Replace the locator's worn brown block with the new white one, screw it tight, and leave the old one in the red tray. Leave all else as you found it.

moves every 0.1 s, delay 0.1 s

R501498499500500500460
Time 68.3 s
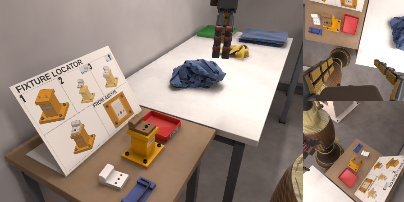C530 R552559427500600500531500595132e592444341

R499499498500503500460
R496501496500508500460
R490505494500515500500
R485508491500524500500
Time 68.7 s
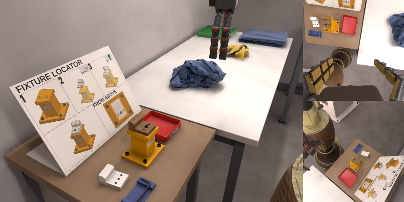C530 R551559427500600500540500592129e592444342

R479511489500534500460
R473513486500542500460
R470515485500548501460
R468516484500551501460
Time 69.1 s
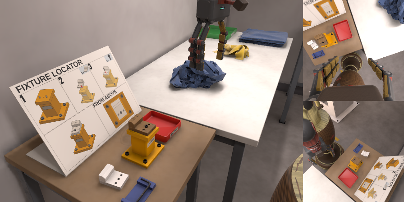C530 R540565422501600500582499557096e588445343

R468517484500552501460
R468517484500552501460
R468516484500552501460
R467516484500552501460
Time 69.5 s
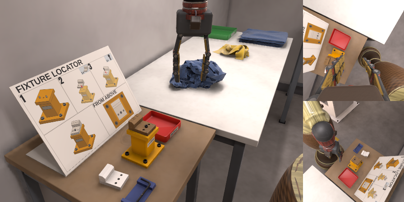C530 R526574415501600500598499482059e582448346

R467516484500552501460
R468517484500552501500
R468517484500552501500
R468517484500552501500
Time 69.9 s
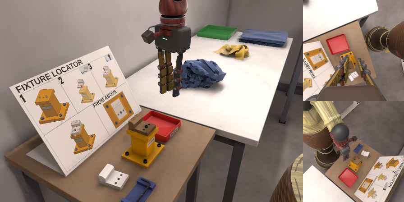C530 R511582409501600500556499417023e573451348

R469516485500550501500
R471515486500547501500
R475512488500541501500
R481509490500533501500
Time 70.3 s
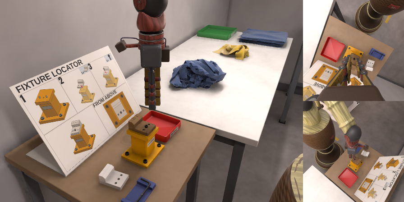C530 R497589403500600500487500401014e564456350

R487505493500523501500
R493503495500514500500
R497501498500507500500
R499499499
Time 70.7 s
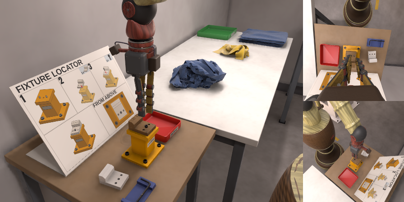C530 R492592400501600500457500410014e559458351

hold
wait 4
R502497499
hold
hold
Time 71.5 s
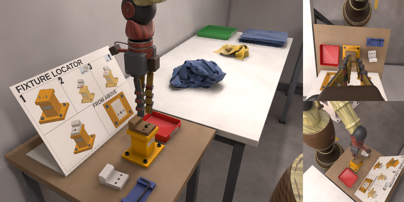C530 R492592400500600500456500410014e559458351

hold
hold
R502499501501501500500
R504500504
R505505505500502500500
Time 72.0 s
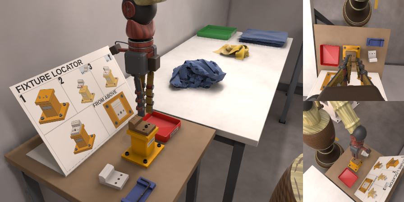C530 R492592400500600500456500410014e559458351

R505510505
R503514503
R502517501
R502518499
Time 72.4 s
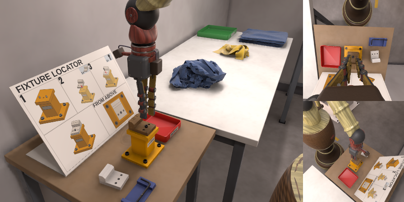C530 R494596402500600500454500411014e558460353

R501516499
R501512499
R501509499
R501505499
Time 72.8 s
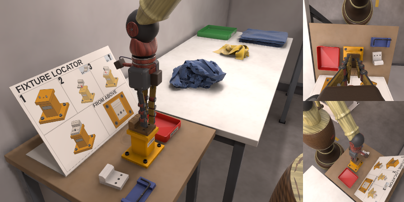C530 R494604403500600500454500411014e555463355

R501502499
hold
hold
R501498499500500501492
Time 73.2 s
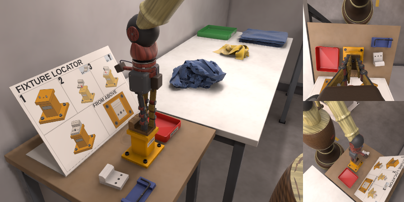C530 R494606402500600500454500411014e554464356

hold
hold
hold
hold
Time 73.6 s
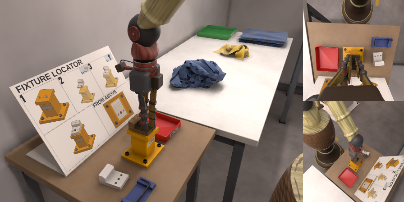C530 R494606402500600500454500411009e554464356

R501499499
hold
hold
R501499499500482500500
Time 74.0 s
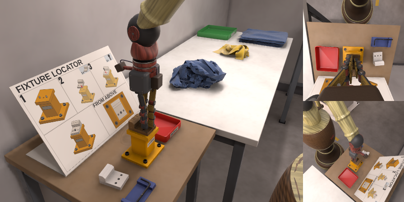C530 R494606402499600500454500411005e554464356

R501499499500463500500
R502499499500452500500
R502499499500447500500
R502499500500444500500
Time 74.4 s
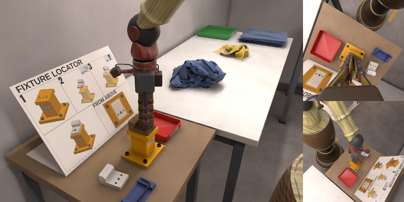C530 R494606402500600500509500400005e554464356

R502499500500444500500
R502499500500444500500
R502499500500443500500
R502499500500443500500
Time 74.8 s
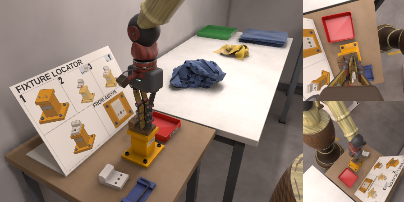C530 R494606403500600500581500441005e554464356

R502499500500444500500
R501499500500444500500
R501499500500444500500
R501499500500444500500
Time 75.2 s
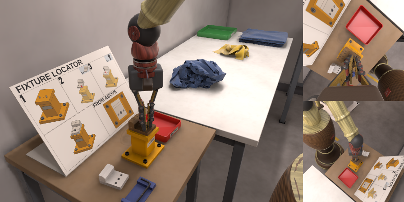C530 R494606403500600500597500522005e554464356

R501499500500444500500
R501499500500443500500
R501499500500443500500
R500499500501444500500
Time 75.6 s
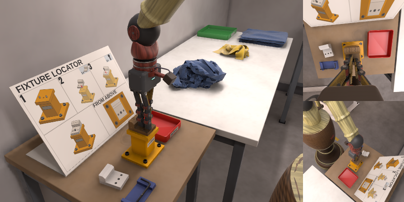C530 R494606403500600500547500588005e554464356

R500499500501444500500
R500499500500444500500
R500499500500444500500
R500499499500443500500
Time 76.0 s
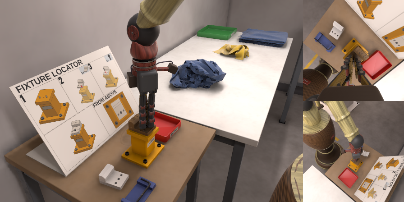C530 R494606403500600500465500594005e554464356

R500499499501443500500
R500499499501444501500
R501499499500446501500
R501499499500455500500
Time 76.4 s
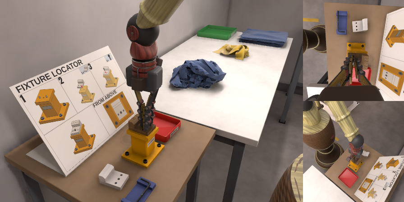C530 R493606403500600500406500535005e554464356

R501499499500468500507
R501499499500483500500
hold
hold
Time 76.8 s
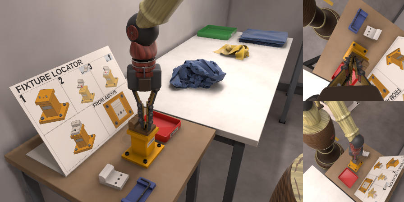C530 R493606403500600500400500495005e554464356

hold
hold
hold
hold
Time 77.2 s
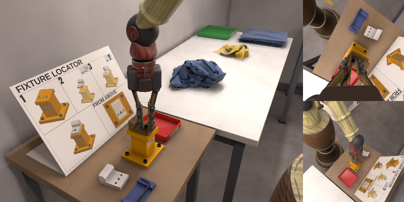C530 R493606403500600500400500496013e554464356

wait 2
R501497500501518500500
R501497500500537500500
R501496499500548500500
R501496500500553500500
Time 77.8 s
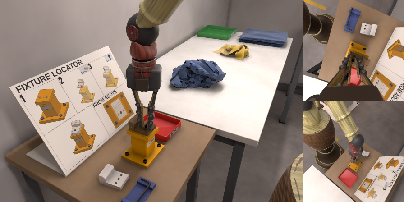C530 R494606403500600500403500523013e554464356

R501496500500555500500
R502497500500556500500
R502497499500557500500
R501498499500557500500
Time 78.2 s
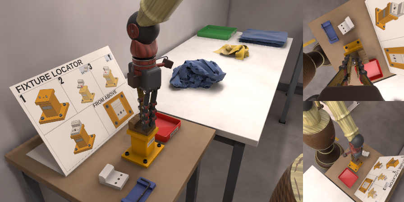C530 R494605403500600500450500587013e555463356

R501498499500556500500
R501499499500556500500
R502499499500556500500
R502498499500556500500
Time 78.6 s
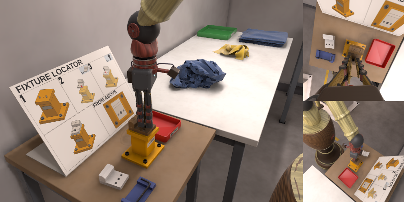C530 R494604403500600500533500594013e555463356

R501498499500557500500
R501498499500557500500
R501498498500556500500
R501498498500556500500
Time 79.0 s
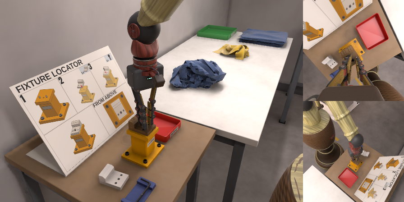C530 R494605403500600500589500546013e555463356

R501499498500556500500
R501499499500556500500
R500499499500556500500
R500499499500557500500
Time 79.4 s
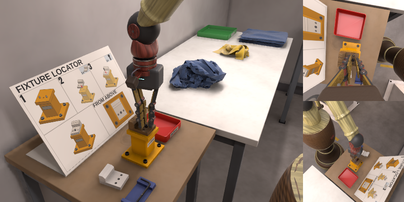C530 R494605403500600500589500454013e555463355

R500500499500557500500
R501501499500556500500
R501501499500556500500
R500501499501554500500
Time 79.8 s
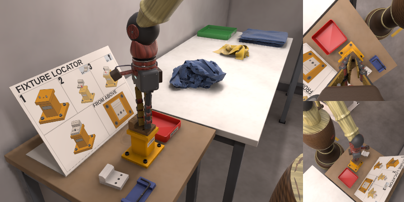C530 R494605403500600500524500403013e554464356

R500500499501544500500
R500499499500532500493
R501498499500518501500
hold
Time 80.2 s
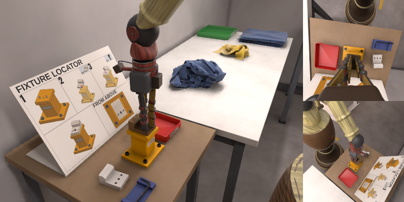C530 R494606402500600500458500409013e554464356

hold
hold
hold
hold
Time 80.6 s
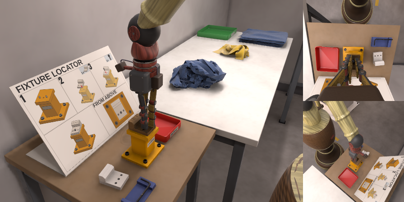C530 R494606402499600500454500411008e554464356

hold
hold
hold
R501499499500482500500
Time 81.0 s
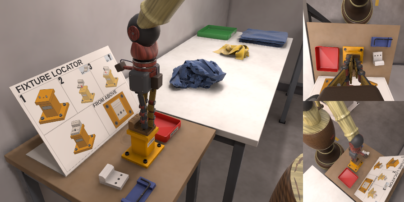C530 R494606402499600500454500411005e554464356

R501499499500463500500
R502499499500452500500
R502499499500446500500
R502499499500444500500
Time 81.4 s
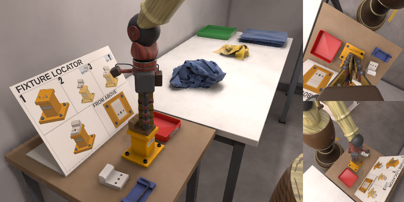C530 R494606402500600500509500400005e554464356

R502499500500444500500
R502499500500444500500
R502499500500444500500
R502499500500444500500
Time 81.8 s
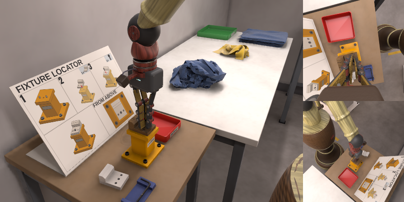C530 R494606403500600500581500441004e554464356

R501499500500443500500
R501499500500443500500
R501499500500444500500
R501499500500444500500
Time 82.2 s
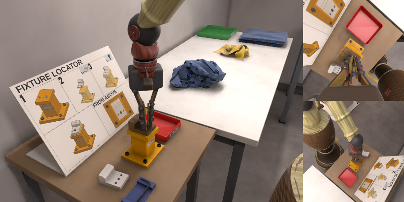C530 R494606403500600500597500522004e555464356

R501499500500444500500
R500499500500444500500
R500499500501443500500
R500499500501443500500
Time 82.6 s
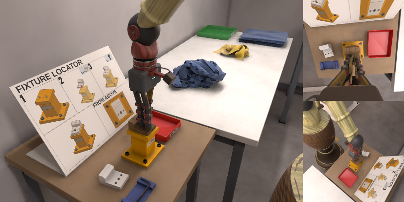C530 R494606403500600500548500588004e554464356

R500499500500444500500
R500499500500444500500
R500499499500444500500
R500499499501443500500
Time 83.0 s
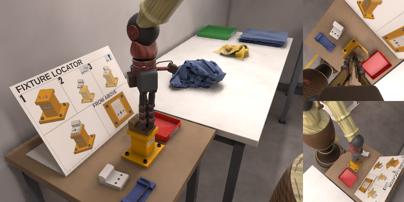C530 R494606403500600500465500594004e554464356

R500499499501443501500
R500499499500444501500
R501499499500446500500
R501499499501455500500
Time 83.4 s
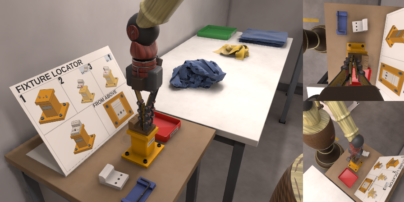C530 R493606403500600500406500535004e554464356

R501499499500468500507
R501499499500483500500
hold
hold
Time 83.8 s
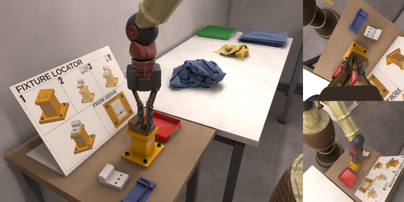C530 R493606403500600500400500495004e554464356

hold
hold
hold
hold
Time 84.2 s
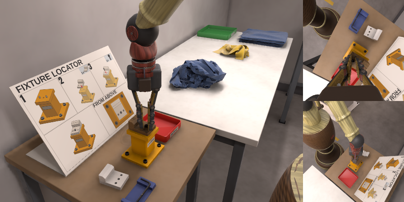C530 R493606403500600500400500495013e554464356

R501497500500518501500
R501496500500537500500
R501496500500548500500
R501496499500553500500
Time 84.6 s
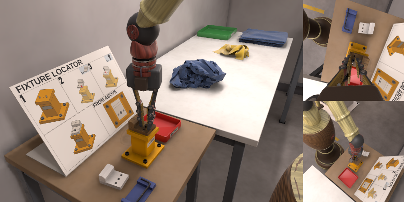C530 R494605403500600500403500523013e554464356

R501496499500556500500
R501496500500556500500
R502497500500556500500
R502498499500557500500
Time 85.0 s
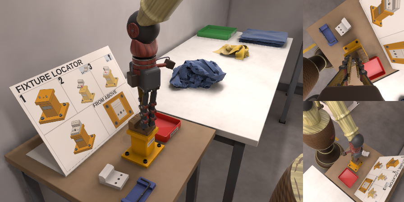C530 R494604403500600500460500592013e555463356

R501498499500557500500
R501498499500556500500
R501499499500556500500
R502499499500556500500
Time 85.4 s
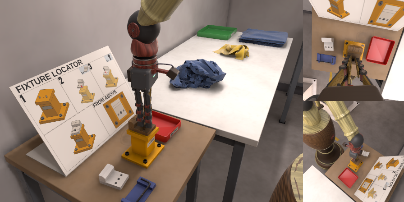C530 R494604403500600500543500590013e555463355

R502498499500556500500
R501498499500556500500
R501498498500557500500
R501498498500557500500
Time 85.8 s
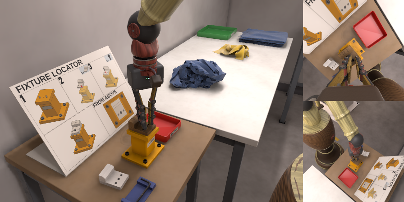C530 R494604403500600500596500527013e555463355

R501498498500556500500
R500499499500556500500
R500499499500556501500
R500500499500556501500
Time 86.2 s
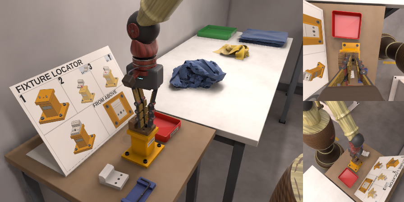C530 R494604403500600500583500445013e555463355

R501500499500557500500
R500501499500557500500
R500501499500556500500
R500501499500554500500
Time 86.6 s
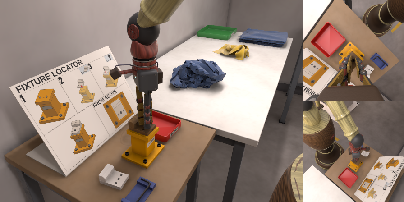C530 R494605402500600500513500401013e555464356

R500500499500544500500
R501499499500532500493
R501498499500517500500
hold
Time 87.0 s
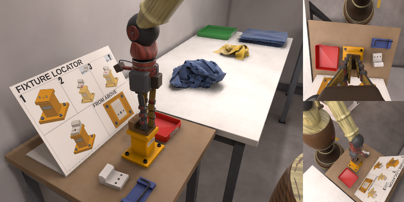C530 R494606402500600500455500411013e554464356

hold
R501499499500500500500
hold
R501499499
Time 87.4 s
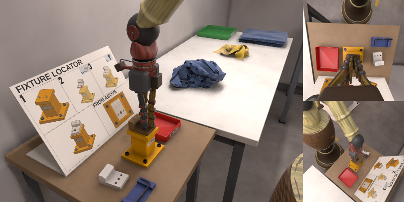C530 R494606402500600500454500411005e554464356

hold
hold
hold
R501499499500482500500
R501499499500463500500
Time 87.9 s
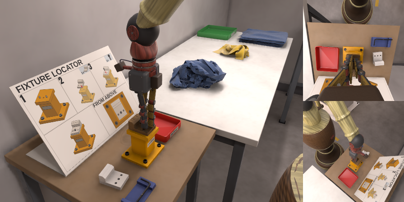C530 R494606402500600500457500410005e554464356

R502499499500452500500
R502499499500447501500
R502499499500444501500
R502499500500444500500
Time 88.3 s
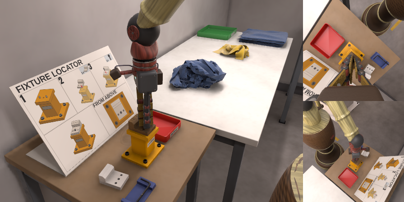C530 R494606402500600500529500404004e554464356

R502499500500444500500
R502499500500443500500
R501499500500443500500
R501499500500444500500
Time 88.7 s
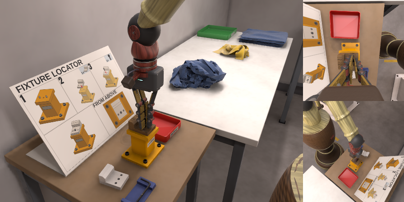C530 R494606403500600500592500460004e555464356

R501499500500444500500
R501499500500444500500
R501499500500444500500
R501499500500443500500
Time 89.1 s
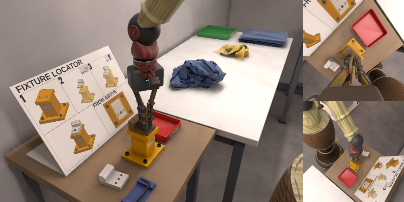C530 R494606403500600500591500542004e555464356

R500499500500443500500
R500499500500444500500
R500499500501444500500
R500499500501444500500
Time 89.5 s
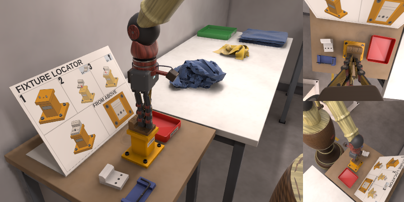C530 R494605403500600500528500596004e554464356

R500499500500444500500
R500499499500443500500
R500499499500443500500
R500499499500444500500
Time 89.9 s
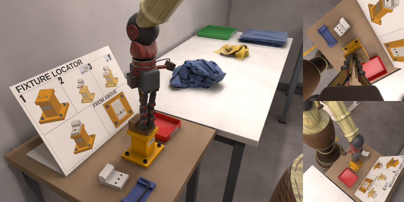C530 R494605403500600500445500584004e554464356

R500499499500444501500
R500499499501445501500
R500499499501455501500
R501499499500468500507
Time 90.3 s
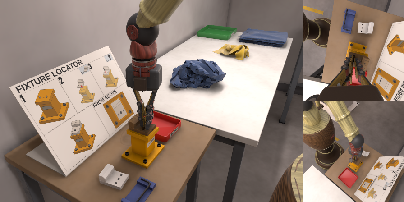C530 R493605403500600500401500517004e554464356

R501499499500483500500
hold
hold
hold
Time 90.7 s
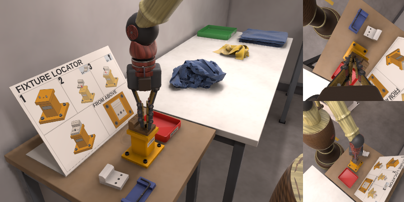C530 R493605403500600500400500495008e554464356

hold
hold
hold
R501497500500518500500
R501496500500537500500
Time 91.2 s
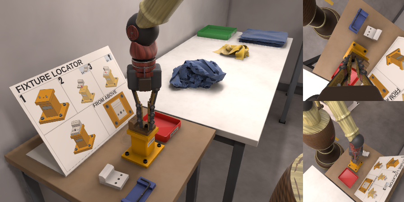C530 R493606403500600500400500495013e554464356

R501496500500548500500
R501496500500554500500
R501496500500556500500
R501496499500556500500
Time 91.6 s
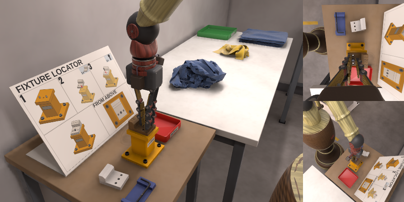C530 R494605403500600500419500559013e555464356

R502497499500556500500
R502498499500556500500
R501499499500556500500
R501499499500557500500
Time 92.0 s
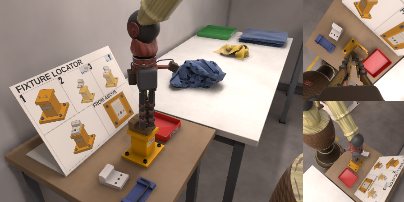C530 R494604403500600500491500600013e555463355

R501498499500557500500
R502498499500556500500
R502498499500556500500
R501498499500556500500
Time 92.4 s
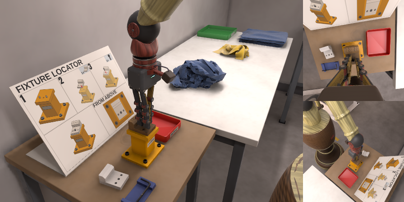C530 R494604403500600500569500572013e555463355

R501498499500556500500
R501499498500556500500
R501499498500557500500
R500498498500557500500
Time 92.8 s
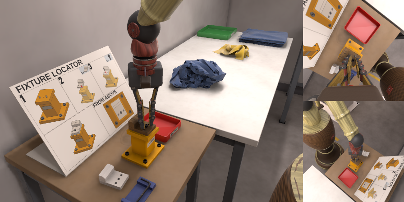C530 R494604403500600500600500495013e555463355

R500499499500556500500
R501500499500556500500
R501501499500556501500
R500501499500556501500
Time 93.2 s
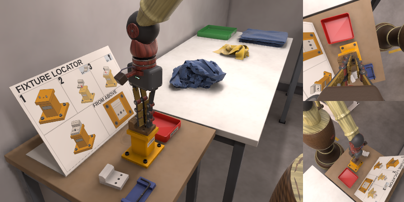C530 R494604403500600500562500421013e555463355

R500501499500557500500
R500500499500555500500
R500500499500544500500
R501499499500531500493
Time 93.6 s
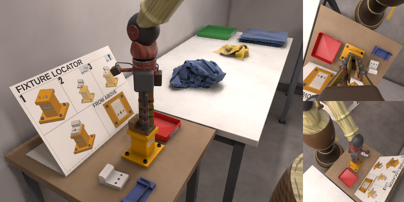C530 R494605403500600500482500402013e554464356

R501498499500517500500
hold
hold
hold
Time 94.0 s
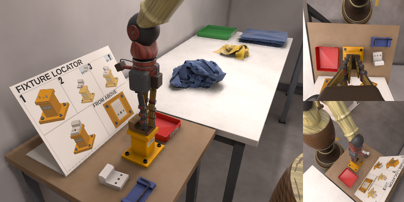C530 R494606402500600500454500411012e554464356

hold
hold
hold
hold
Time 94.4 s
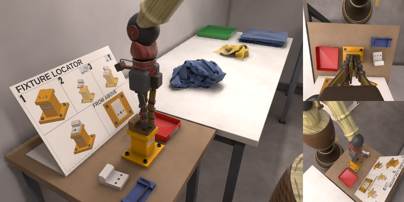C530 R494605402500600500454500411005e554464356

R501499500
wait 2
R501499499501482500500
R501499499501463500500
R501499499500452500500
R502499499500447500500
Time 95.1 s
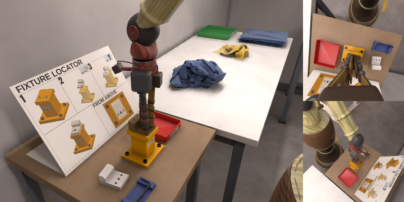C530 R494605402500600500480500402005e554464355

R502499500500445500500
R502499500500444500500
R502499500500443500500
R502499500500443500500
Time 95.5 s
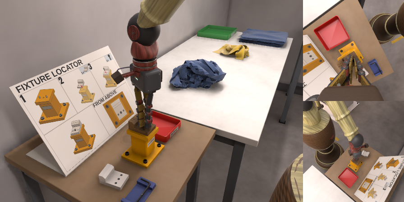C530 R494605402500600500558500419004e555464356

R501499500500444500500
R501499500500444500500
R501499500500444500500
R501499501500444500500
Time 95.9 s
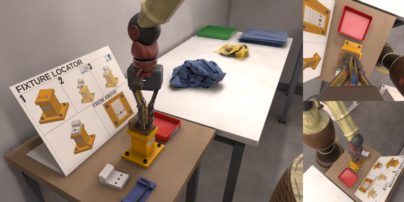C530 R494605403500600500600500490004e555464356

R501499501500444500500
R501499500500443500500
R500499500500443500500
R500499500501444500500
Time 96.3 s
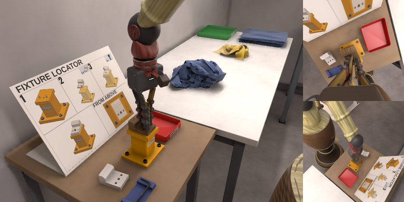C530 R494605403500600500573500569004e555464356

R500499500501444500500
R500499500500444500500
R500499500500444500500
R500499500500443500500
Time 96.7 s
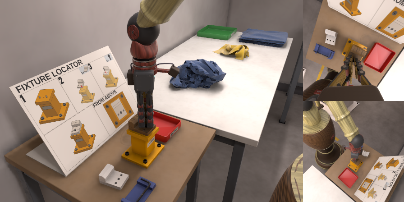C530 R494605403500600500496500600004e554464356

R500499499500443500500
R500499499500444501500
R500499499500444501500
R500499499501446500500
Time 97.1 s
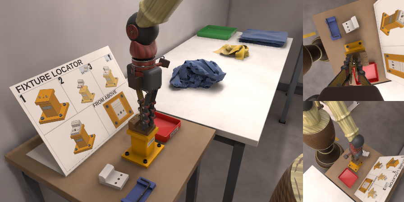C530 R494605403500600499422500563004e554464356

R500499499501455500500
R501499499500468501507
R501499499500483501500
hold
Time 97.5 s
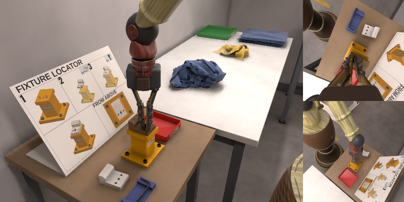C530 R493605403500600500400500500004e554464356

hold
R501499500500500500500
hold
hold
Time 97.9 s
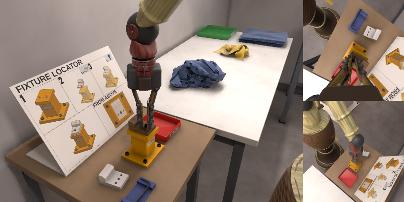C530 R493605403500600500400500495013e554464356

hold
hold
R501497499500518500500
R501497499500537500500
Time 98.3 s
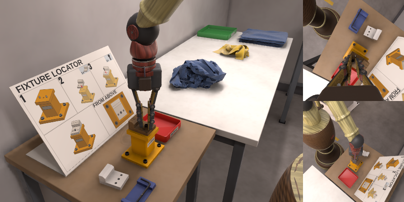C530 R494605403500600500400500499013e554464356

R501496499500548500500
R501496499500554500500
R501496500500556500500
R502496500500556500500
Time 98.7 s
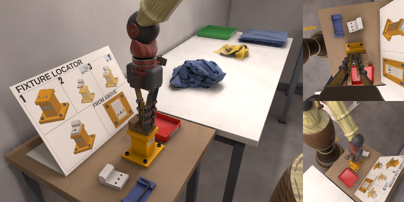C530 R494604403500600500426500567013e555463356

R502497500500556500500
R501498499500556499500
R501498499500557499500
R501498499500557500500
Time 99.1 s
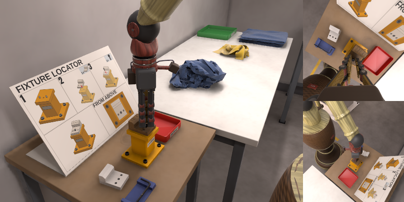C530 R494604403500600500502500600013e555463355

R502498499500556500500
R502498499500556500500
R501499499500556500500
R501499498500556500500
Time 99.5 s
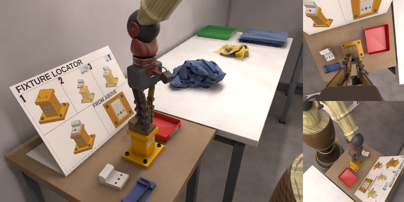C530 R494604403500600500577500564013e555463355

R501498498500557500500
R501498498500557500500
R501498499500556500500
R501499499500556500500
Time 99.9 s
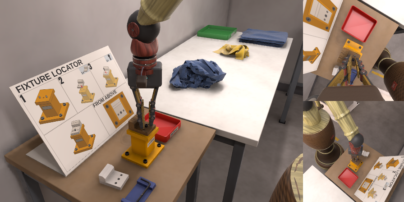C530 R494604403500600500599500484013e555463355

R500499499500556500500
R500500498500556500500
R500500499501556500500
R501501499501556500500
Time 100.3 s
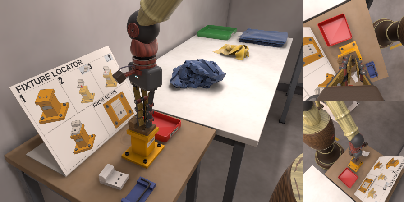C530 R494604402500600500553500415013e555463355

R500501499500557500500
R500501499500555500500
R500500499500544500500
R501499499500532500493
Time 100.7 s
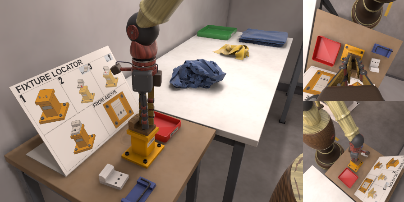C530 R494605402500600500474500403013e554464356

R501498499500517500500
hold
hold
hold
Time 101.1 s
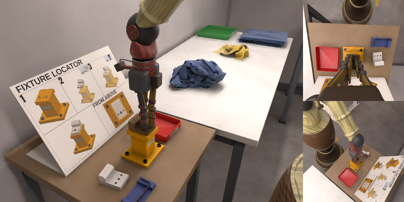C530 R494605402500600500454500411007e554464356

R501499499500500500500
hold
hold
R501499499500482501500
R501499499500463501500
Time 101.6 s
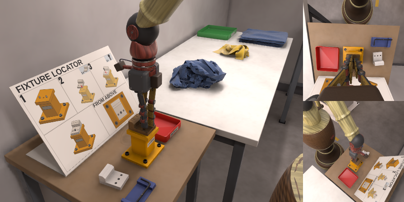C530 R494605402500600500454500411005e554464356

R502499499500452500500
R502499499501447500500
R502499499500444500500
R502499499500444500500
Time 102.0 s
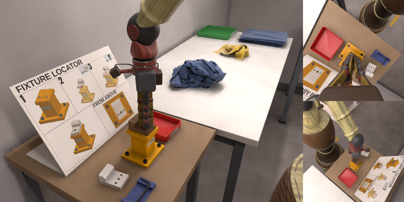C530 R494605402500600500519500402004e555464355

R502499499500444500500
R502499499500443500500
R501499500500443500500
R501499500500444500500
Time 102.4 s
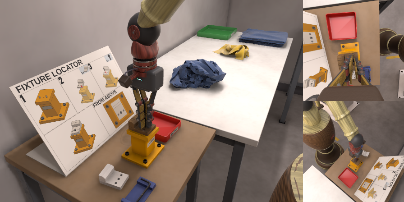C530 R494605403500600500587500450004e555463355

R501499500500444500500
R501499500500444500500
R501499500500444500500
R500499500500444500500
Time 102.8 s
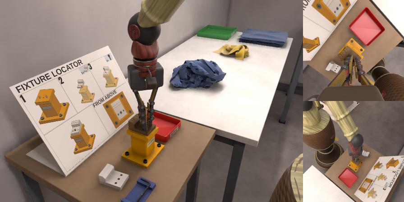C530 R494605403500600500595500532004e555464356

R500499500500443500500
R500499500500443500500
R500499499500444500500
R500499499500444500500
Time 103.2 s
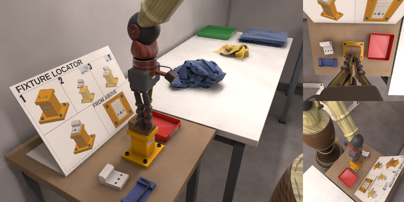C530 R494605403500600500537500593004e555464356

R500499499500444500500
R500499499501443500500
R500499499501443500500
R500499499500444500500
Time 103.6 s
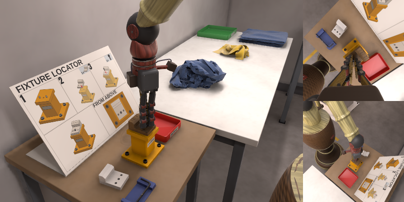C530 R494605403500600500455500589004e554464356

R500499498500444500500
R500499498500446501500
R500499498500456501500
R501499499500468500507
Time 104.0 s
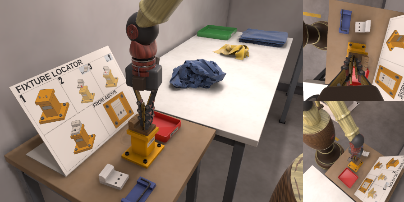C530 R493605403500600500403500526004e554464356

R501499499500482500500
hold
hold
hold
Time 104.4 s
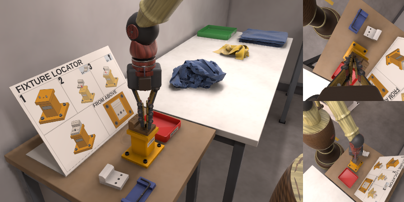C530 R493605403500600500400500495004e554464356

hold
hold
hold
R501499499500518500500
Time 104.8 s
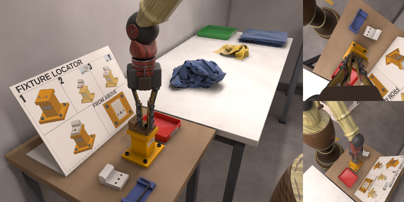C530 R493605403500600500400500495012e554464356

R501498500500537500500
R502496500500549500500
R502495499500554500500
R501495499500556500500
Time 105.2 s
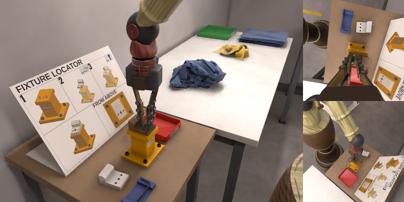C530 R494605403500600500409500541013e555464356

R501496500500556500500
R501497500500556500500
R502498500500557500500
R502499499500557500500
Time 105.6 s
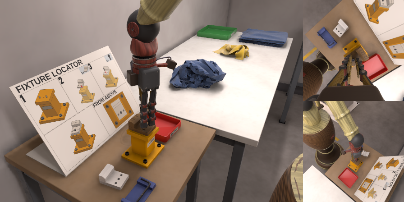C530 R494604403500600500470500595013e555463355

R501499499500556500500
R501498499500556500500
R501498499500556500500
R502498499500556500500
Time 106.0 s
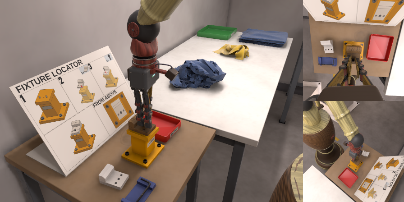C530 R494604403500600500553500585013e555463355

R502498498500556500500
R501498498500557500500
R500499498500557500500
R500499499500556500500
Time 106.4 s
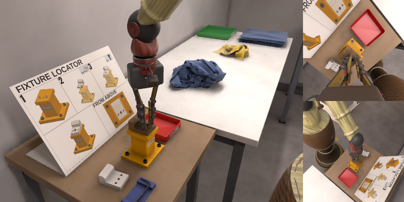C530 R494604403500600500599500516013e555463355

R501499499500556501500
R501499499500556501500
R501499498500556500500
R500500499500556500500
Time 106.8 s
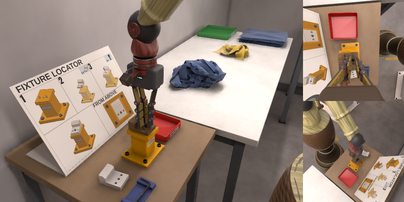C530 R494604403500600500577500436013e555463355

R500501499500557500500
R500501499500557500500
R500501499500554500500
R501500499500544500500
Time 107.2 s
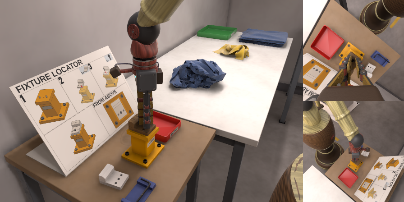C530 R494605402500600500502500400013e555463355

R501499500500532500493
R501498500500517500500
hold
hold
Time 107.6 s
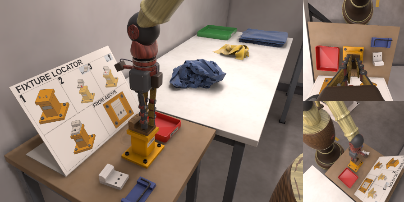C530 R494605403500600500454500411013e555464356

R500499499501500500500
hold
R501499499500500500500
hold
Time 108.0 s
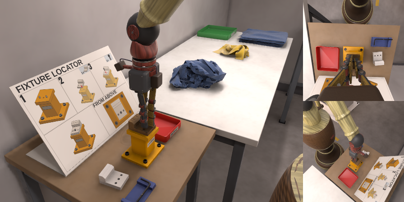C530 R494605402500600501454500411005e554464355

hold
hold
R501499499500482500500
R502499499500463500500
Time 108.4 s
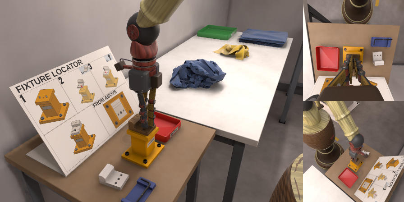C530 R494605402500600500457500410005e555464355

R502499499500452500500
R502499499500447500500
R502499499500444500500
R502499499500444500500
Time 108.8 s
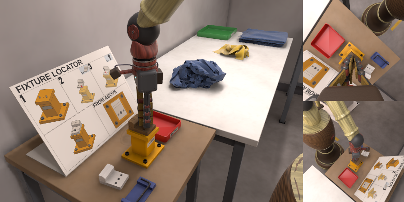C530 R494605402500600500529500404005e555464355

R502499500500444500500
R502499500500444500500
R502499500500444500500
R502499500500444500500
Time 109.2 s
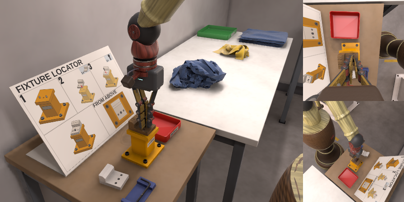C530 R494605403500600500591500459004e555463355

R501499500500444500500
R501499500500444500500
R501499500500443500500
R501499500500443500500
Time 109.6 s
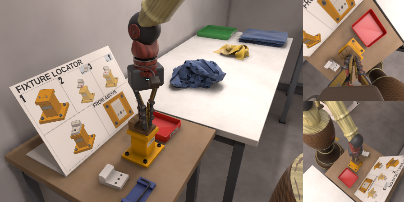C530 R494605403500600500591500541004e555463356

R501499500501444500500
R501499500501444500500
R500499500500444500500
R500499499500444500500
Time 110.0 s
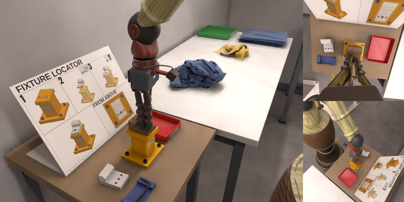C530 R494605403500600500528500596004e555464356

R500499499500444500500
R500499499501444500500
R500499499501444500500
R500499499500444500500
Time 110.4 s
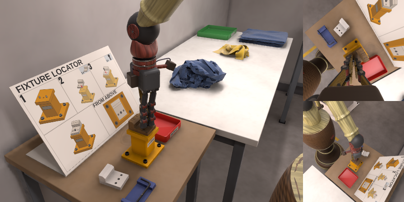C530 R494605403500600500447500585004e555464356

R501499499500443500500
R501499498500443500500
R501499498500444500500
R501499498500446500500
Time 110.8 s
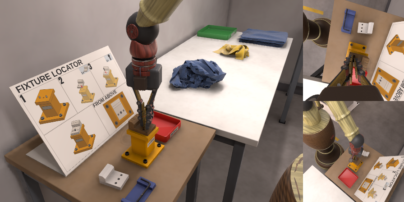C530 R493605403500600500401500515004e554464356

R501499498500456500500
R501499499500468500500
R501496499500483501500
R501494499
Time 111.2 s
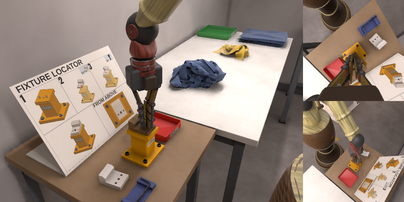C530 R494605403500600500410500457004e554464356

hold
R501497500500500500500
hold
hold
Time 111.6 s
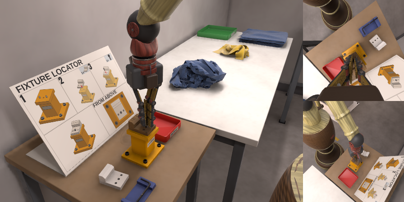C530 R494604403500600500410500456004e555463355

R500496499
R501493499
R501489499
R500486498500502500500
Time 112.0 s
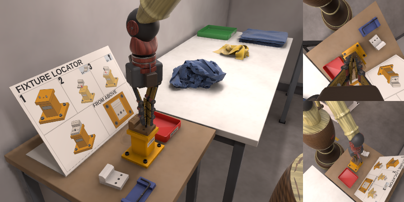C530 R493603403500600500410500456004e556463355

R497482494500508500500
R494481488500516500500
R488483480500526500500
R482488472500535500500
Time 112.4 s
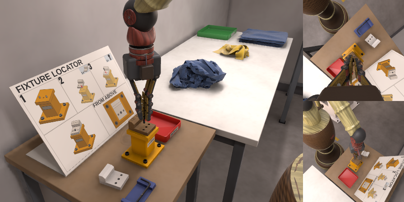C530 R491595399500600500404500473004e558460352

R479500467500541499500
R479514466500545499500
R480527469499546500500
R483534473499546501500
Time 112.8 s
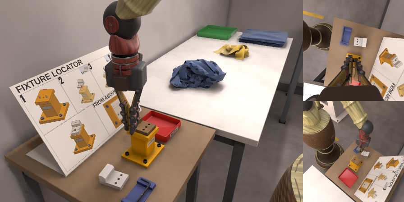C530 R482598385501600501406501535004e553460346

R487537478500543501500
R489536482500539501500
R492529486500531501500
R495522489500523501500
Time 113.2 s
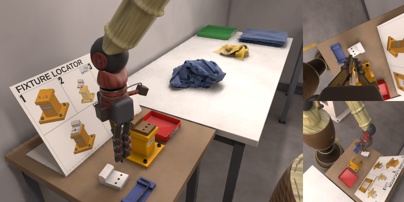C530 R476614376501600500443500582004e543468346

R497513493500515501500
R499507497500509501500
R501502499
hold
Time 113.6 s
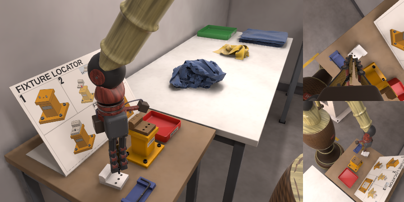C530 R474620373500600501461500592004e539472345

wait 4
R501499501
hold
R501498501
hold
hold
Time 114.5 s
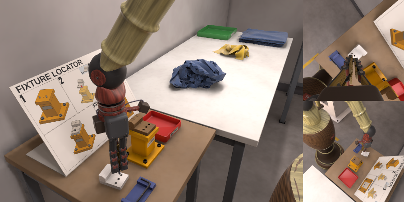C530 R474620373500600500461500592004e539472346

R500500501500501500500
R499502503500502500500
R498506503500502500500
R498509503500502500500
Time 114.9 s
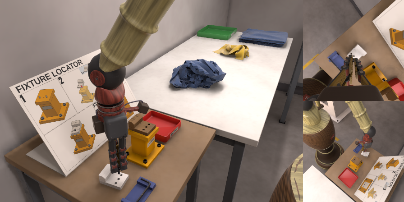C530 R474621374500600500463500593004e538473346

R499510502
R501509501
R502507500
R501504499
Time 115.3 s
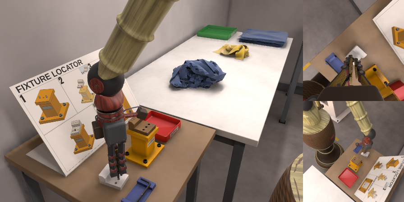C530 R473626375500600500464500593004e535476347

R500502500
hold
R501499500
hold
hold
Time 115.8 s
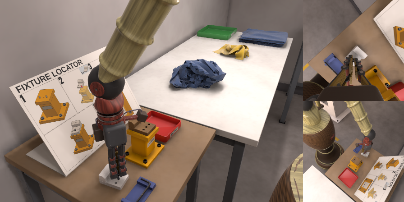C530 R473628375500600500464500593004e534477348

hold
R501501501
R501503501500500500508
R501502500
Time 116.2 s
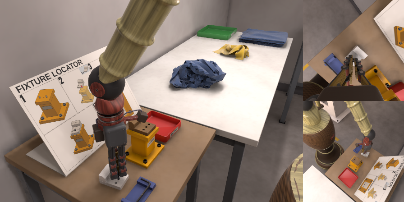C530 R473628375500600500464500593004e534477348

hold
hold
hold
hold
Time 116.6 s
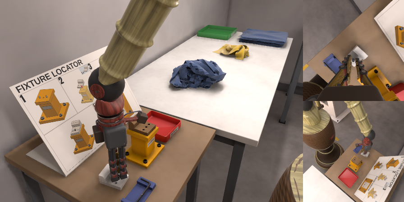C530 R473629375500600500464500593014e534478348

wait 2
R501497500
R501494500
R502488501500501501500
R502481502500503501540
R503472505500508500540
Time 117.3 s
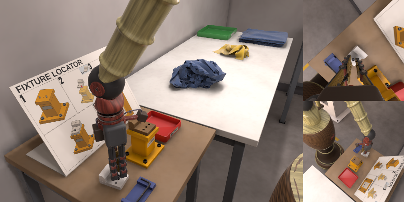C530 R473627375500600500465500594014e535476348

R505464508499514499540
R508456512499520500540
R510453518500525500540
R514457525500527499539
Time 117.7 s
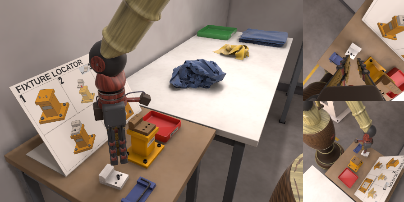C530 R475612378499600500484500599027e543468346

R517466531500528499500
R519478537500528500500
R521488540500526499500
R520496537500522499500
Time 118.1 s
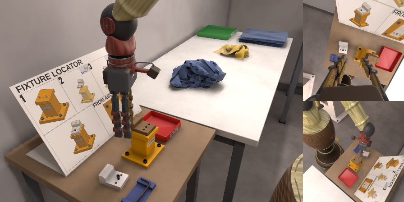C530 R481597391499600500526500597054e552462349

R517502530500517500500
R512508520500511500500
R507511511501506499500
R503514504501503499500
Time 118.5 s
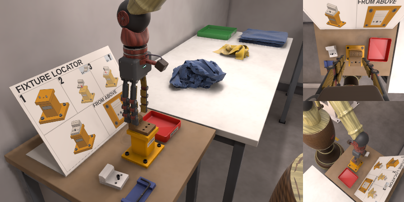C530 R488598405499600499550501586063e554463355

R501516500501501500500
R501514499
R501509499
R501505499
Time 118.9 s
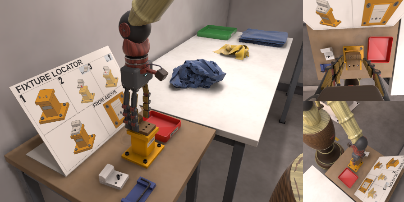C530 R489605406500600500553500585066e551466358

R501502499500500500460
R501500499500500500460
R501499499500500500460
hold
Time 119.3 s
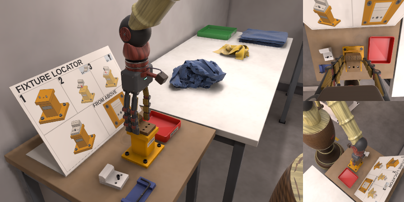C530 R489607406500600500553500585066e550467359

hold
hold
hold
R501498499500500500460
R501498499500500500460
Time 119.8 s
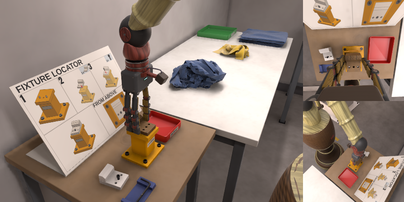C530 R489607406500600500553500585056e550467359

R501499499500500500460
R501499499501500501490
R501499499501500501490
R501499500500500500490
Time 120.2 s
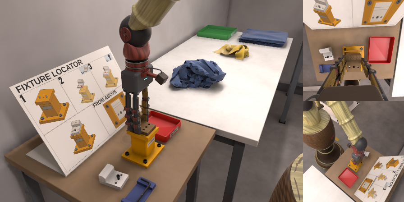C530 R489607406500600500553500585049e551467358

hold
hold
hold
hold
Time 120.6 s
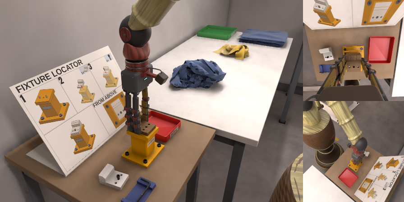C530 R489607406500600500553500585049e550467358

hold
R501496499
R501494499
R501489500
R502486502
R505485509
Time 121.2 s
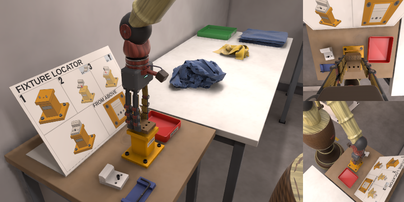C530 R489605406500600500553500585049e551466358

R508487518
R513491530
R517497540
R519507543
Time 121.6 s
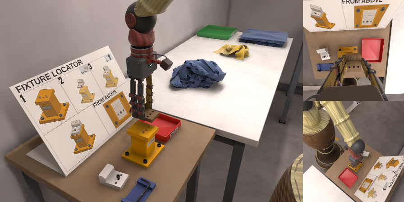C530 R493601416500600500553500585049e554465361

R518517541
R515526534
R512531526
R509530517
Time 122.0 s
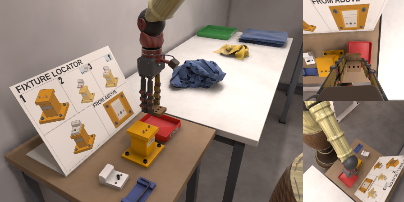C530 R500610433500600499553501585049e554472372

R506524511501499500500
R504515506
R503508503
hold
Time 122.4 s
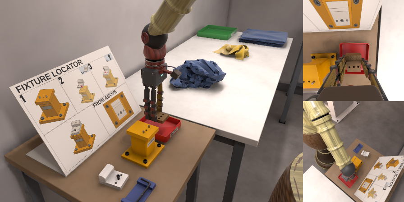C530 R502620439500600499552500585049e552479379

R501499499
hold
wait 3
R500497498
R500497497
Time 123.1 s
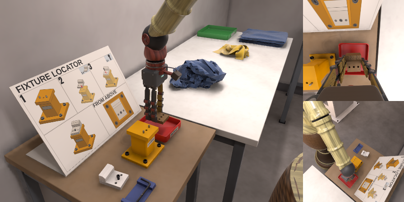C530 R502621439500600500552500585049e552480379

hold
hold
hold
R501500499500502500500
R502502500500503500500
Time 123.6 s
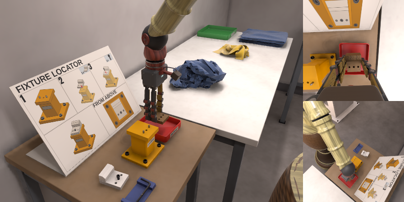C530 R502620438500600500552500585049e552479379

R502507500501503500500
R501511500501503500500
R501515499
R501516499500501501500
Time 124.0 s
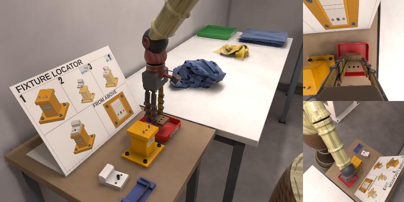C530 R503624439500600500556500583049e551482380

R501514498
R501509498
R501504499
R500501499500500500514
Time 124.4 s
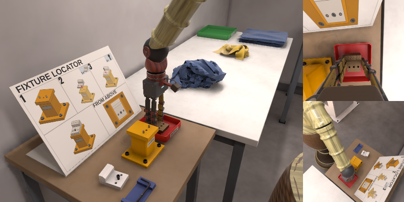C530 R503631439500600500557500582049e549485382

R500499499500500500513
hold
hold
hold
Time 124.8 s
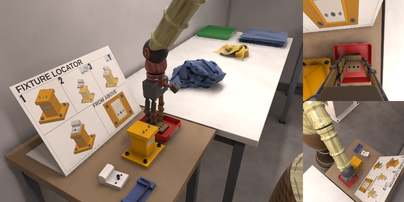C530 R502632439500600500557500582053e549486383

hold
hold
R501498499
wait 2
R501496499
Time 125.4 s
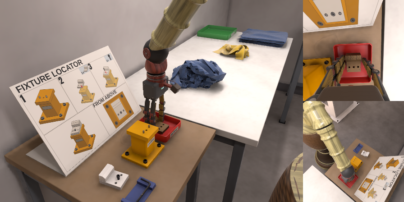C530 R503632439500600500557500582062e549486383

R501493499
R500489499
R500484498500500500504
R498477495
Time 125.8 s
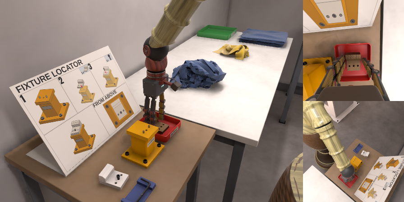C530 R503629439500600500557500582062e550485382

R496470491500499500500
R493463486500498500500
R491459480500497500500
R486460473500497500500
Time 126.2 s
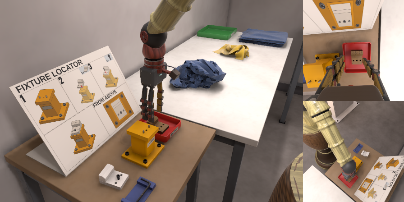C530 R500615434499600500555500583065e552477376

R482466467500497499500
R478476460499497499500
R475486455499497500500
R474494452499496500500
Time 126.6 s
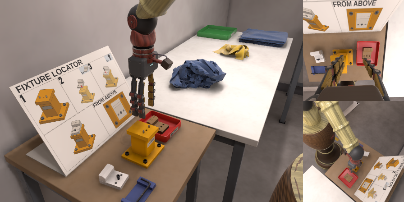C530 R492603419500600500551500586066e553468365

R473498450499496500500
R473500450500497500500
R474502451500497500500
R476510454499497501500
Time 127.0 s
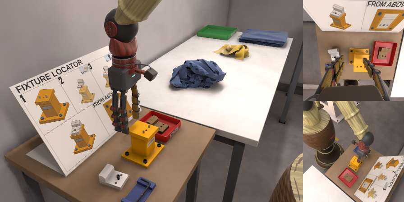C530 R480603398501600501546499589066e548466355

R478519460499497501500
R483528468499497500500
R487531475499497501500
R491529482499497501500
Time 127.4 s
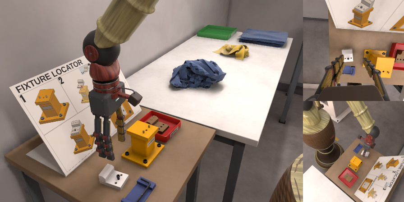C530 R471610383501600501543499590066e541470348

R494522488
R497514493
R499507496
R501502498
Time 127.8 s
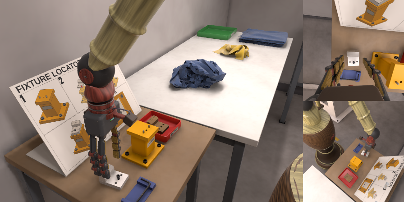C530 R468621377500600500540500591066e535475348

hold
hold
R501499500500499500500
hold
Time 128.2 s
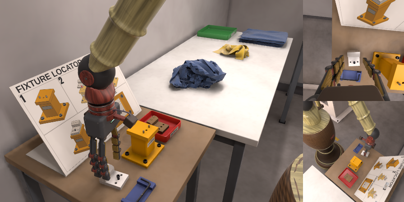C530 R468622376500600500540500592066e534476347

R501499501
R501501501
R501505501
R501509501
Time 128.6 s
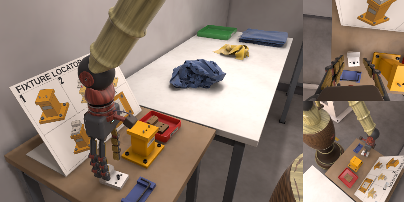C530 R468623376500600500540500592066e534476348

R501512501
R501514501
R501513500
R500510500
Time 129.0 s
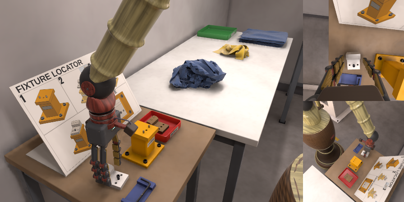C530 R468629377501600500540500592066e531480349

R501507500
R502504500
R502501500
hold
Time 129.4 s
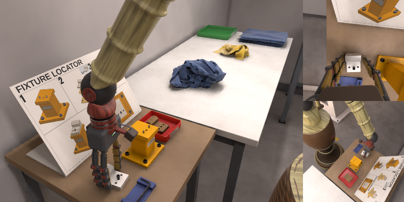C530 R467632377500600500540500592066e530482350

R501499500500500500460
R501499500500500500460
R501498500500500500460
hold
R501498500500500501460
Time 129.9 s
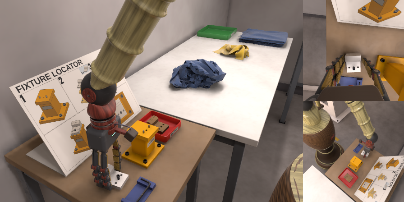C530 R467632377500600500540500592061e530482350

R501499500500500501460
R501499500500500500460
R501499500500500500490
R501499500500500500490
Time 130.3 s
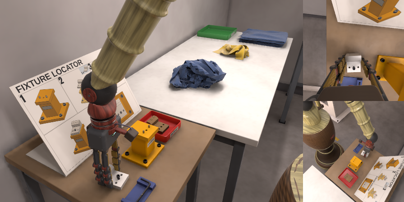C530 R467632377500600500540500592049e530482350

R501499500500500500490
hold
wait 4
R501496500
R501493500
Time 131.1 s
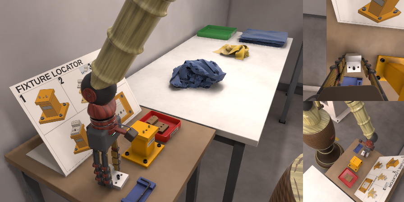C530 R467632377500600500540500592049e530482350

R502484501500501500500
R504474503
R506461507500502500500
R508454511500503500500
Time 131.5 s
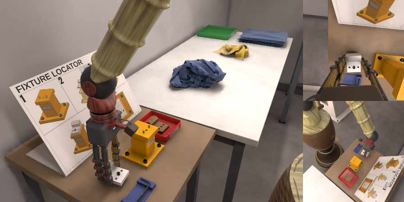C530 R468627377500600500540500591049e533478349

R512451515500504500500
R516453520499504499500
R520461527499504499500
R524472533500504499500
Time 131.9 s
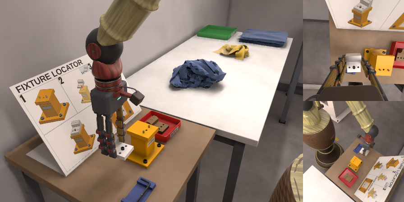C530 R473607383499600500545500589049e544467348

R527486537500504500500
R527495537500504500500
R524501531501503499500
R518503523501502499500
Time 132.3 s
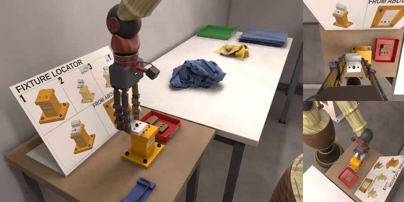C530 R484600399499600499550501586049e551464353

R511504513
R505503505501501500500
R502501501
hold
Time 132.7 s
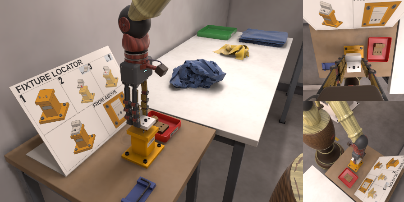C530 R489602406500600500552500585049e553465357

hold
R501499499
R501500499
R501502499
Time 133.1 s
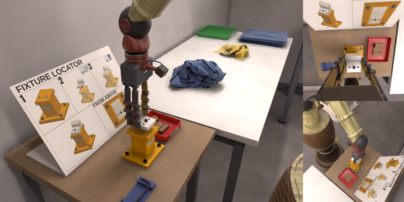C530 R489602406500600500553500585049e553465357

R501504500
R501505500
R501504499
R501503499
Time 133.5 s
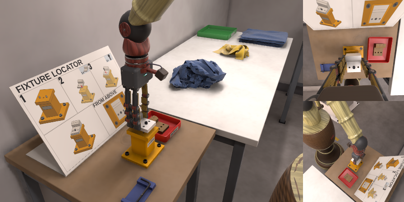C530 R489605406500600500553500585049e552466358

R501503499
R501502499
R501501499
hold
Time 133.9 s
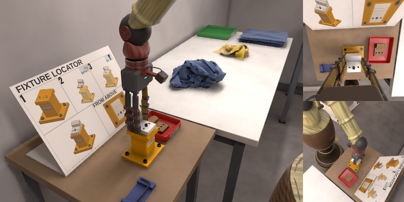C530 R489607406500600500553500585049e551467358

hold
hold
R501500499
R501503499500500500514
R501502500500500500511
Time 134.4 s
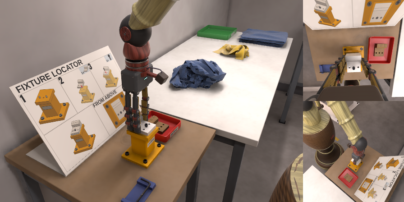C530 R489607406500600500553500585049e551467358

hold
hold
hold
hold
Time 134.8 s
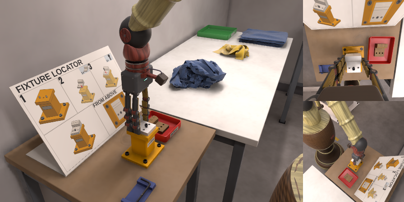C530 R489608406500600500553500585058e550467359

hold
R501498498
hold
hold
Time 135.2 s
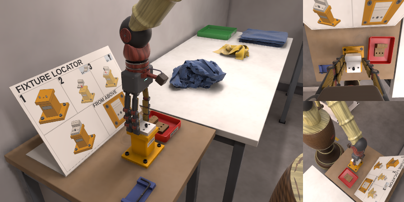C530 R489608406500600500553500585060e550467359

hold
R501496500
R501493499
R501489499
R501486499
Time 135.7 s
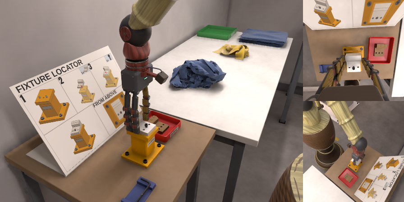C530 R489607406500600500553500585060e551467358

R501483499500496500500
R501483499500490500460
R501485499500480500460
R501488499500470500460
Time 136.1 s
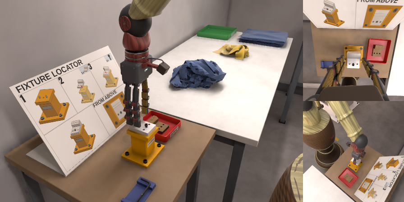C530 R489600406500600500543500590060e553464356

R501490499500460500500
R502492499500453500500
R503495498500451500460
R503496497500450500500
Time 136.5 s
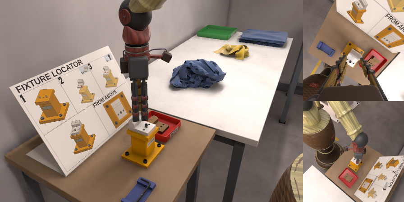C530 R489597406500600500481500598041e555462355

R504497496500450500500
R505498496501450500500
R506499496500449500500
R506498496500449500500
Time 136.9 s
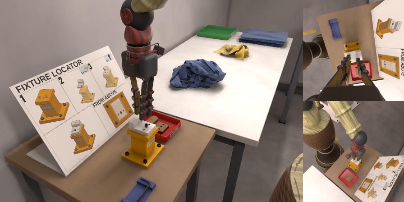C530 R491597405500600500419500558017e556461354

R506498496500450501500
R505499496500450501500
R505500496500451500500
R504501497500453500500
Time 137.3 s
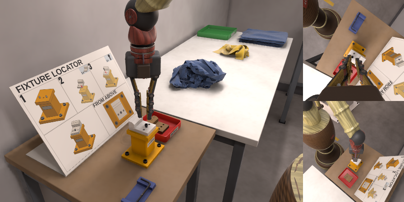C530 R493597403500600500401500486013e557460353

R503505498500460500500
R502508498500469500500
R501511498500481500500
R501512499500491500500
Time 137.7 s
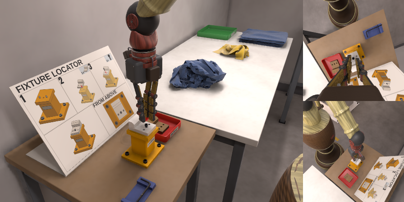C530 R494600403500600500423500436013e557461354

R502510499500496500500
R501506500
R501503499
R501501499500501500493
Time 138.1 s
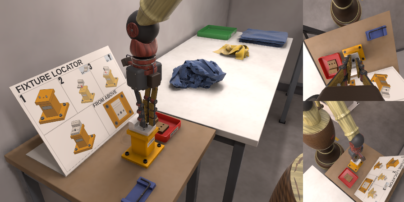C530 R494604403500600500427500432013e555463355

hold
hold
hold
hold
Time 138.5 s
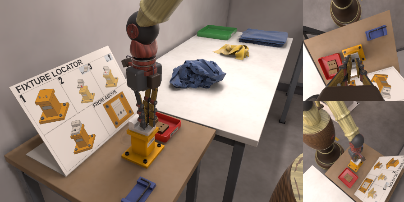C530 R494605403500600500426500433011e555464356

hold
hold
hold
R501500499501518500497
R501501500501538500500
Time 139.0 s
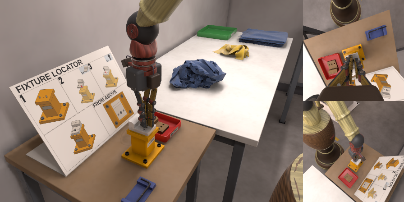C530 R494605403500600500426500433005e555464355

R501501500500551500500
R501501500499557500500
R501501500500559500500
R502501500500559500500
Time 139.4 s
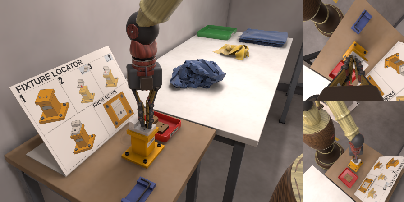C530 R493605403500600500400500496004e554464356

R502501500500560500500
R502501500500560500500
R502501500500560500500
R502501500500560500500
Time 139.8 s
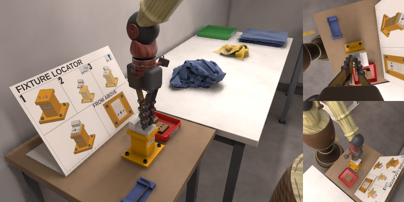C530 R494605403500600500426500567004e555464356

R502501500500559500500
R503501500500559500500
R503501499500560500500
R503501499500560500500
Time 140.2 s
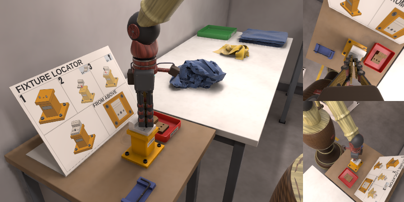C530 R494605403500600500517500599004e555464356

R502501499499560500500
R502501499499560500500
R502501499500559500500
R502501499500559500500
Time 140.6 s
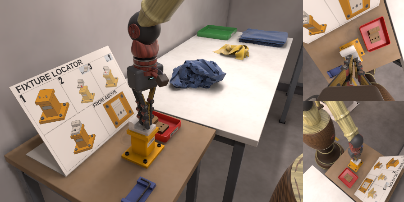C530 R494605403500600500588500548004e555464356

R502500498500560500500
R502500498500560499500
R501500498500560500500
R501500499500560500500
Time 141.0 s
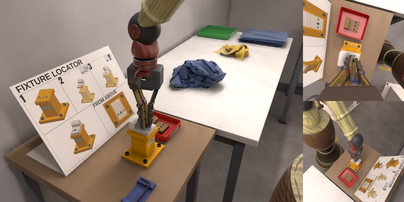C530 R494605403500600500592500461004e555463355

R501500499500559500500
R501499499500559500500
R501499499500560500500
R501499499500558500500
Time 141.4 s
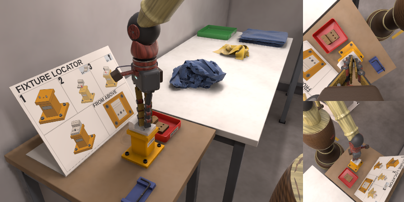C530 R494605402500600500528500404004e555463355

R501499499500547500500
R501499499500534500507
R501499499500518500500
R501499499500506500500
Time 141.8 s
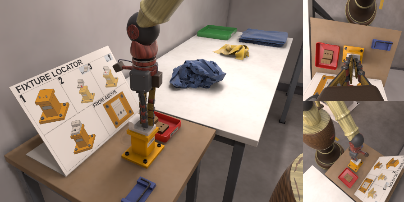C530 R494605402500600500459500409004e555463355

hold
R501499500
hold
hold
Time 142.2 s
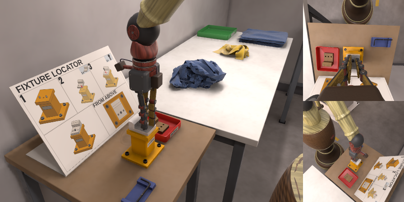C530 R494605402500600500454500411013e555464355

hold
R501497499500482500500
R501496499500463500500
R502496499500452500500
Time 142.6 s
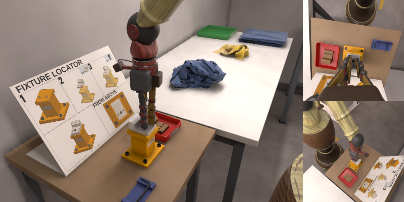C530 R494605402500600500471500404013e555464355

R502496499500447500500
R501496500500444500500
R501496500500443500500
R501497500500444500500
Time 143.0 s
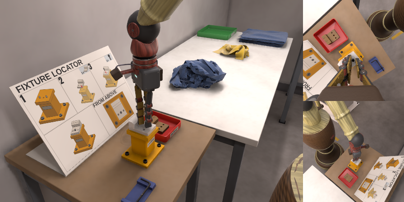C530 R494604403500600500549500413013e555463355

R502498500500444500500
R502499500500444500500
R501499499500444500500
R500498499500443500500
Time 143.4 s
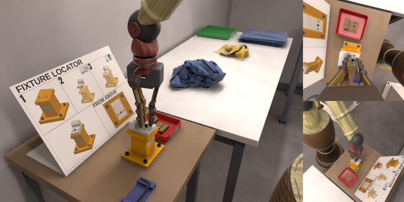C530 R494604403500600500598500480013e556463355

R500498500500443500500
R501498500500444500500
R501499500500444500500
R501499500500444500500
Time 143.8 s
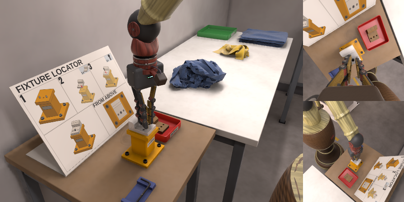C530 R494604403500600500579500561013e555463355

R500499500500444500500
R500498499500444500500
R500498499500443500500
R500499499500443500500
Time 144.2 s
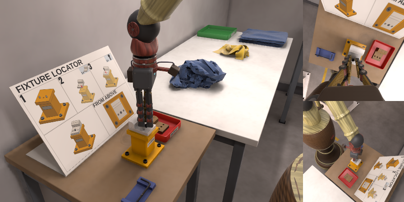C530 R494604403500600500507500600013e555463355

R500500499500444500500
R500501499500444500500
R501501499500444501500
R501501499500444501500
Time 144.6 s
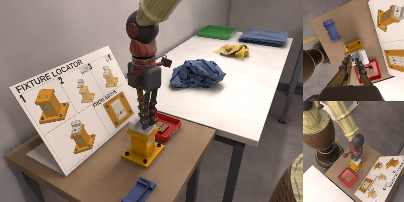C530 R494604403500600500429501570013e555464356

R501500498501445500500
R500500498501455500500
R500499499500468500493
R501499499500483500500
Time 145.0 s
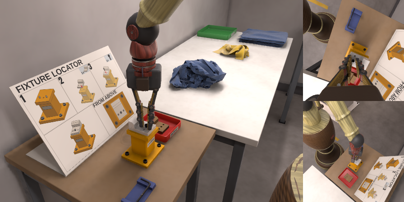C530 R494605403500600500400500505013e554464356

hold
hold
hold
hold
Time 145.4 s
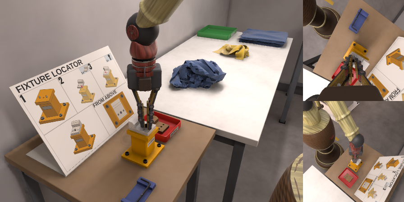C530 R494605403500600500400500495006e554464356

hold
hold
hold
R501498500500518500500
R501498500500537500500
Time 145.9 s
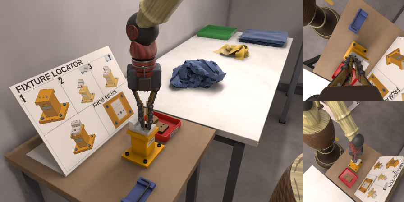C530 R493605403500600500400500496005e554464356

R501498500500548500500
R501498500500553500500
R502498500500556500500
R502498500500556500500
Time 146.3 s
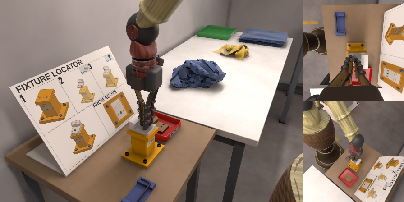C530 R493605403500600500419500559005e554464356

R502499500500556500500
R502499500500557500500
R502499499500557500500
R502498499500556500500
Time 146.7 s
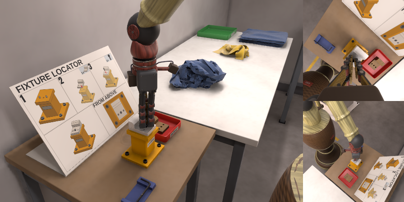C530 R494605403500600500491500600004e555464356

R502498499500556500500
R502499499500556500500
R502499499500556500500
R502499499499556500500
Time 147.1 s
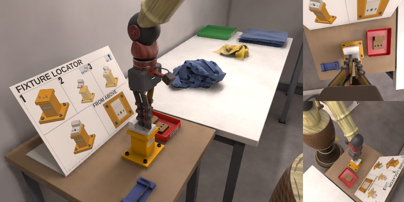C530 R494605403500600501569500572004e555464356

R502499498499557500500
R502499498500557500500
R501499498500556500500
R501499498500556500500
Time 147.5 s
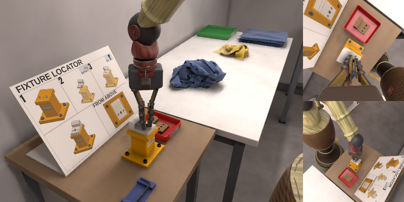C530 R494605403500600500600500495004e555464356

R501499498500556500500
R501499498500556500500
R501499499500557500500
R501499499500557500500
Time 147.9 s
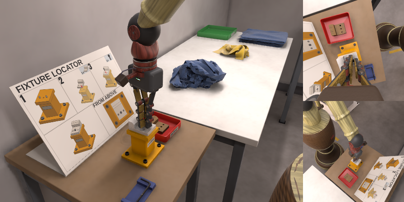C530 R494605402500600500562500422004e555464355

R500499499500556500500
R500499499500554500500
R501499499500544500500
R501499499500532500507
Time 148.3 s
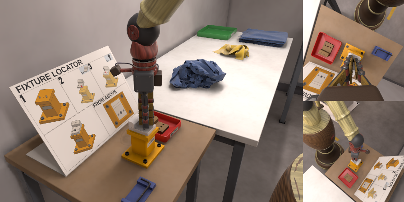C530 R494605402500600500483500402004e555464355

R501498499500518500500
hold
hold
R501499499
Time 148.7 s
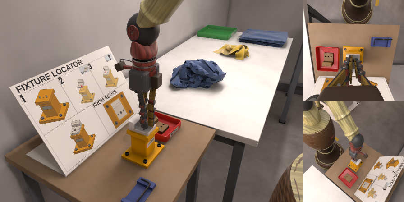C530 R494605402500600500453500411007e555464355

hold
hold
hold
hold
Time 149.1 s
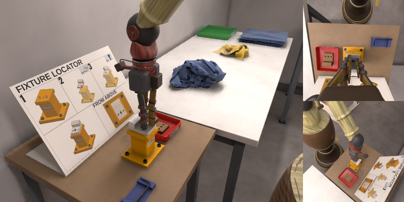C530 R494605402500600500454500411013e554464355

R501497500500482500500
R502497500500463500500
R502496500500452500500
R502496499500446500500
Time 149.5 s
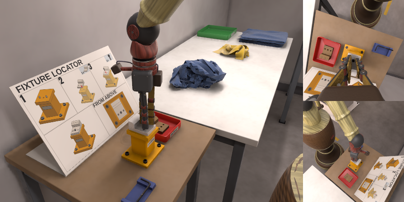C530 R494605403500600500488500401013e555464355

R501496499500444500500
R501496499500444500500
R501497500500444500500
R502498500500444500500
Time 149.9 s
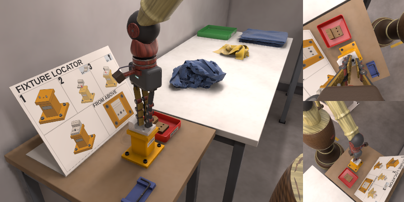C530 R494604403500600500567500425013e555463355

R501498500500444500500
R501498500500443500500
R501498500500443500500
R501499500500444500500
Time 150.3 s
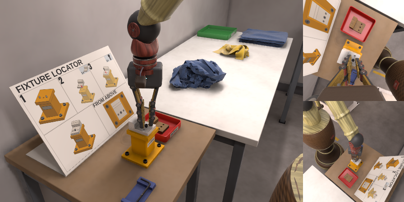C530 R494604403500600500600500502013e555463355

R500498500500444500500
R500498500500444500500
R500498499500444500500
R501499499500443500500
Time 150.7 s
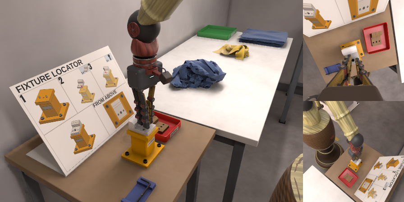C530 R494604403500600500565500576013e555463355

R501499499500443500500
R500499500500444500500
R500499499500444500500
R500499499500444500500
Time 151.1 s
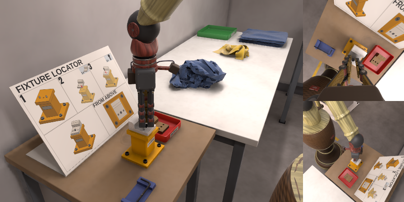C530 R494604403500600500485500599013e555463356

R500500499500444500500
R500501499500444500500
R501501498500443501500
R501501498500445501500
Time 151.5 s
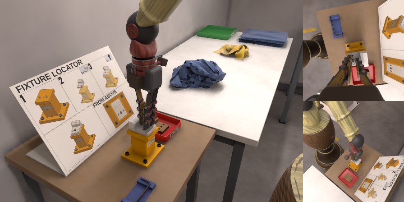C530 R494605403500600500416500554013e554464356

R501500499501456500500
R501499499501468500493
R500498499500483500500
hold
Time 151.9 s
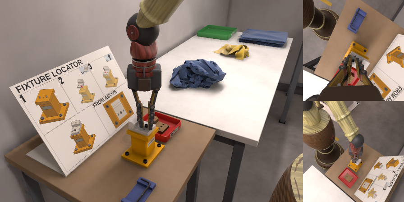C530 R494605403500600500400500497013e554464356

hold
hold
hold
hold
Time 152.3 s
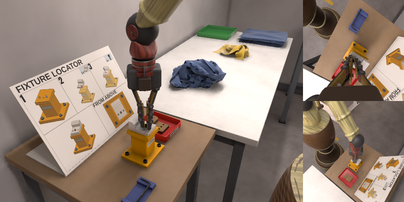C530 R493605403500600500400500496005e554464356

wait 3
R502499500
hold
hold
R502499500500517500500
R502499501500536500500
R502499501500548500500
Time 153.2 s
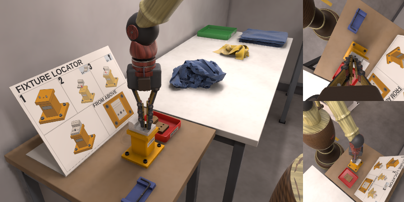C530 R493605403500600500400500506005e554464356

R502499501500554500500
R502499501500557500500
R502500501500557499500
R503500501500557499500
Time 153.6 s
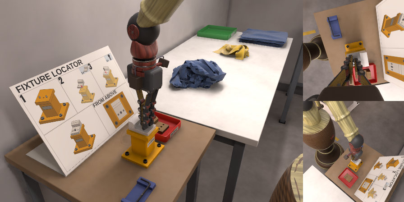C530 R494605403499600500433500574005e555464356

R503500500500557500500
R503500500500557500500
R503499500500557499500
R503500500500557499500
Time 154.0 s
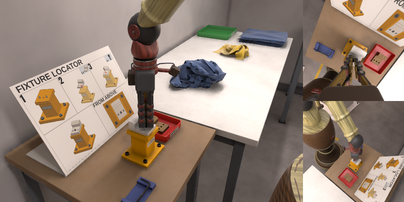C530 R494605403499600500512500599004e555464356

R503500500500557500500
R503500500500557500500
R503500500500557499500
R502500499500557499500
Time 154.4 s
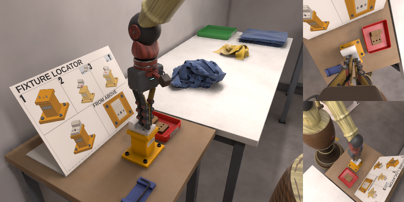C530 R494605403499600500583501556004e555464356

R502500499500557500500
R502500499500557500500
R502500499500557500500
R502500499500556499500
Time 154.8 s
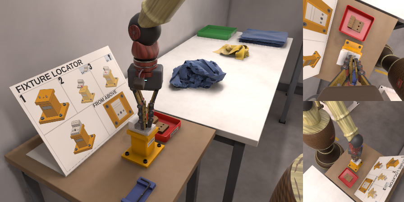C530 R494605403499600500597500474004e555464356

R501500499500556499500
R501500500500557500500
R501500500500557500500
R501500500500557500500
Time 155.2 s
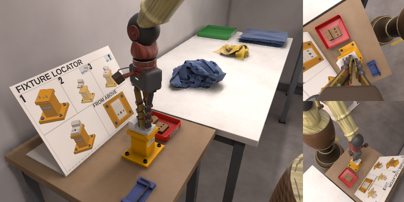C530 R494605402500600500545500410004e555464356

R501500500500555500500
R501500500500545500500
R501500500500533499507
R502500500500518499500
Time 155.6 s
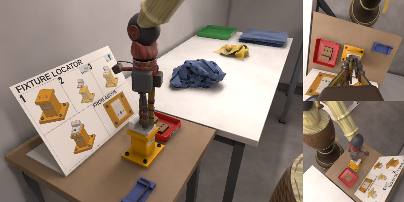C530 R494605402499600500469500405004e555464356

hold
hold
hold
hold
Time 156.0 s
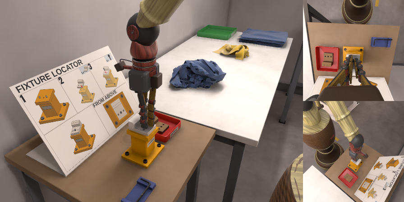C530 R494605403500600500454500411007e554464356

hold
hold
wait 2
R500498499
R500497499
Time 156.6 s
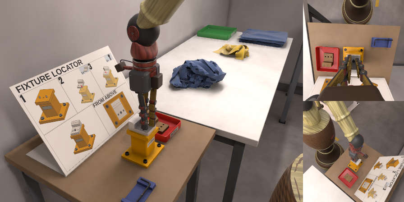C530 R494606403500600500454500411013e554464356

hold
hold
hold
R501498499500482501500
R501497499500463501500
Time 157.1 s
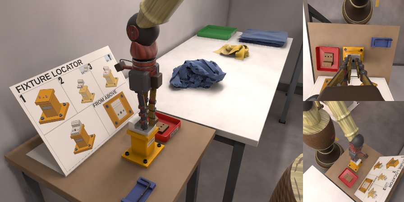C530 R494606403500600500454500411013e554464356

R502496499501452500500
R502496499501447500500
R501496499500445500500
R501496500500444500500
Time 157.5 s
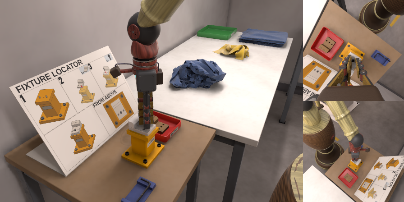C530 R494605402500600500520500402013e555463355

R501497500500443500500
R502498500500443500500
R501498500500444500500
R501498500500444500500
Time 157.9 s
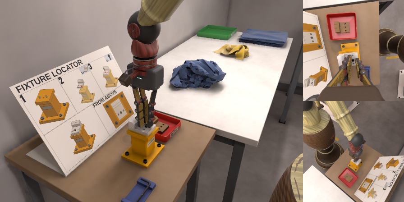C530 R494604403500600500581500442013e555463355

R501498500500444500500
R501499500500444500500
R500499500500444500500
R500498500500443500500
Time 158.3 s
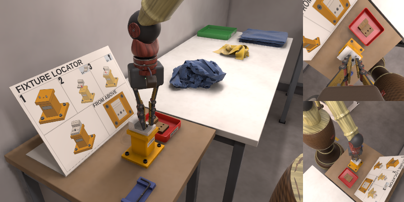C530 R494604403500600500595500532013e555463355

R500498500500443500500
R501498499500444500500
R501499499500444500500
R500499499500444500500
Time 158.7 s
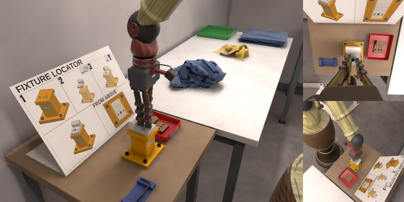C530 R494604403500600500537500593013e555463356

R500499499500444500500
R500500499500444500500
R500501499500443501500
R500501499500443501500
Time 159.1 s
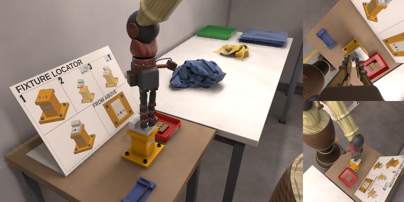C530 R494604403500600500455500589013e555464356

R501501499501444500500
R501501498501446500500
R501500498500456500500
R501498499500468500493
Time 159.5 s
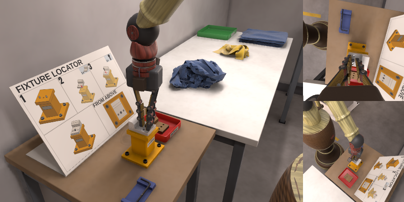C530 R494606403500600500403500525013e554464356

R501498499500483500500
hold
R501499499500499501500
hold
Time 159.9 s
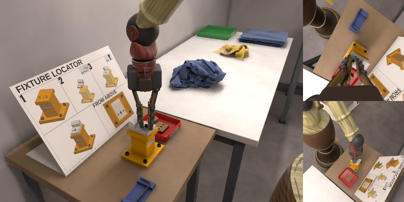C530 R494606403500600500400500496013e554464356

R501498500500500500500
hold
hold
hold
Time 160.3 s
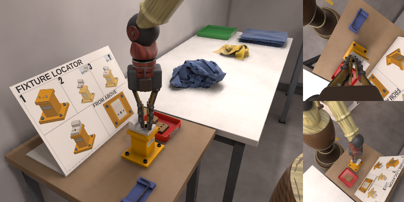C530 R494606403500600500400500495006e554464356

hold
R501498500500518500500
R501498500500537500500
R501498500500549500500
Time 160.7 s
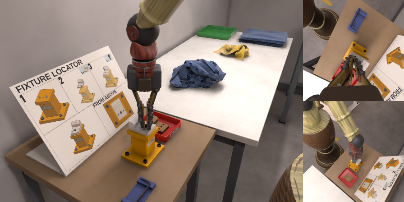C530 R493606403500600500400500506005e554464356

R502498500500554500500
R502498500500556500500
R502498500500556499500
R502498500500556499500
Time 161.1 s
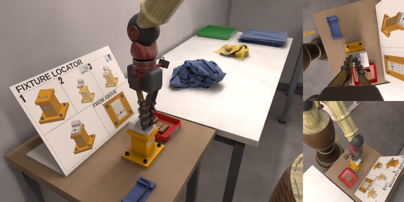C530 R494606403499600500434500575005e554464356

R502498500500556500500
R503498500500556500500
R503498500500556500500
R502498499500557500500
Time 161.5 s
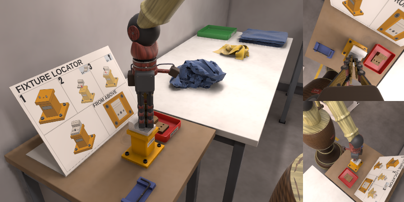C530 R494606403500600500512500599004e554464356

R502498499500557500500
R502498499500556500500
R502498499500556500500
R502498499500556500500
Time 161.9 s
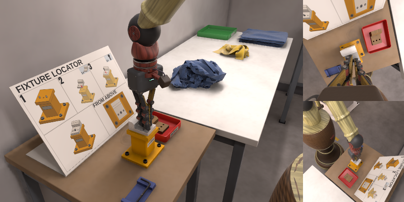C530 R494606403500600500583500556004e555464356

R502498499499556500500
R502498499499557500500
R502498498500557500500
R501498498500556500500
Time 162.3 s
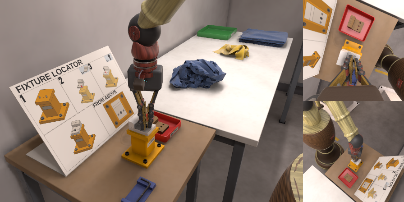C530 R494606403500600500597500474004e555464356

R501498499500556500500
R501498499500556499500
R501498499500556499500
R501498499500557500500
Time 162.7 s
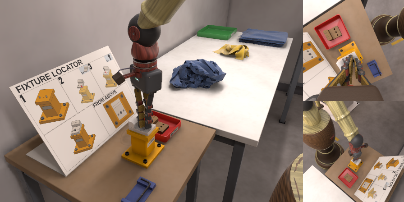C530 R494606402500600500544500410004e555464356

R501498499500555500500
R501498499500544500500
R501498499500532500507
R501498499500517500500
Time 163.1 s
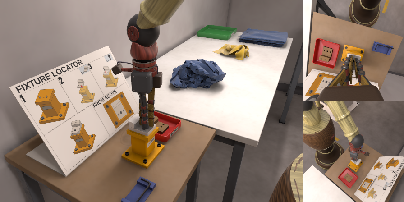C530 R494606402500600500468500405004e554464356

hold
hold
R502498499500500500500
hold
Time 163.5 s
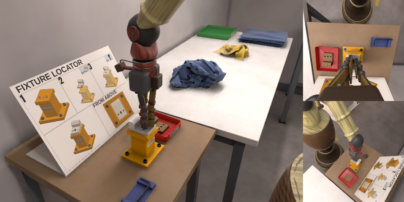C530 R494606402500600500454500411006e554464356

hold
hold
hold
hold
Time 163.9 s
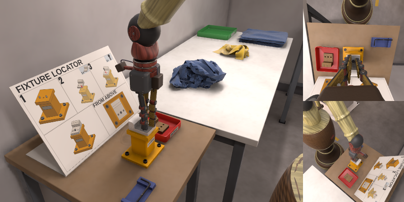C530 R494606402500600500454500411013e554464356

hold
R500497500500482500500
R501496500500463500500
R501496499500452500500
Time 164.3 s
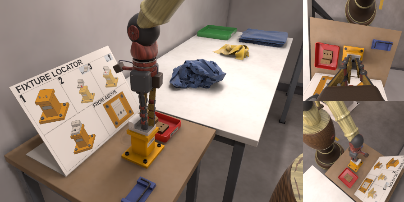C530 R494606403500600500471500404013e554464356

R502496499500447500500
R501496499500444500500
R501496500500443501500
R501497500500444501500
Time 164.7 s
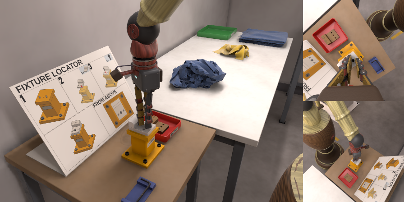C530 R494605402500600500549500413013e555463355

R502498500500444500500
R502499500501444500500
R501498500500444500500
R501498499500443500500
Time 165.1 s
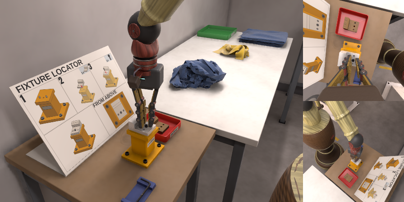C530 R494604403500600500595500469013e555463355

R500498500500443500500
R501499500500444500500
R500498500500444500500
R500498499500444500500
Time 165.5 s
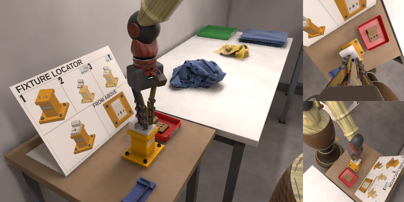C530 R494604403500600500579500561013e555463356

R500498499500444500500
R501499499500444500500
R500499500500443500500
R500499500500443501500
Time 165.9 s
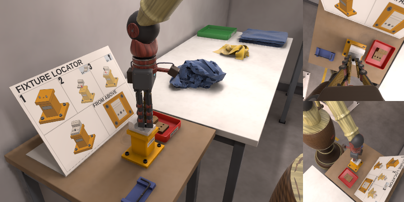C530 R494604403500600500507500600013e555463356

R500499499500444501500
R501500498500444500500
R501501499501444500500
R500501499501444500500
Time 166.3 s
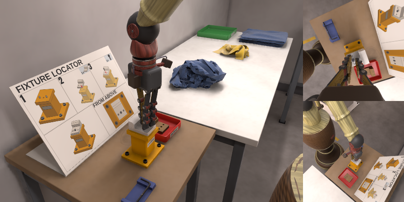C530 R494605403500600500429500570013e555464356

R500501498500445500500
R501500498500455500500
R501499499500468500493
R501498499500483501500
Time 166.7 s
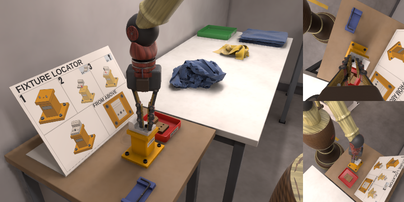C530 R494606403500600500400500505013e554464356

hold
R501498500500500500500
hold
hold
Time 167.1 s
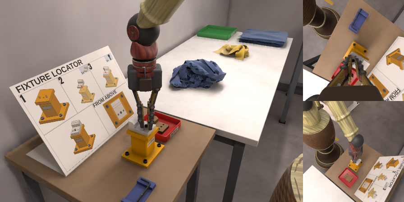C530 R494606403500600500400500495007e554464356

R501499499
hold
hold
hold
R501499500500518500500
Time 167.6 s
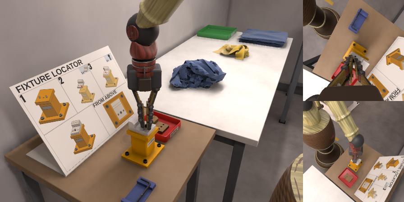C530 R493606403500600500400500495005e554464356

R501499500500537500500
R501499500500548500500
R501499500500553500500
R501499500500556500500
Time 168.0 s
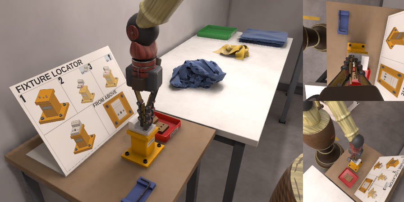C530 R493606403500600500409500541005e554464356

R501499500500557500500
R502499500500556500500
R502499500500556500500
R502499500500556500500
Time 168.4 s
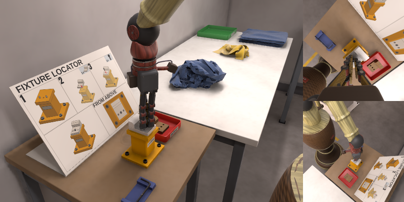C530 R494606403500600500480500598005e554464356

R502499499500556500500
R502499499500557500500
R502499499500557500500
R502499499500556499500
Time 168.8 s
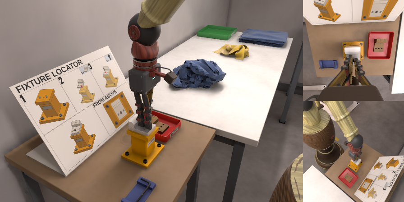C530 R494606403499600500561500579004e555464356

R502499499500556499500
R501499499500556500500
R501499498500556500500
R501499498500557500500
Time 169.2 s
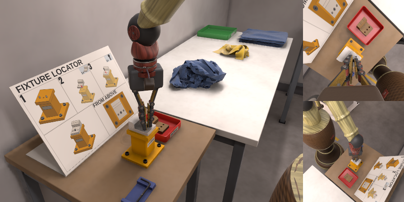C530 R494606403500600500600500506004e555464356

R501499498500557500500
R501499499500556500500
R501499499500556500500
R500499499500556500500
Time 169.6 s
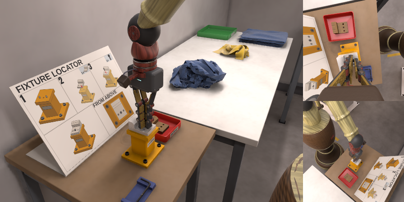C530 R494606402500600500570500429004e555464356

R500499499500556500500
R500499499500557500500
R500499499500555500500
R500499499500544500500
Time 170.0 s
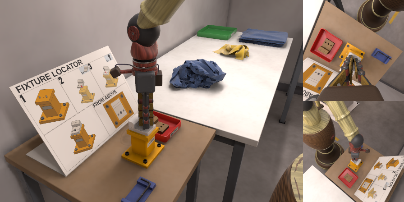C530 R494606402500600500492500400004e554464356

R500499499500532500507
R501499499500517500500
hold
hold
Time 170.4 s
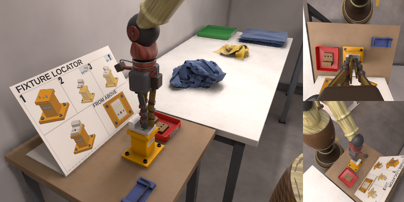C530 R494606402500600500454500411005e554464356

R501499499500500500500
hold
hold
hold
R501497500500483500500
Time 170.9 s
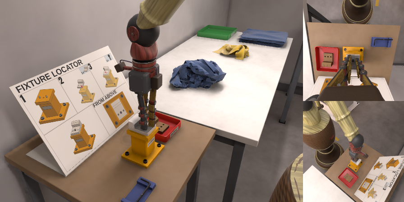C530 R494606402500600500454500411013e554464356

R502496500500465500500
R502496500500454500500
R501496500500449500500
R501496500500446500500
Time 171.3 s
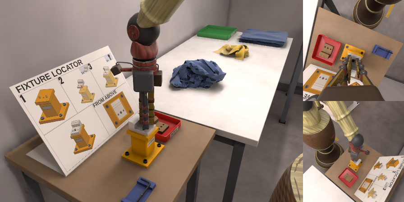C530 R494605403500600500496500400013e555464356

R501497499500446500500
R502498499500446500500
R502498499500446500500
R501498500500446500500
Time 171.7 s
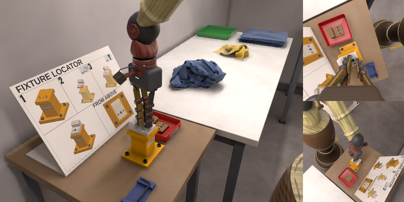C530 R494605403500600500570500429013e555463355

R501498500500446500500
R501498500500447500500
R501499500500447500500
R500499500500446500500
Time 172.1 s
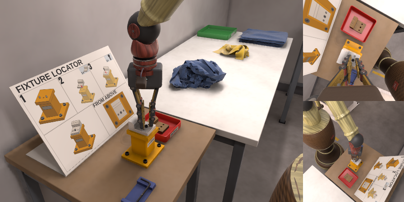C530 R494604403500600500600500502013e555463355

R500498500500446500500
R500498500500446500500
R501499499500446500500
R501500499500446500500
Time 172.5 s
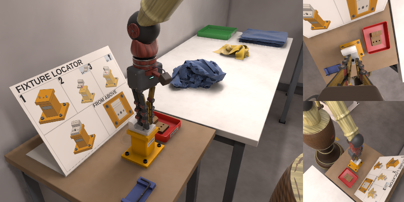C530 R494604403500600500567500575013e555463356

R500501499500446500500
R500502500500446500500
R500502499500448500500
R500501499500458500500
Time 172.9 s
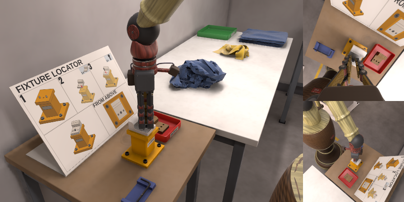C530 R494606403500600500491500600013e554464356

R500499499500470500493
R501498499500484500500
hold
R501498499500499501500
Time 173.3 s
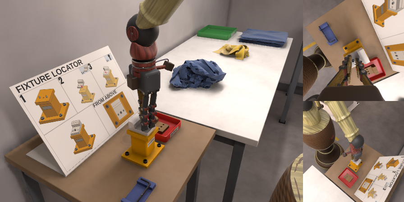C530 R494606403500600500447500585012e554464356

hold
hold
hold
hold
R501498500500518500500
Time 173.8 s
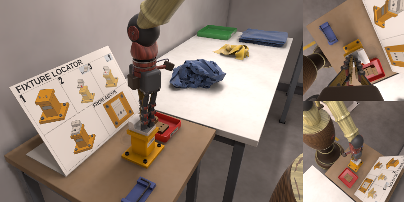C530 R494606403500600500446500584005e554464356

R501499500500536500500
R502499500500546500500
R502499500500551499500
R502499500500553499500
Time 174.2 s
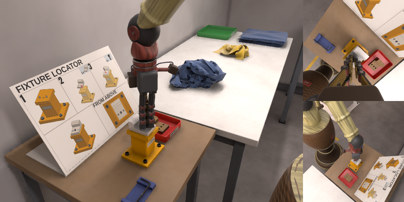C530 R494606403499600500488500599005e554464356

R502499500500554500500
R502499499500554500500
R502499499500554500500
R502499499500554500500
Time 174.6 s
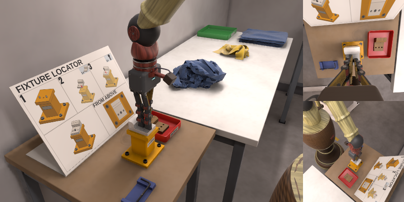C530 R494606403500600500564500577004e554464356

R502499499500554500500
R501499499500553500500
R501499499500553500500
R501499499500554500500
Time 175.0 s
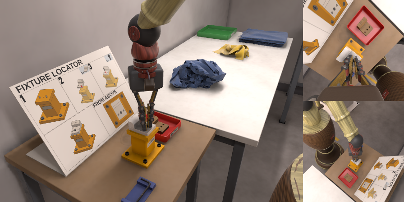C530 R494606403500600500600500507004e554464356

R501499499500554500500
R501499499500554500500
R501499499500554500500
R500499499500554500500
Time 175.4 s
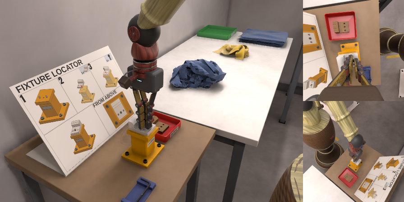C530 R494606403500600500573500432004e554464356

R500499499500554500500
R500499499500554500500
R500499500500552500500
R500499500500542500500
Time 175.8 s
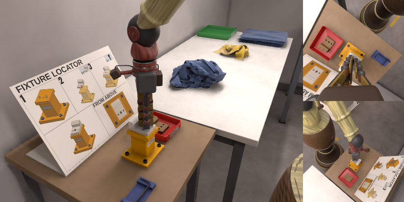C530 R494606402500600500500500400004e554464356

R501499500500530500507
R501499500500516500500
hold
R501499499501501500500
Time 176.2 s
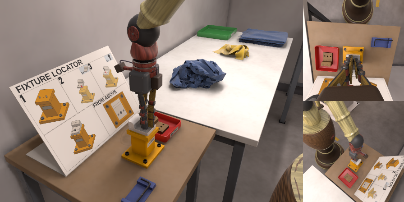C530 R494606402500600500455499411005e554464356

hold
hold
hold
hold
R501497499
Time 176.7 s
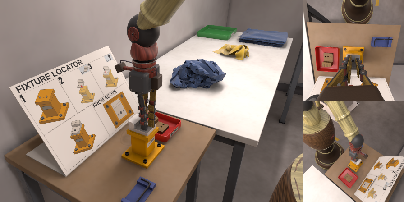C530 R494606402500600500454500411013e554464356

R501494499
R501489499500498500500
R501486499500495500503
R500484497500488500500
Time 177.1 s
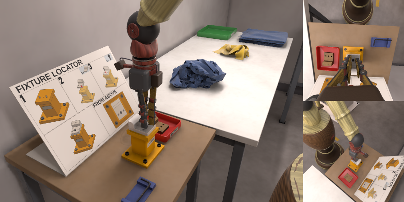C530 R494604402500600500456500410013e555463355

R500483493500479500500
R500485489500468500500
R500489485500459500500
R500493481500454500500
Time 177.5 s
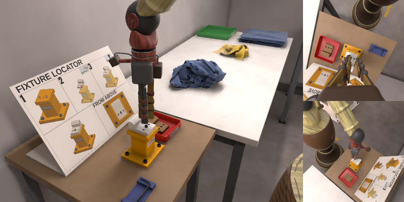C530 R494598399500600500493500400016e558460352

R500497479500452500500
R500499479500451500500
R500500479499450500500
R500502480499450500500
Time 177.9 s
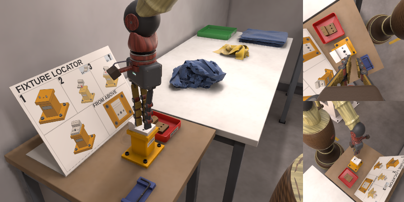C530 R493597390500600501561501421016e559458347

R500504481500451500500
R500508482500451500500
R500510484500450500500
R500513485500450500500
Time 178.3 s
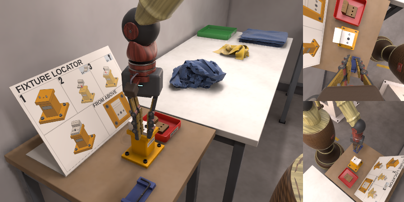C530 R493600382500600500599500485016e559458344

R501513485499451500500
R501513484499451500500
R501513485500451500500
R501514485500450500500
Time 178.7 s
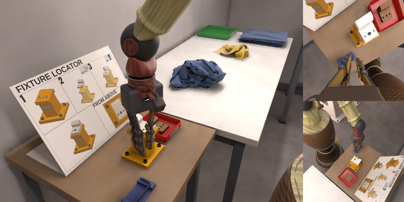C530 R492606375500600500583500556016e556459343

R500513485500450501500
R500513485500451501500
R500513485500451500500
R501514485500450500500
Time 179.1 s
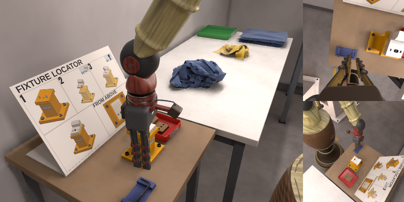C530 R492613369500600501522499598016e553462341

R501513485499450500500
R501513485499451500500
R500513485500452501500
R500511487500457501500
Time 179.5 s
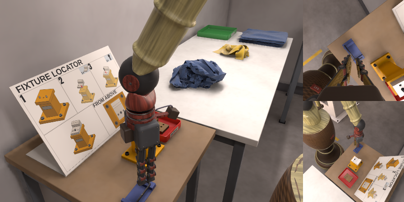C530 R492620362500600500449500586016e549464340

R501509489500464500500
R501506493500475500500
R501503496500485500500
R501500498499493501500
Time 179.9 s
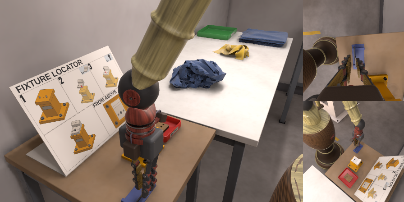C530 R492624358500600501416500554016e546467338

hold
R502498501500500500500
hold
hold
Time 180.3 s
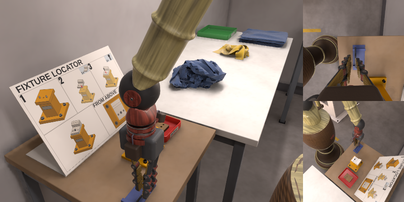C530 R492624357500600500413500550016e546467338

hold
R501499500
R501499501
hold
R501499501
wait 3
R500500501
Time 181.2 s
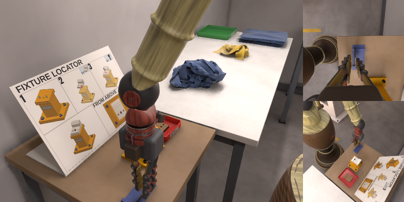C530 R492624358500600500414500550016e546467338

R498502501500502500500
R497505501
R497509501500502500500
R498513501
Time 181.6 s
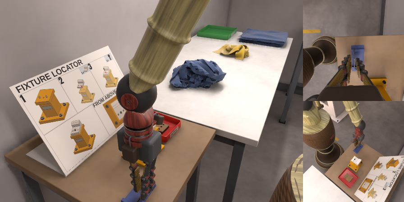C530 R490626358500600500415500552016e544468339

R500514500
R501511500
R502507500
R501503501
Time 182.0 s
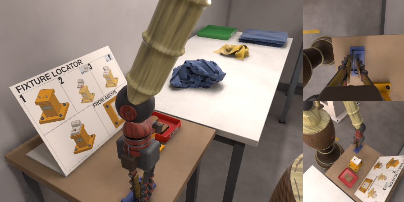C530 R490632358501600500415501553016e540472340

R501501501
hold
R501499500
R501499500500500501484
hold
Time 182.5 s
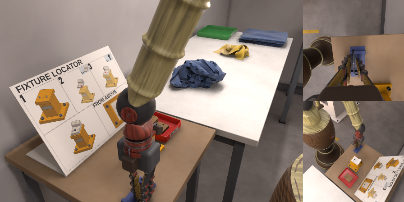C530 R490633358500600500415500553016e539473340

hold
hold
hold
hold
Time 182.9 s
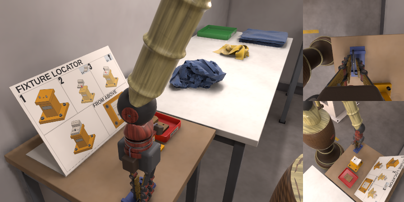C530 R490634358500600500415500553013e540473340

hold
hold
hold
hold
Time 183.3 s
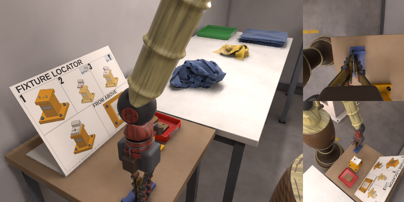C530 R490634358500600500415500553004e540473340

hold
hold
R501496500
R501493501
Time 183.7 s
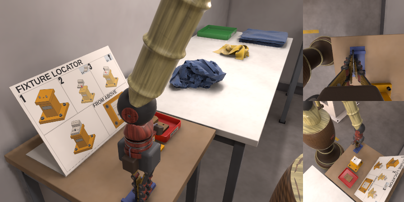C530 R490634358500600500415500553004e540473340

R501486502499500498500
R501479505498500497500
R500469511496500494500
R501462517494500490500
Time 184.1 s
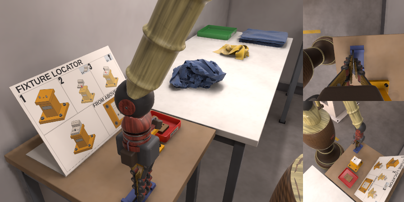C530 R490628359502600499415502553004e542470340

R499455523492500487500
R500452528490500485500
R499452532490500484500
R500458535490500484500
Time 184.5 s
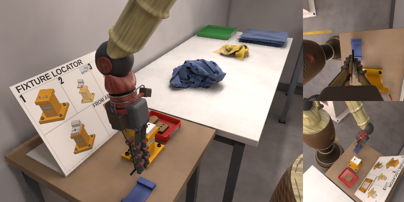C530 R489610368519598488417522552004e543467346

R500469537491500484500
R499480538491500485500
R499493533492499488500
R500502526495499491500
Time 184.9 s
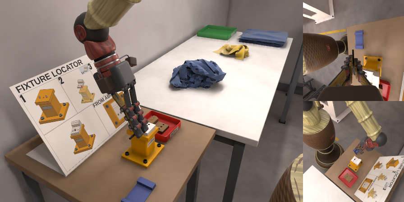C530 R489596384540588475425547547004e536474357

R502505515497500494500
R502503507499500497500
hold
R501500499500500499500
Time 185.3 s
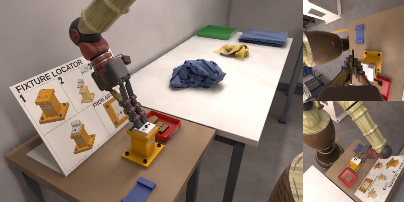C530 R488598392548582470430557543004e530483365

hold
R500499500500500500500
R500499500
R501501499
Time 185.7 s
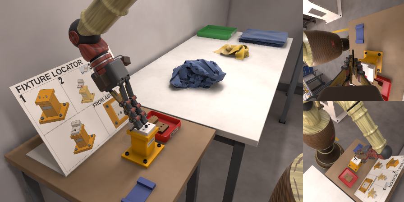C530 R488598392549582470431557543004e530484365

R501503499
R501507499
R500510500
R498508501501500502500
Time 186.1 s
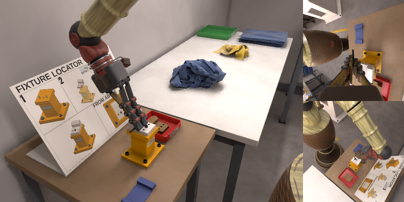C530 R488600392549582470431557543004e529485365

R496504502502500504500
R496498502505500507500
R496494502507500511500
R495491503509499514500
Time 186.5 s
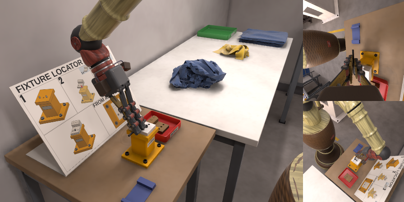C530 R487603393544585472428553545004e530484365

R496492503509500515500
R497493502510500515500
R496492503510500515500
R495492503510499515500
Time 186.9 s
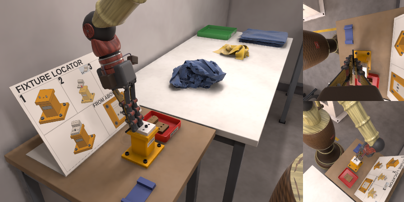C530 R485601394525595484419530551004e540472359

R495493503510499515500
R497492501508500512500
R501490499505500509500
R504487498503496505500
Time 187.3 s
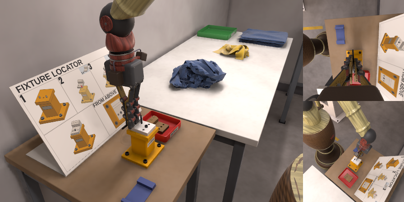C530 R483598395505600497415505553003e550464352

R508487496501491502500
R512490493500481500500
R516495491500472500500
R516501491500469500500
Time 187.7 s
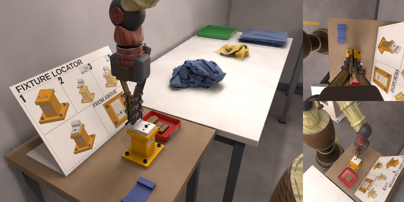C530 R486594394500600500408500539003e556459349

R515506492500472500500
R511507495500480499500
R506504497500489499500
R503502498500495500500
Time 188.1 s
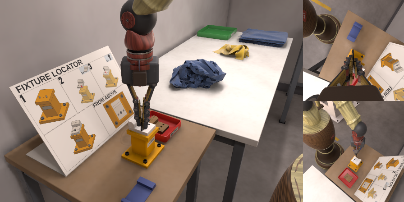C530 R492596391500600500400500500003e559458347

hold
hold
hold
R501498500
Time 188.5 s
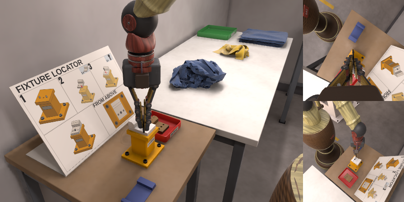C530 R492597390500600500400500495003e559458347

hold
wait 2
R503498500
R505498500
R506500501
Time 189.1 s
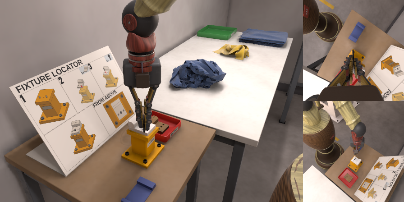C530 R493597391500600500400500496003e559458347

R505501501
R503503500
R502504500
R501503500
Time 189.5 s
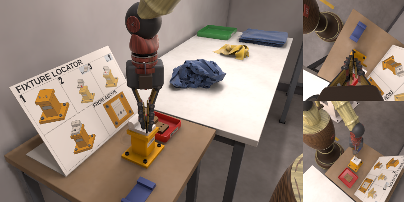C530 R494598391500600500400500496003e559458347

R501501500
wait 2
R501500500
R501501500
hold
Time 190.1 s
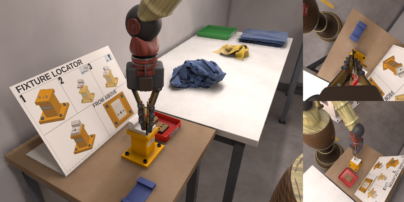C530 R494599391500600501400500496003e559459348

hold
R501498500
R501495500
R501494500
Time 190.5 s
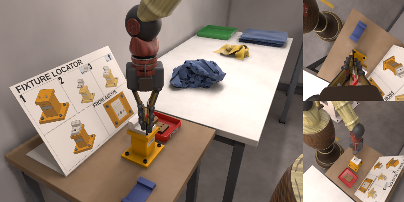C530 R494599391500600500400500496003e559459348

R502495499
hold
hold
hold
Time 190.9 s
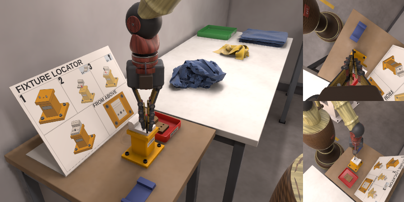C530 R494598391500600500400500496003e559458347

R501499500
R501500499
R501502499
R501502500
R501502500
hold
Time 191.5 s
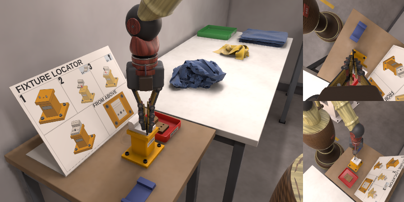C530 R494599391500600500400500496003e559458348

hold
R501500500
hold
hold
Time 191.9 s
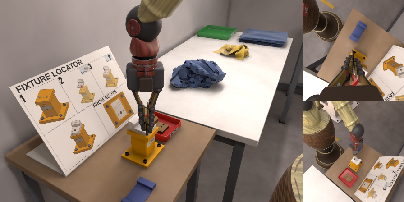C530 R494600391500600500400500495003e559459348

R501500500
R500501500500501500500
R497501500500508500500
R494501500500515500500
R492501501499522500500
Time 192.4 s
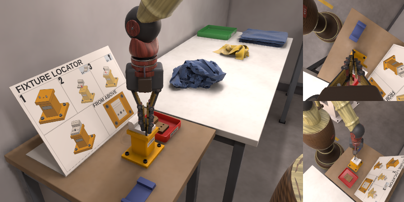C530 R494600391500600501400500501003e558459348

R490501503499528501500
R488501506499535501500
R486501508500541501500
R487501511500543501500
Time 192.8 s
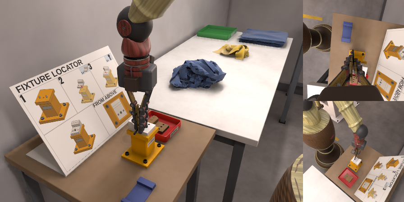C530 R489600392501600500409500541003e555461349

R489501514500544501500
R491500517500544502500
R494500518500544502500
R497500520501545502500
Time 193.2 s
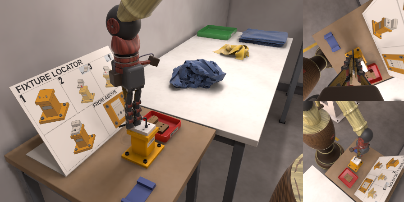C530 R483600397501600500453501588003e550464353

R500500521501545501500
R504500522501545501500
R508500522502545501500
R512500520502545501500
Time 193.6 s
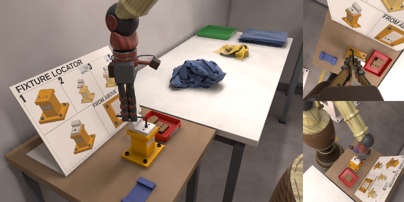C530 R482600405501600499516501599003e549466357

R516500519502545500500
R520500517501546500500
R522500514502545499500
R525500510502544499500
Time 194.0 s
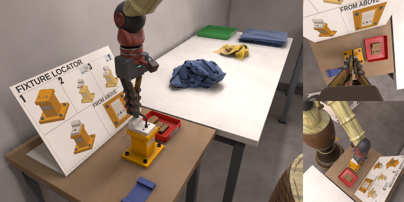C530 R486600412499600498573502568003e552466360

R526500506501542498500
R526500502501539498500
R525500499501535498500
R524500496500531497500
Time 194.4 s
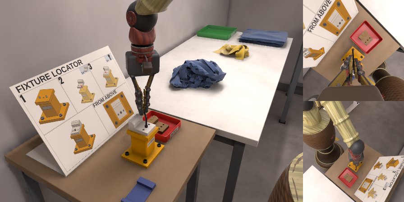C530 R492600415498600500599502514003e556464360

R523500494500529497500
R521500492499526497500
R520500491499522497500
R517500492499515497500
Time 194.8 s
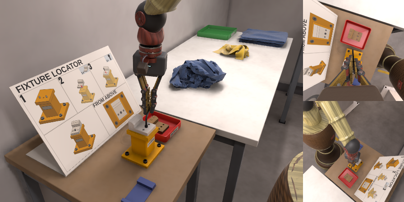C530 R497600415497600501596503474003e559462359

hold
hold
hold
R514499491499510497500
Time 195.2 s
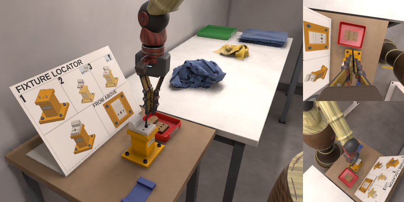C530 R498600414497600501593503463003e560461358

R517499488499519497500
R519499485499526497500
R519499482498529496500
R517499481497528496500
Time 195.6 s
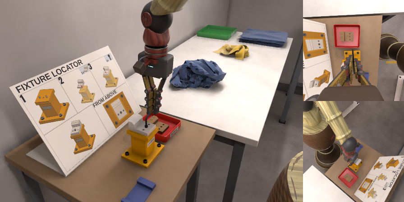C530 R501600413497600502583504444003e562460357

R515499480497526497500
R513499480497522497500
R511499481497518497500
R509499484497511497500
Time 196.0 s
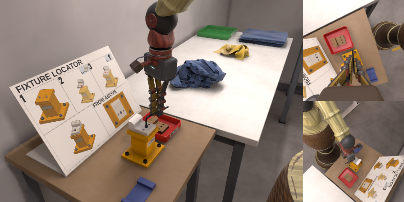C530 R504600410497600503561504421003e564459354

hold
hold
R508499483497510498500
R509499481497516498500
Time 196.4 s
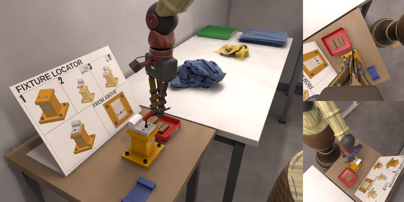C530 R504600409498600502553503416003e564459354

R508499482497513498500
hold
hold
R504499489497499497500
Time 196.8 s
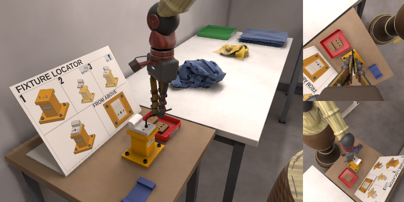C530 R505600409498600503544504410004e564458353

R502499495497493497500
R500499499497491498500
R498499501498489499500
R498498502499490500500
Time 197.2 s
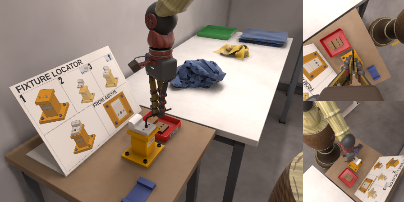C530 R504600409500600501551501414003e562459355

R498497501499493500500
R499495500499496500500
R499493499
R500494499
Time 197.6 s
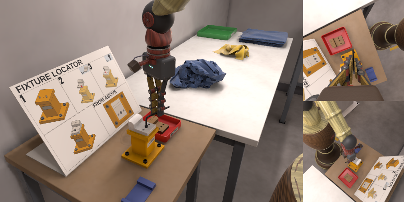C530 R504599410501600501560500420003e561460356

hold
hold
hold
hold
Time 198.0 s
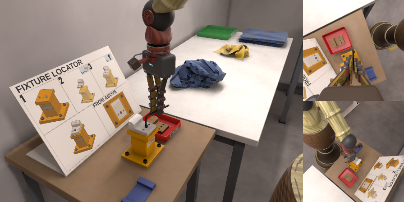C530 R504598410500600500560500420003e562460356

hold
R501498498
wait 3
R500496499
R500493498500499500500
R500488496500494500500
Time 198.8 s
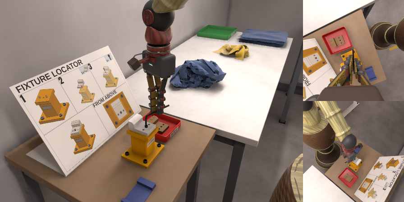C530 R504598410500600500560500420003e562460356

R498485493500488500500
R494484487500477500500
R490486480500466500500
R487491474500456500500
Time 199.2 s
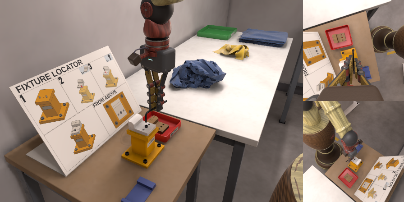C530 R502593407500600500575500433003e564457353

R484495470499450500500
R483497468499449500500
R483498468499448501500
R484499468499448501500
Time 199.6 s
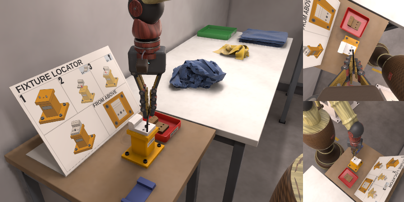C530 R495591394501600501600499499003e562456347

R485501469499448500500
R486507471500448500500
R487514475500448501500
R489521479499448501500
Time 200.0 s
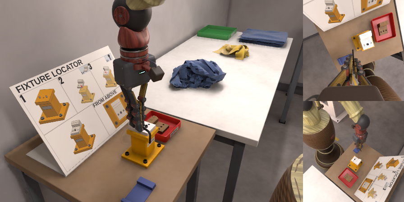C530 R488592381501600501571499571003e559456342

R491526483499448500500
R493529485500448500500
R494530485500448501500
R494530486499448501500
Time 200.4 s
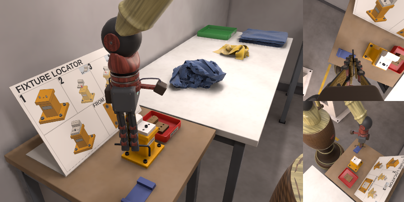C530 R483604373501600500500500600003e551461341

R494529486499450501500
R495526488500456501500
R496521490500464501500
R497513494500475501500
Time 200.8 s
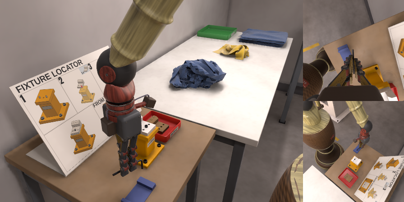C530 R480617367501600500432500574003e543468342

R499507497500485501500
R501502499500493500500
R502499499500498500500
R501498500
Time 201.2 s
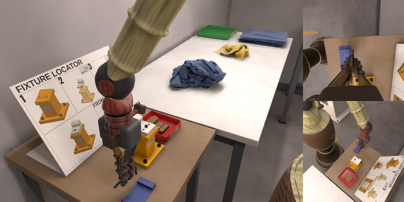C530 R479622365500600500415500553003e541470341

hold
hold
hold
R502499501
R502499502
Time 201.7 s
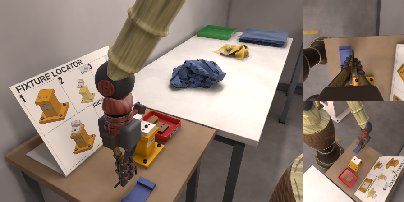C530 R479622365500600500415500553003e541470341

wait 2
R501498500
hold
R501499500
R502502500
R502506500
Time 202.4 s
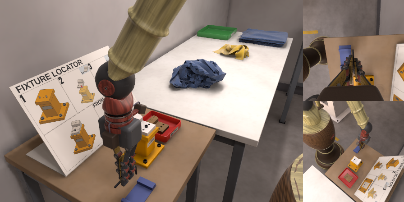C530 R479622365500600500415500553003e541470342

R503510499
R504510498
R507508497
R510505495
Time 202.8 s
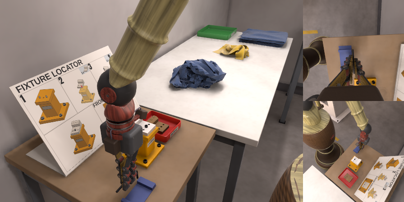C530 R480626364500600500415500553003e539472342

R512503493
R515502492
R515503491
R514502492
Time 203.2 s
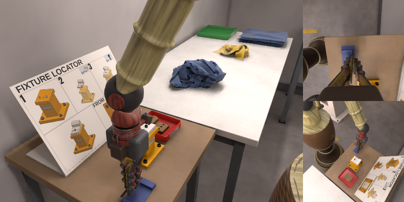C530 R484628362499600501415499552004e540472341

R511501493
R510502495
R508504496
R506506497
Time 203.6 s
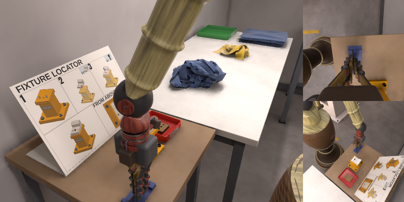C530 R489630359500600501415500553003e541471340

R504507499
R503507500
R502505500
R501502501499500500514
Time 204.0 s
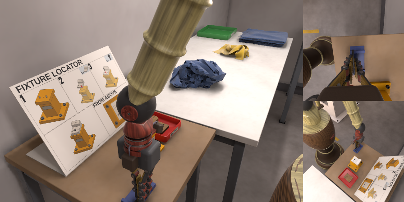C530 R490633358500600501415500553004e540473340

R501500501499500500508
hold
hold
hold
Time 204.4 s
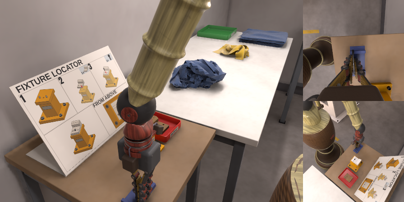C530 R490633358500600500415500553004e540473340

hold
hold
hold
hold
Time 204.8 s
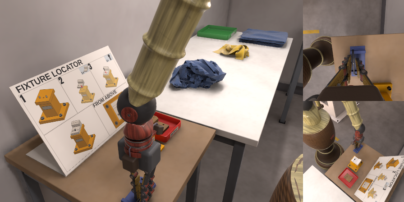C530 R490634358500600500415500553014e540473341

hold
R501496500
R501493500
R501487501
R501481501500500500536
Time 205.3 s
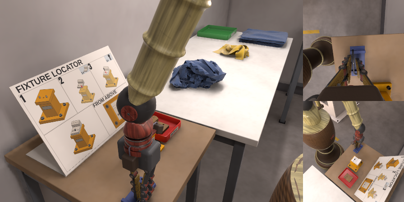C530 R490632358500600500415500553014e540473340

R501472500
R502465500
R501457500
R501452500500500500500
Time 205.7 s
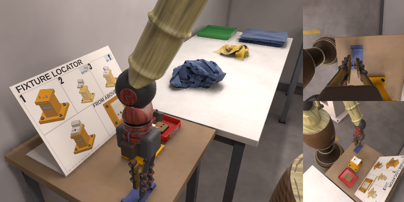C530 R490621358500600500415500553017e547466338

R501455500
R501462501
R501474501
R500483501
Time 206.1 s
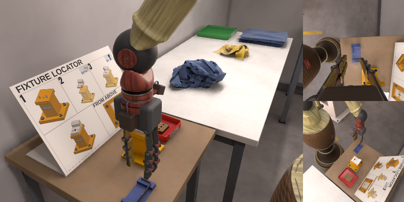C530 R490603358499600500415499553050e558457334

R501492500
R501496500
hold
hold
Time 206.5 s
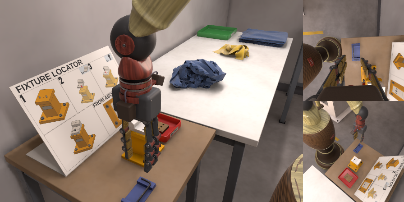C530 R490599358500600500415500553050e560455333

hold
hold
hold
hold
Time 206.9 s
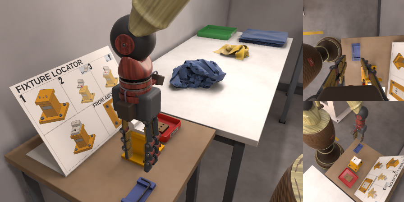C530 R490598358500600500415500553050e560455333

hold
hold
hold
hold
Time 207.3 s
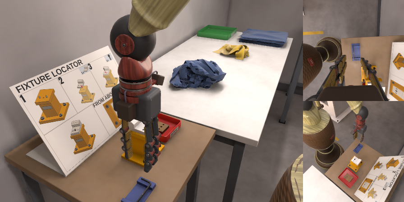C530 R490598358500600500415500553050e560455333

done
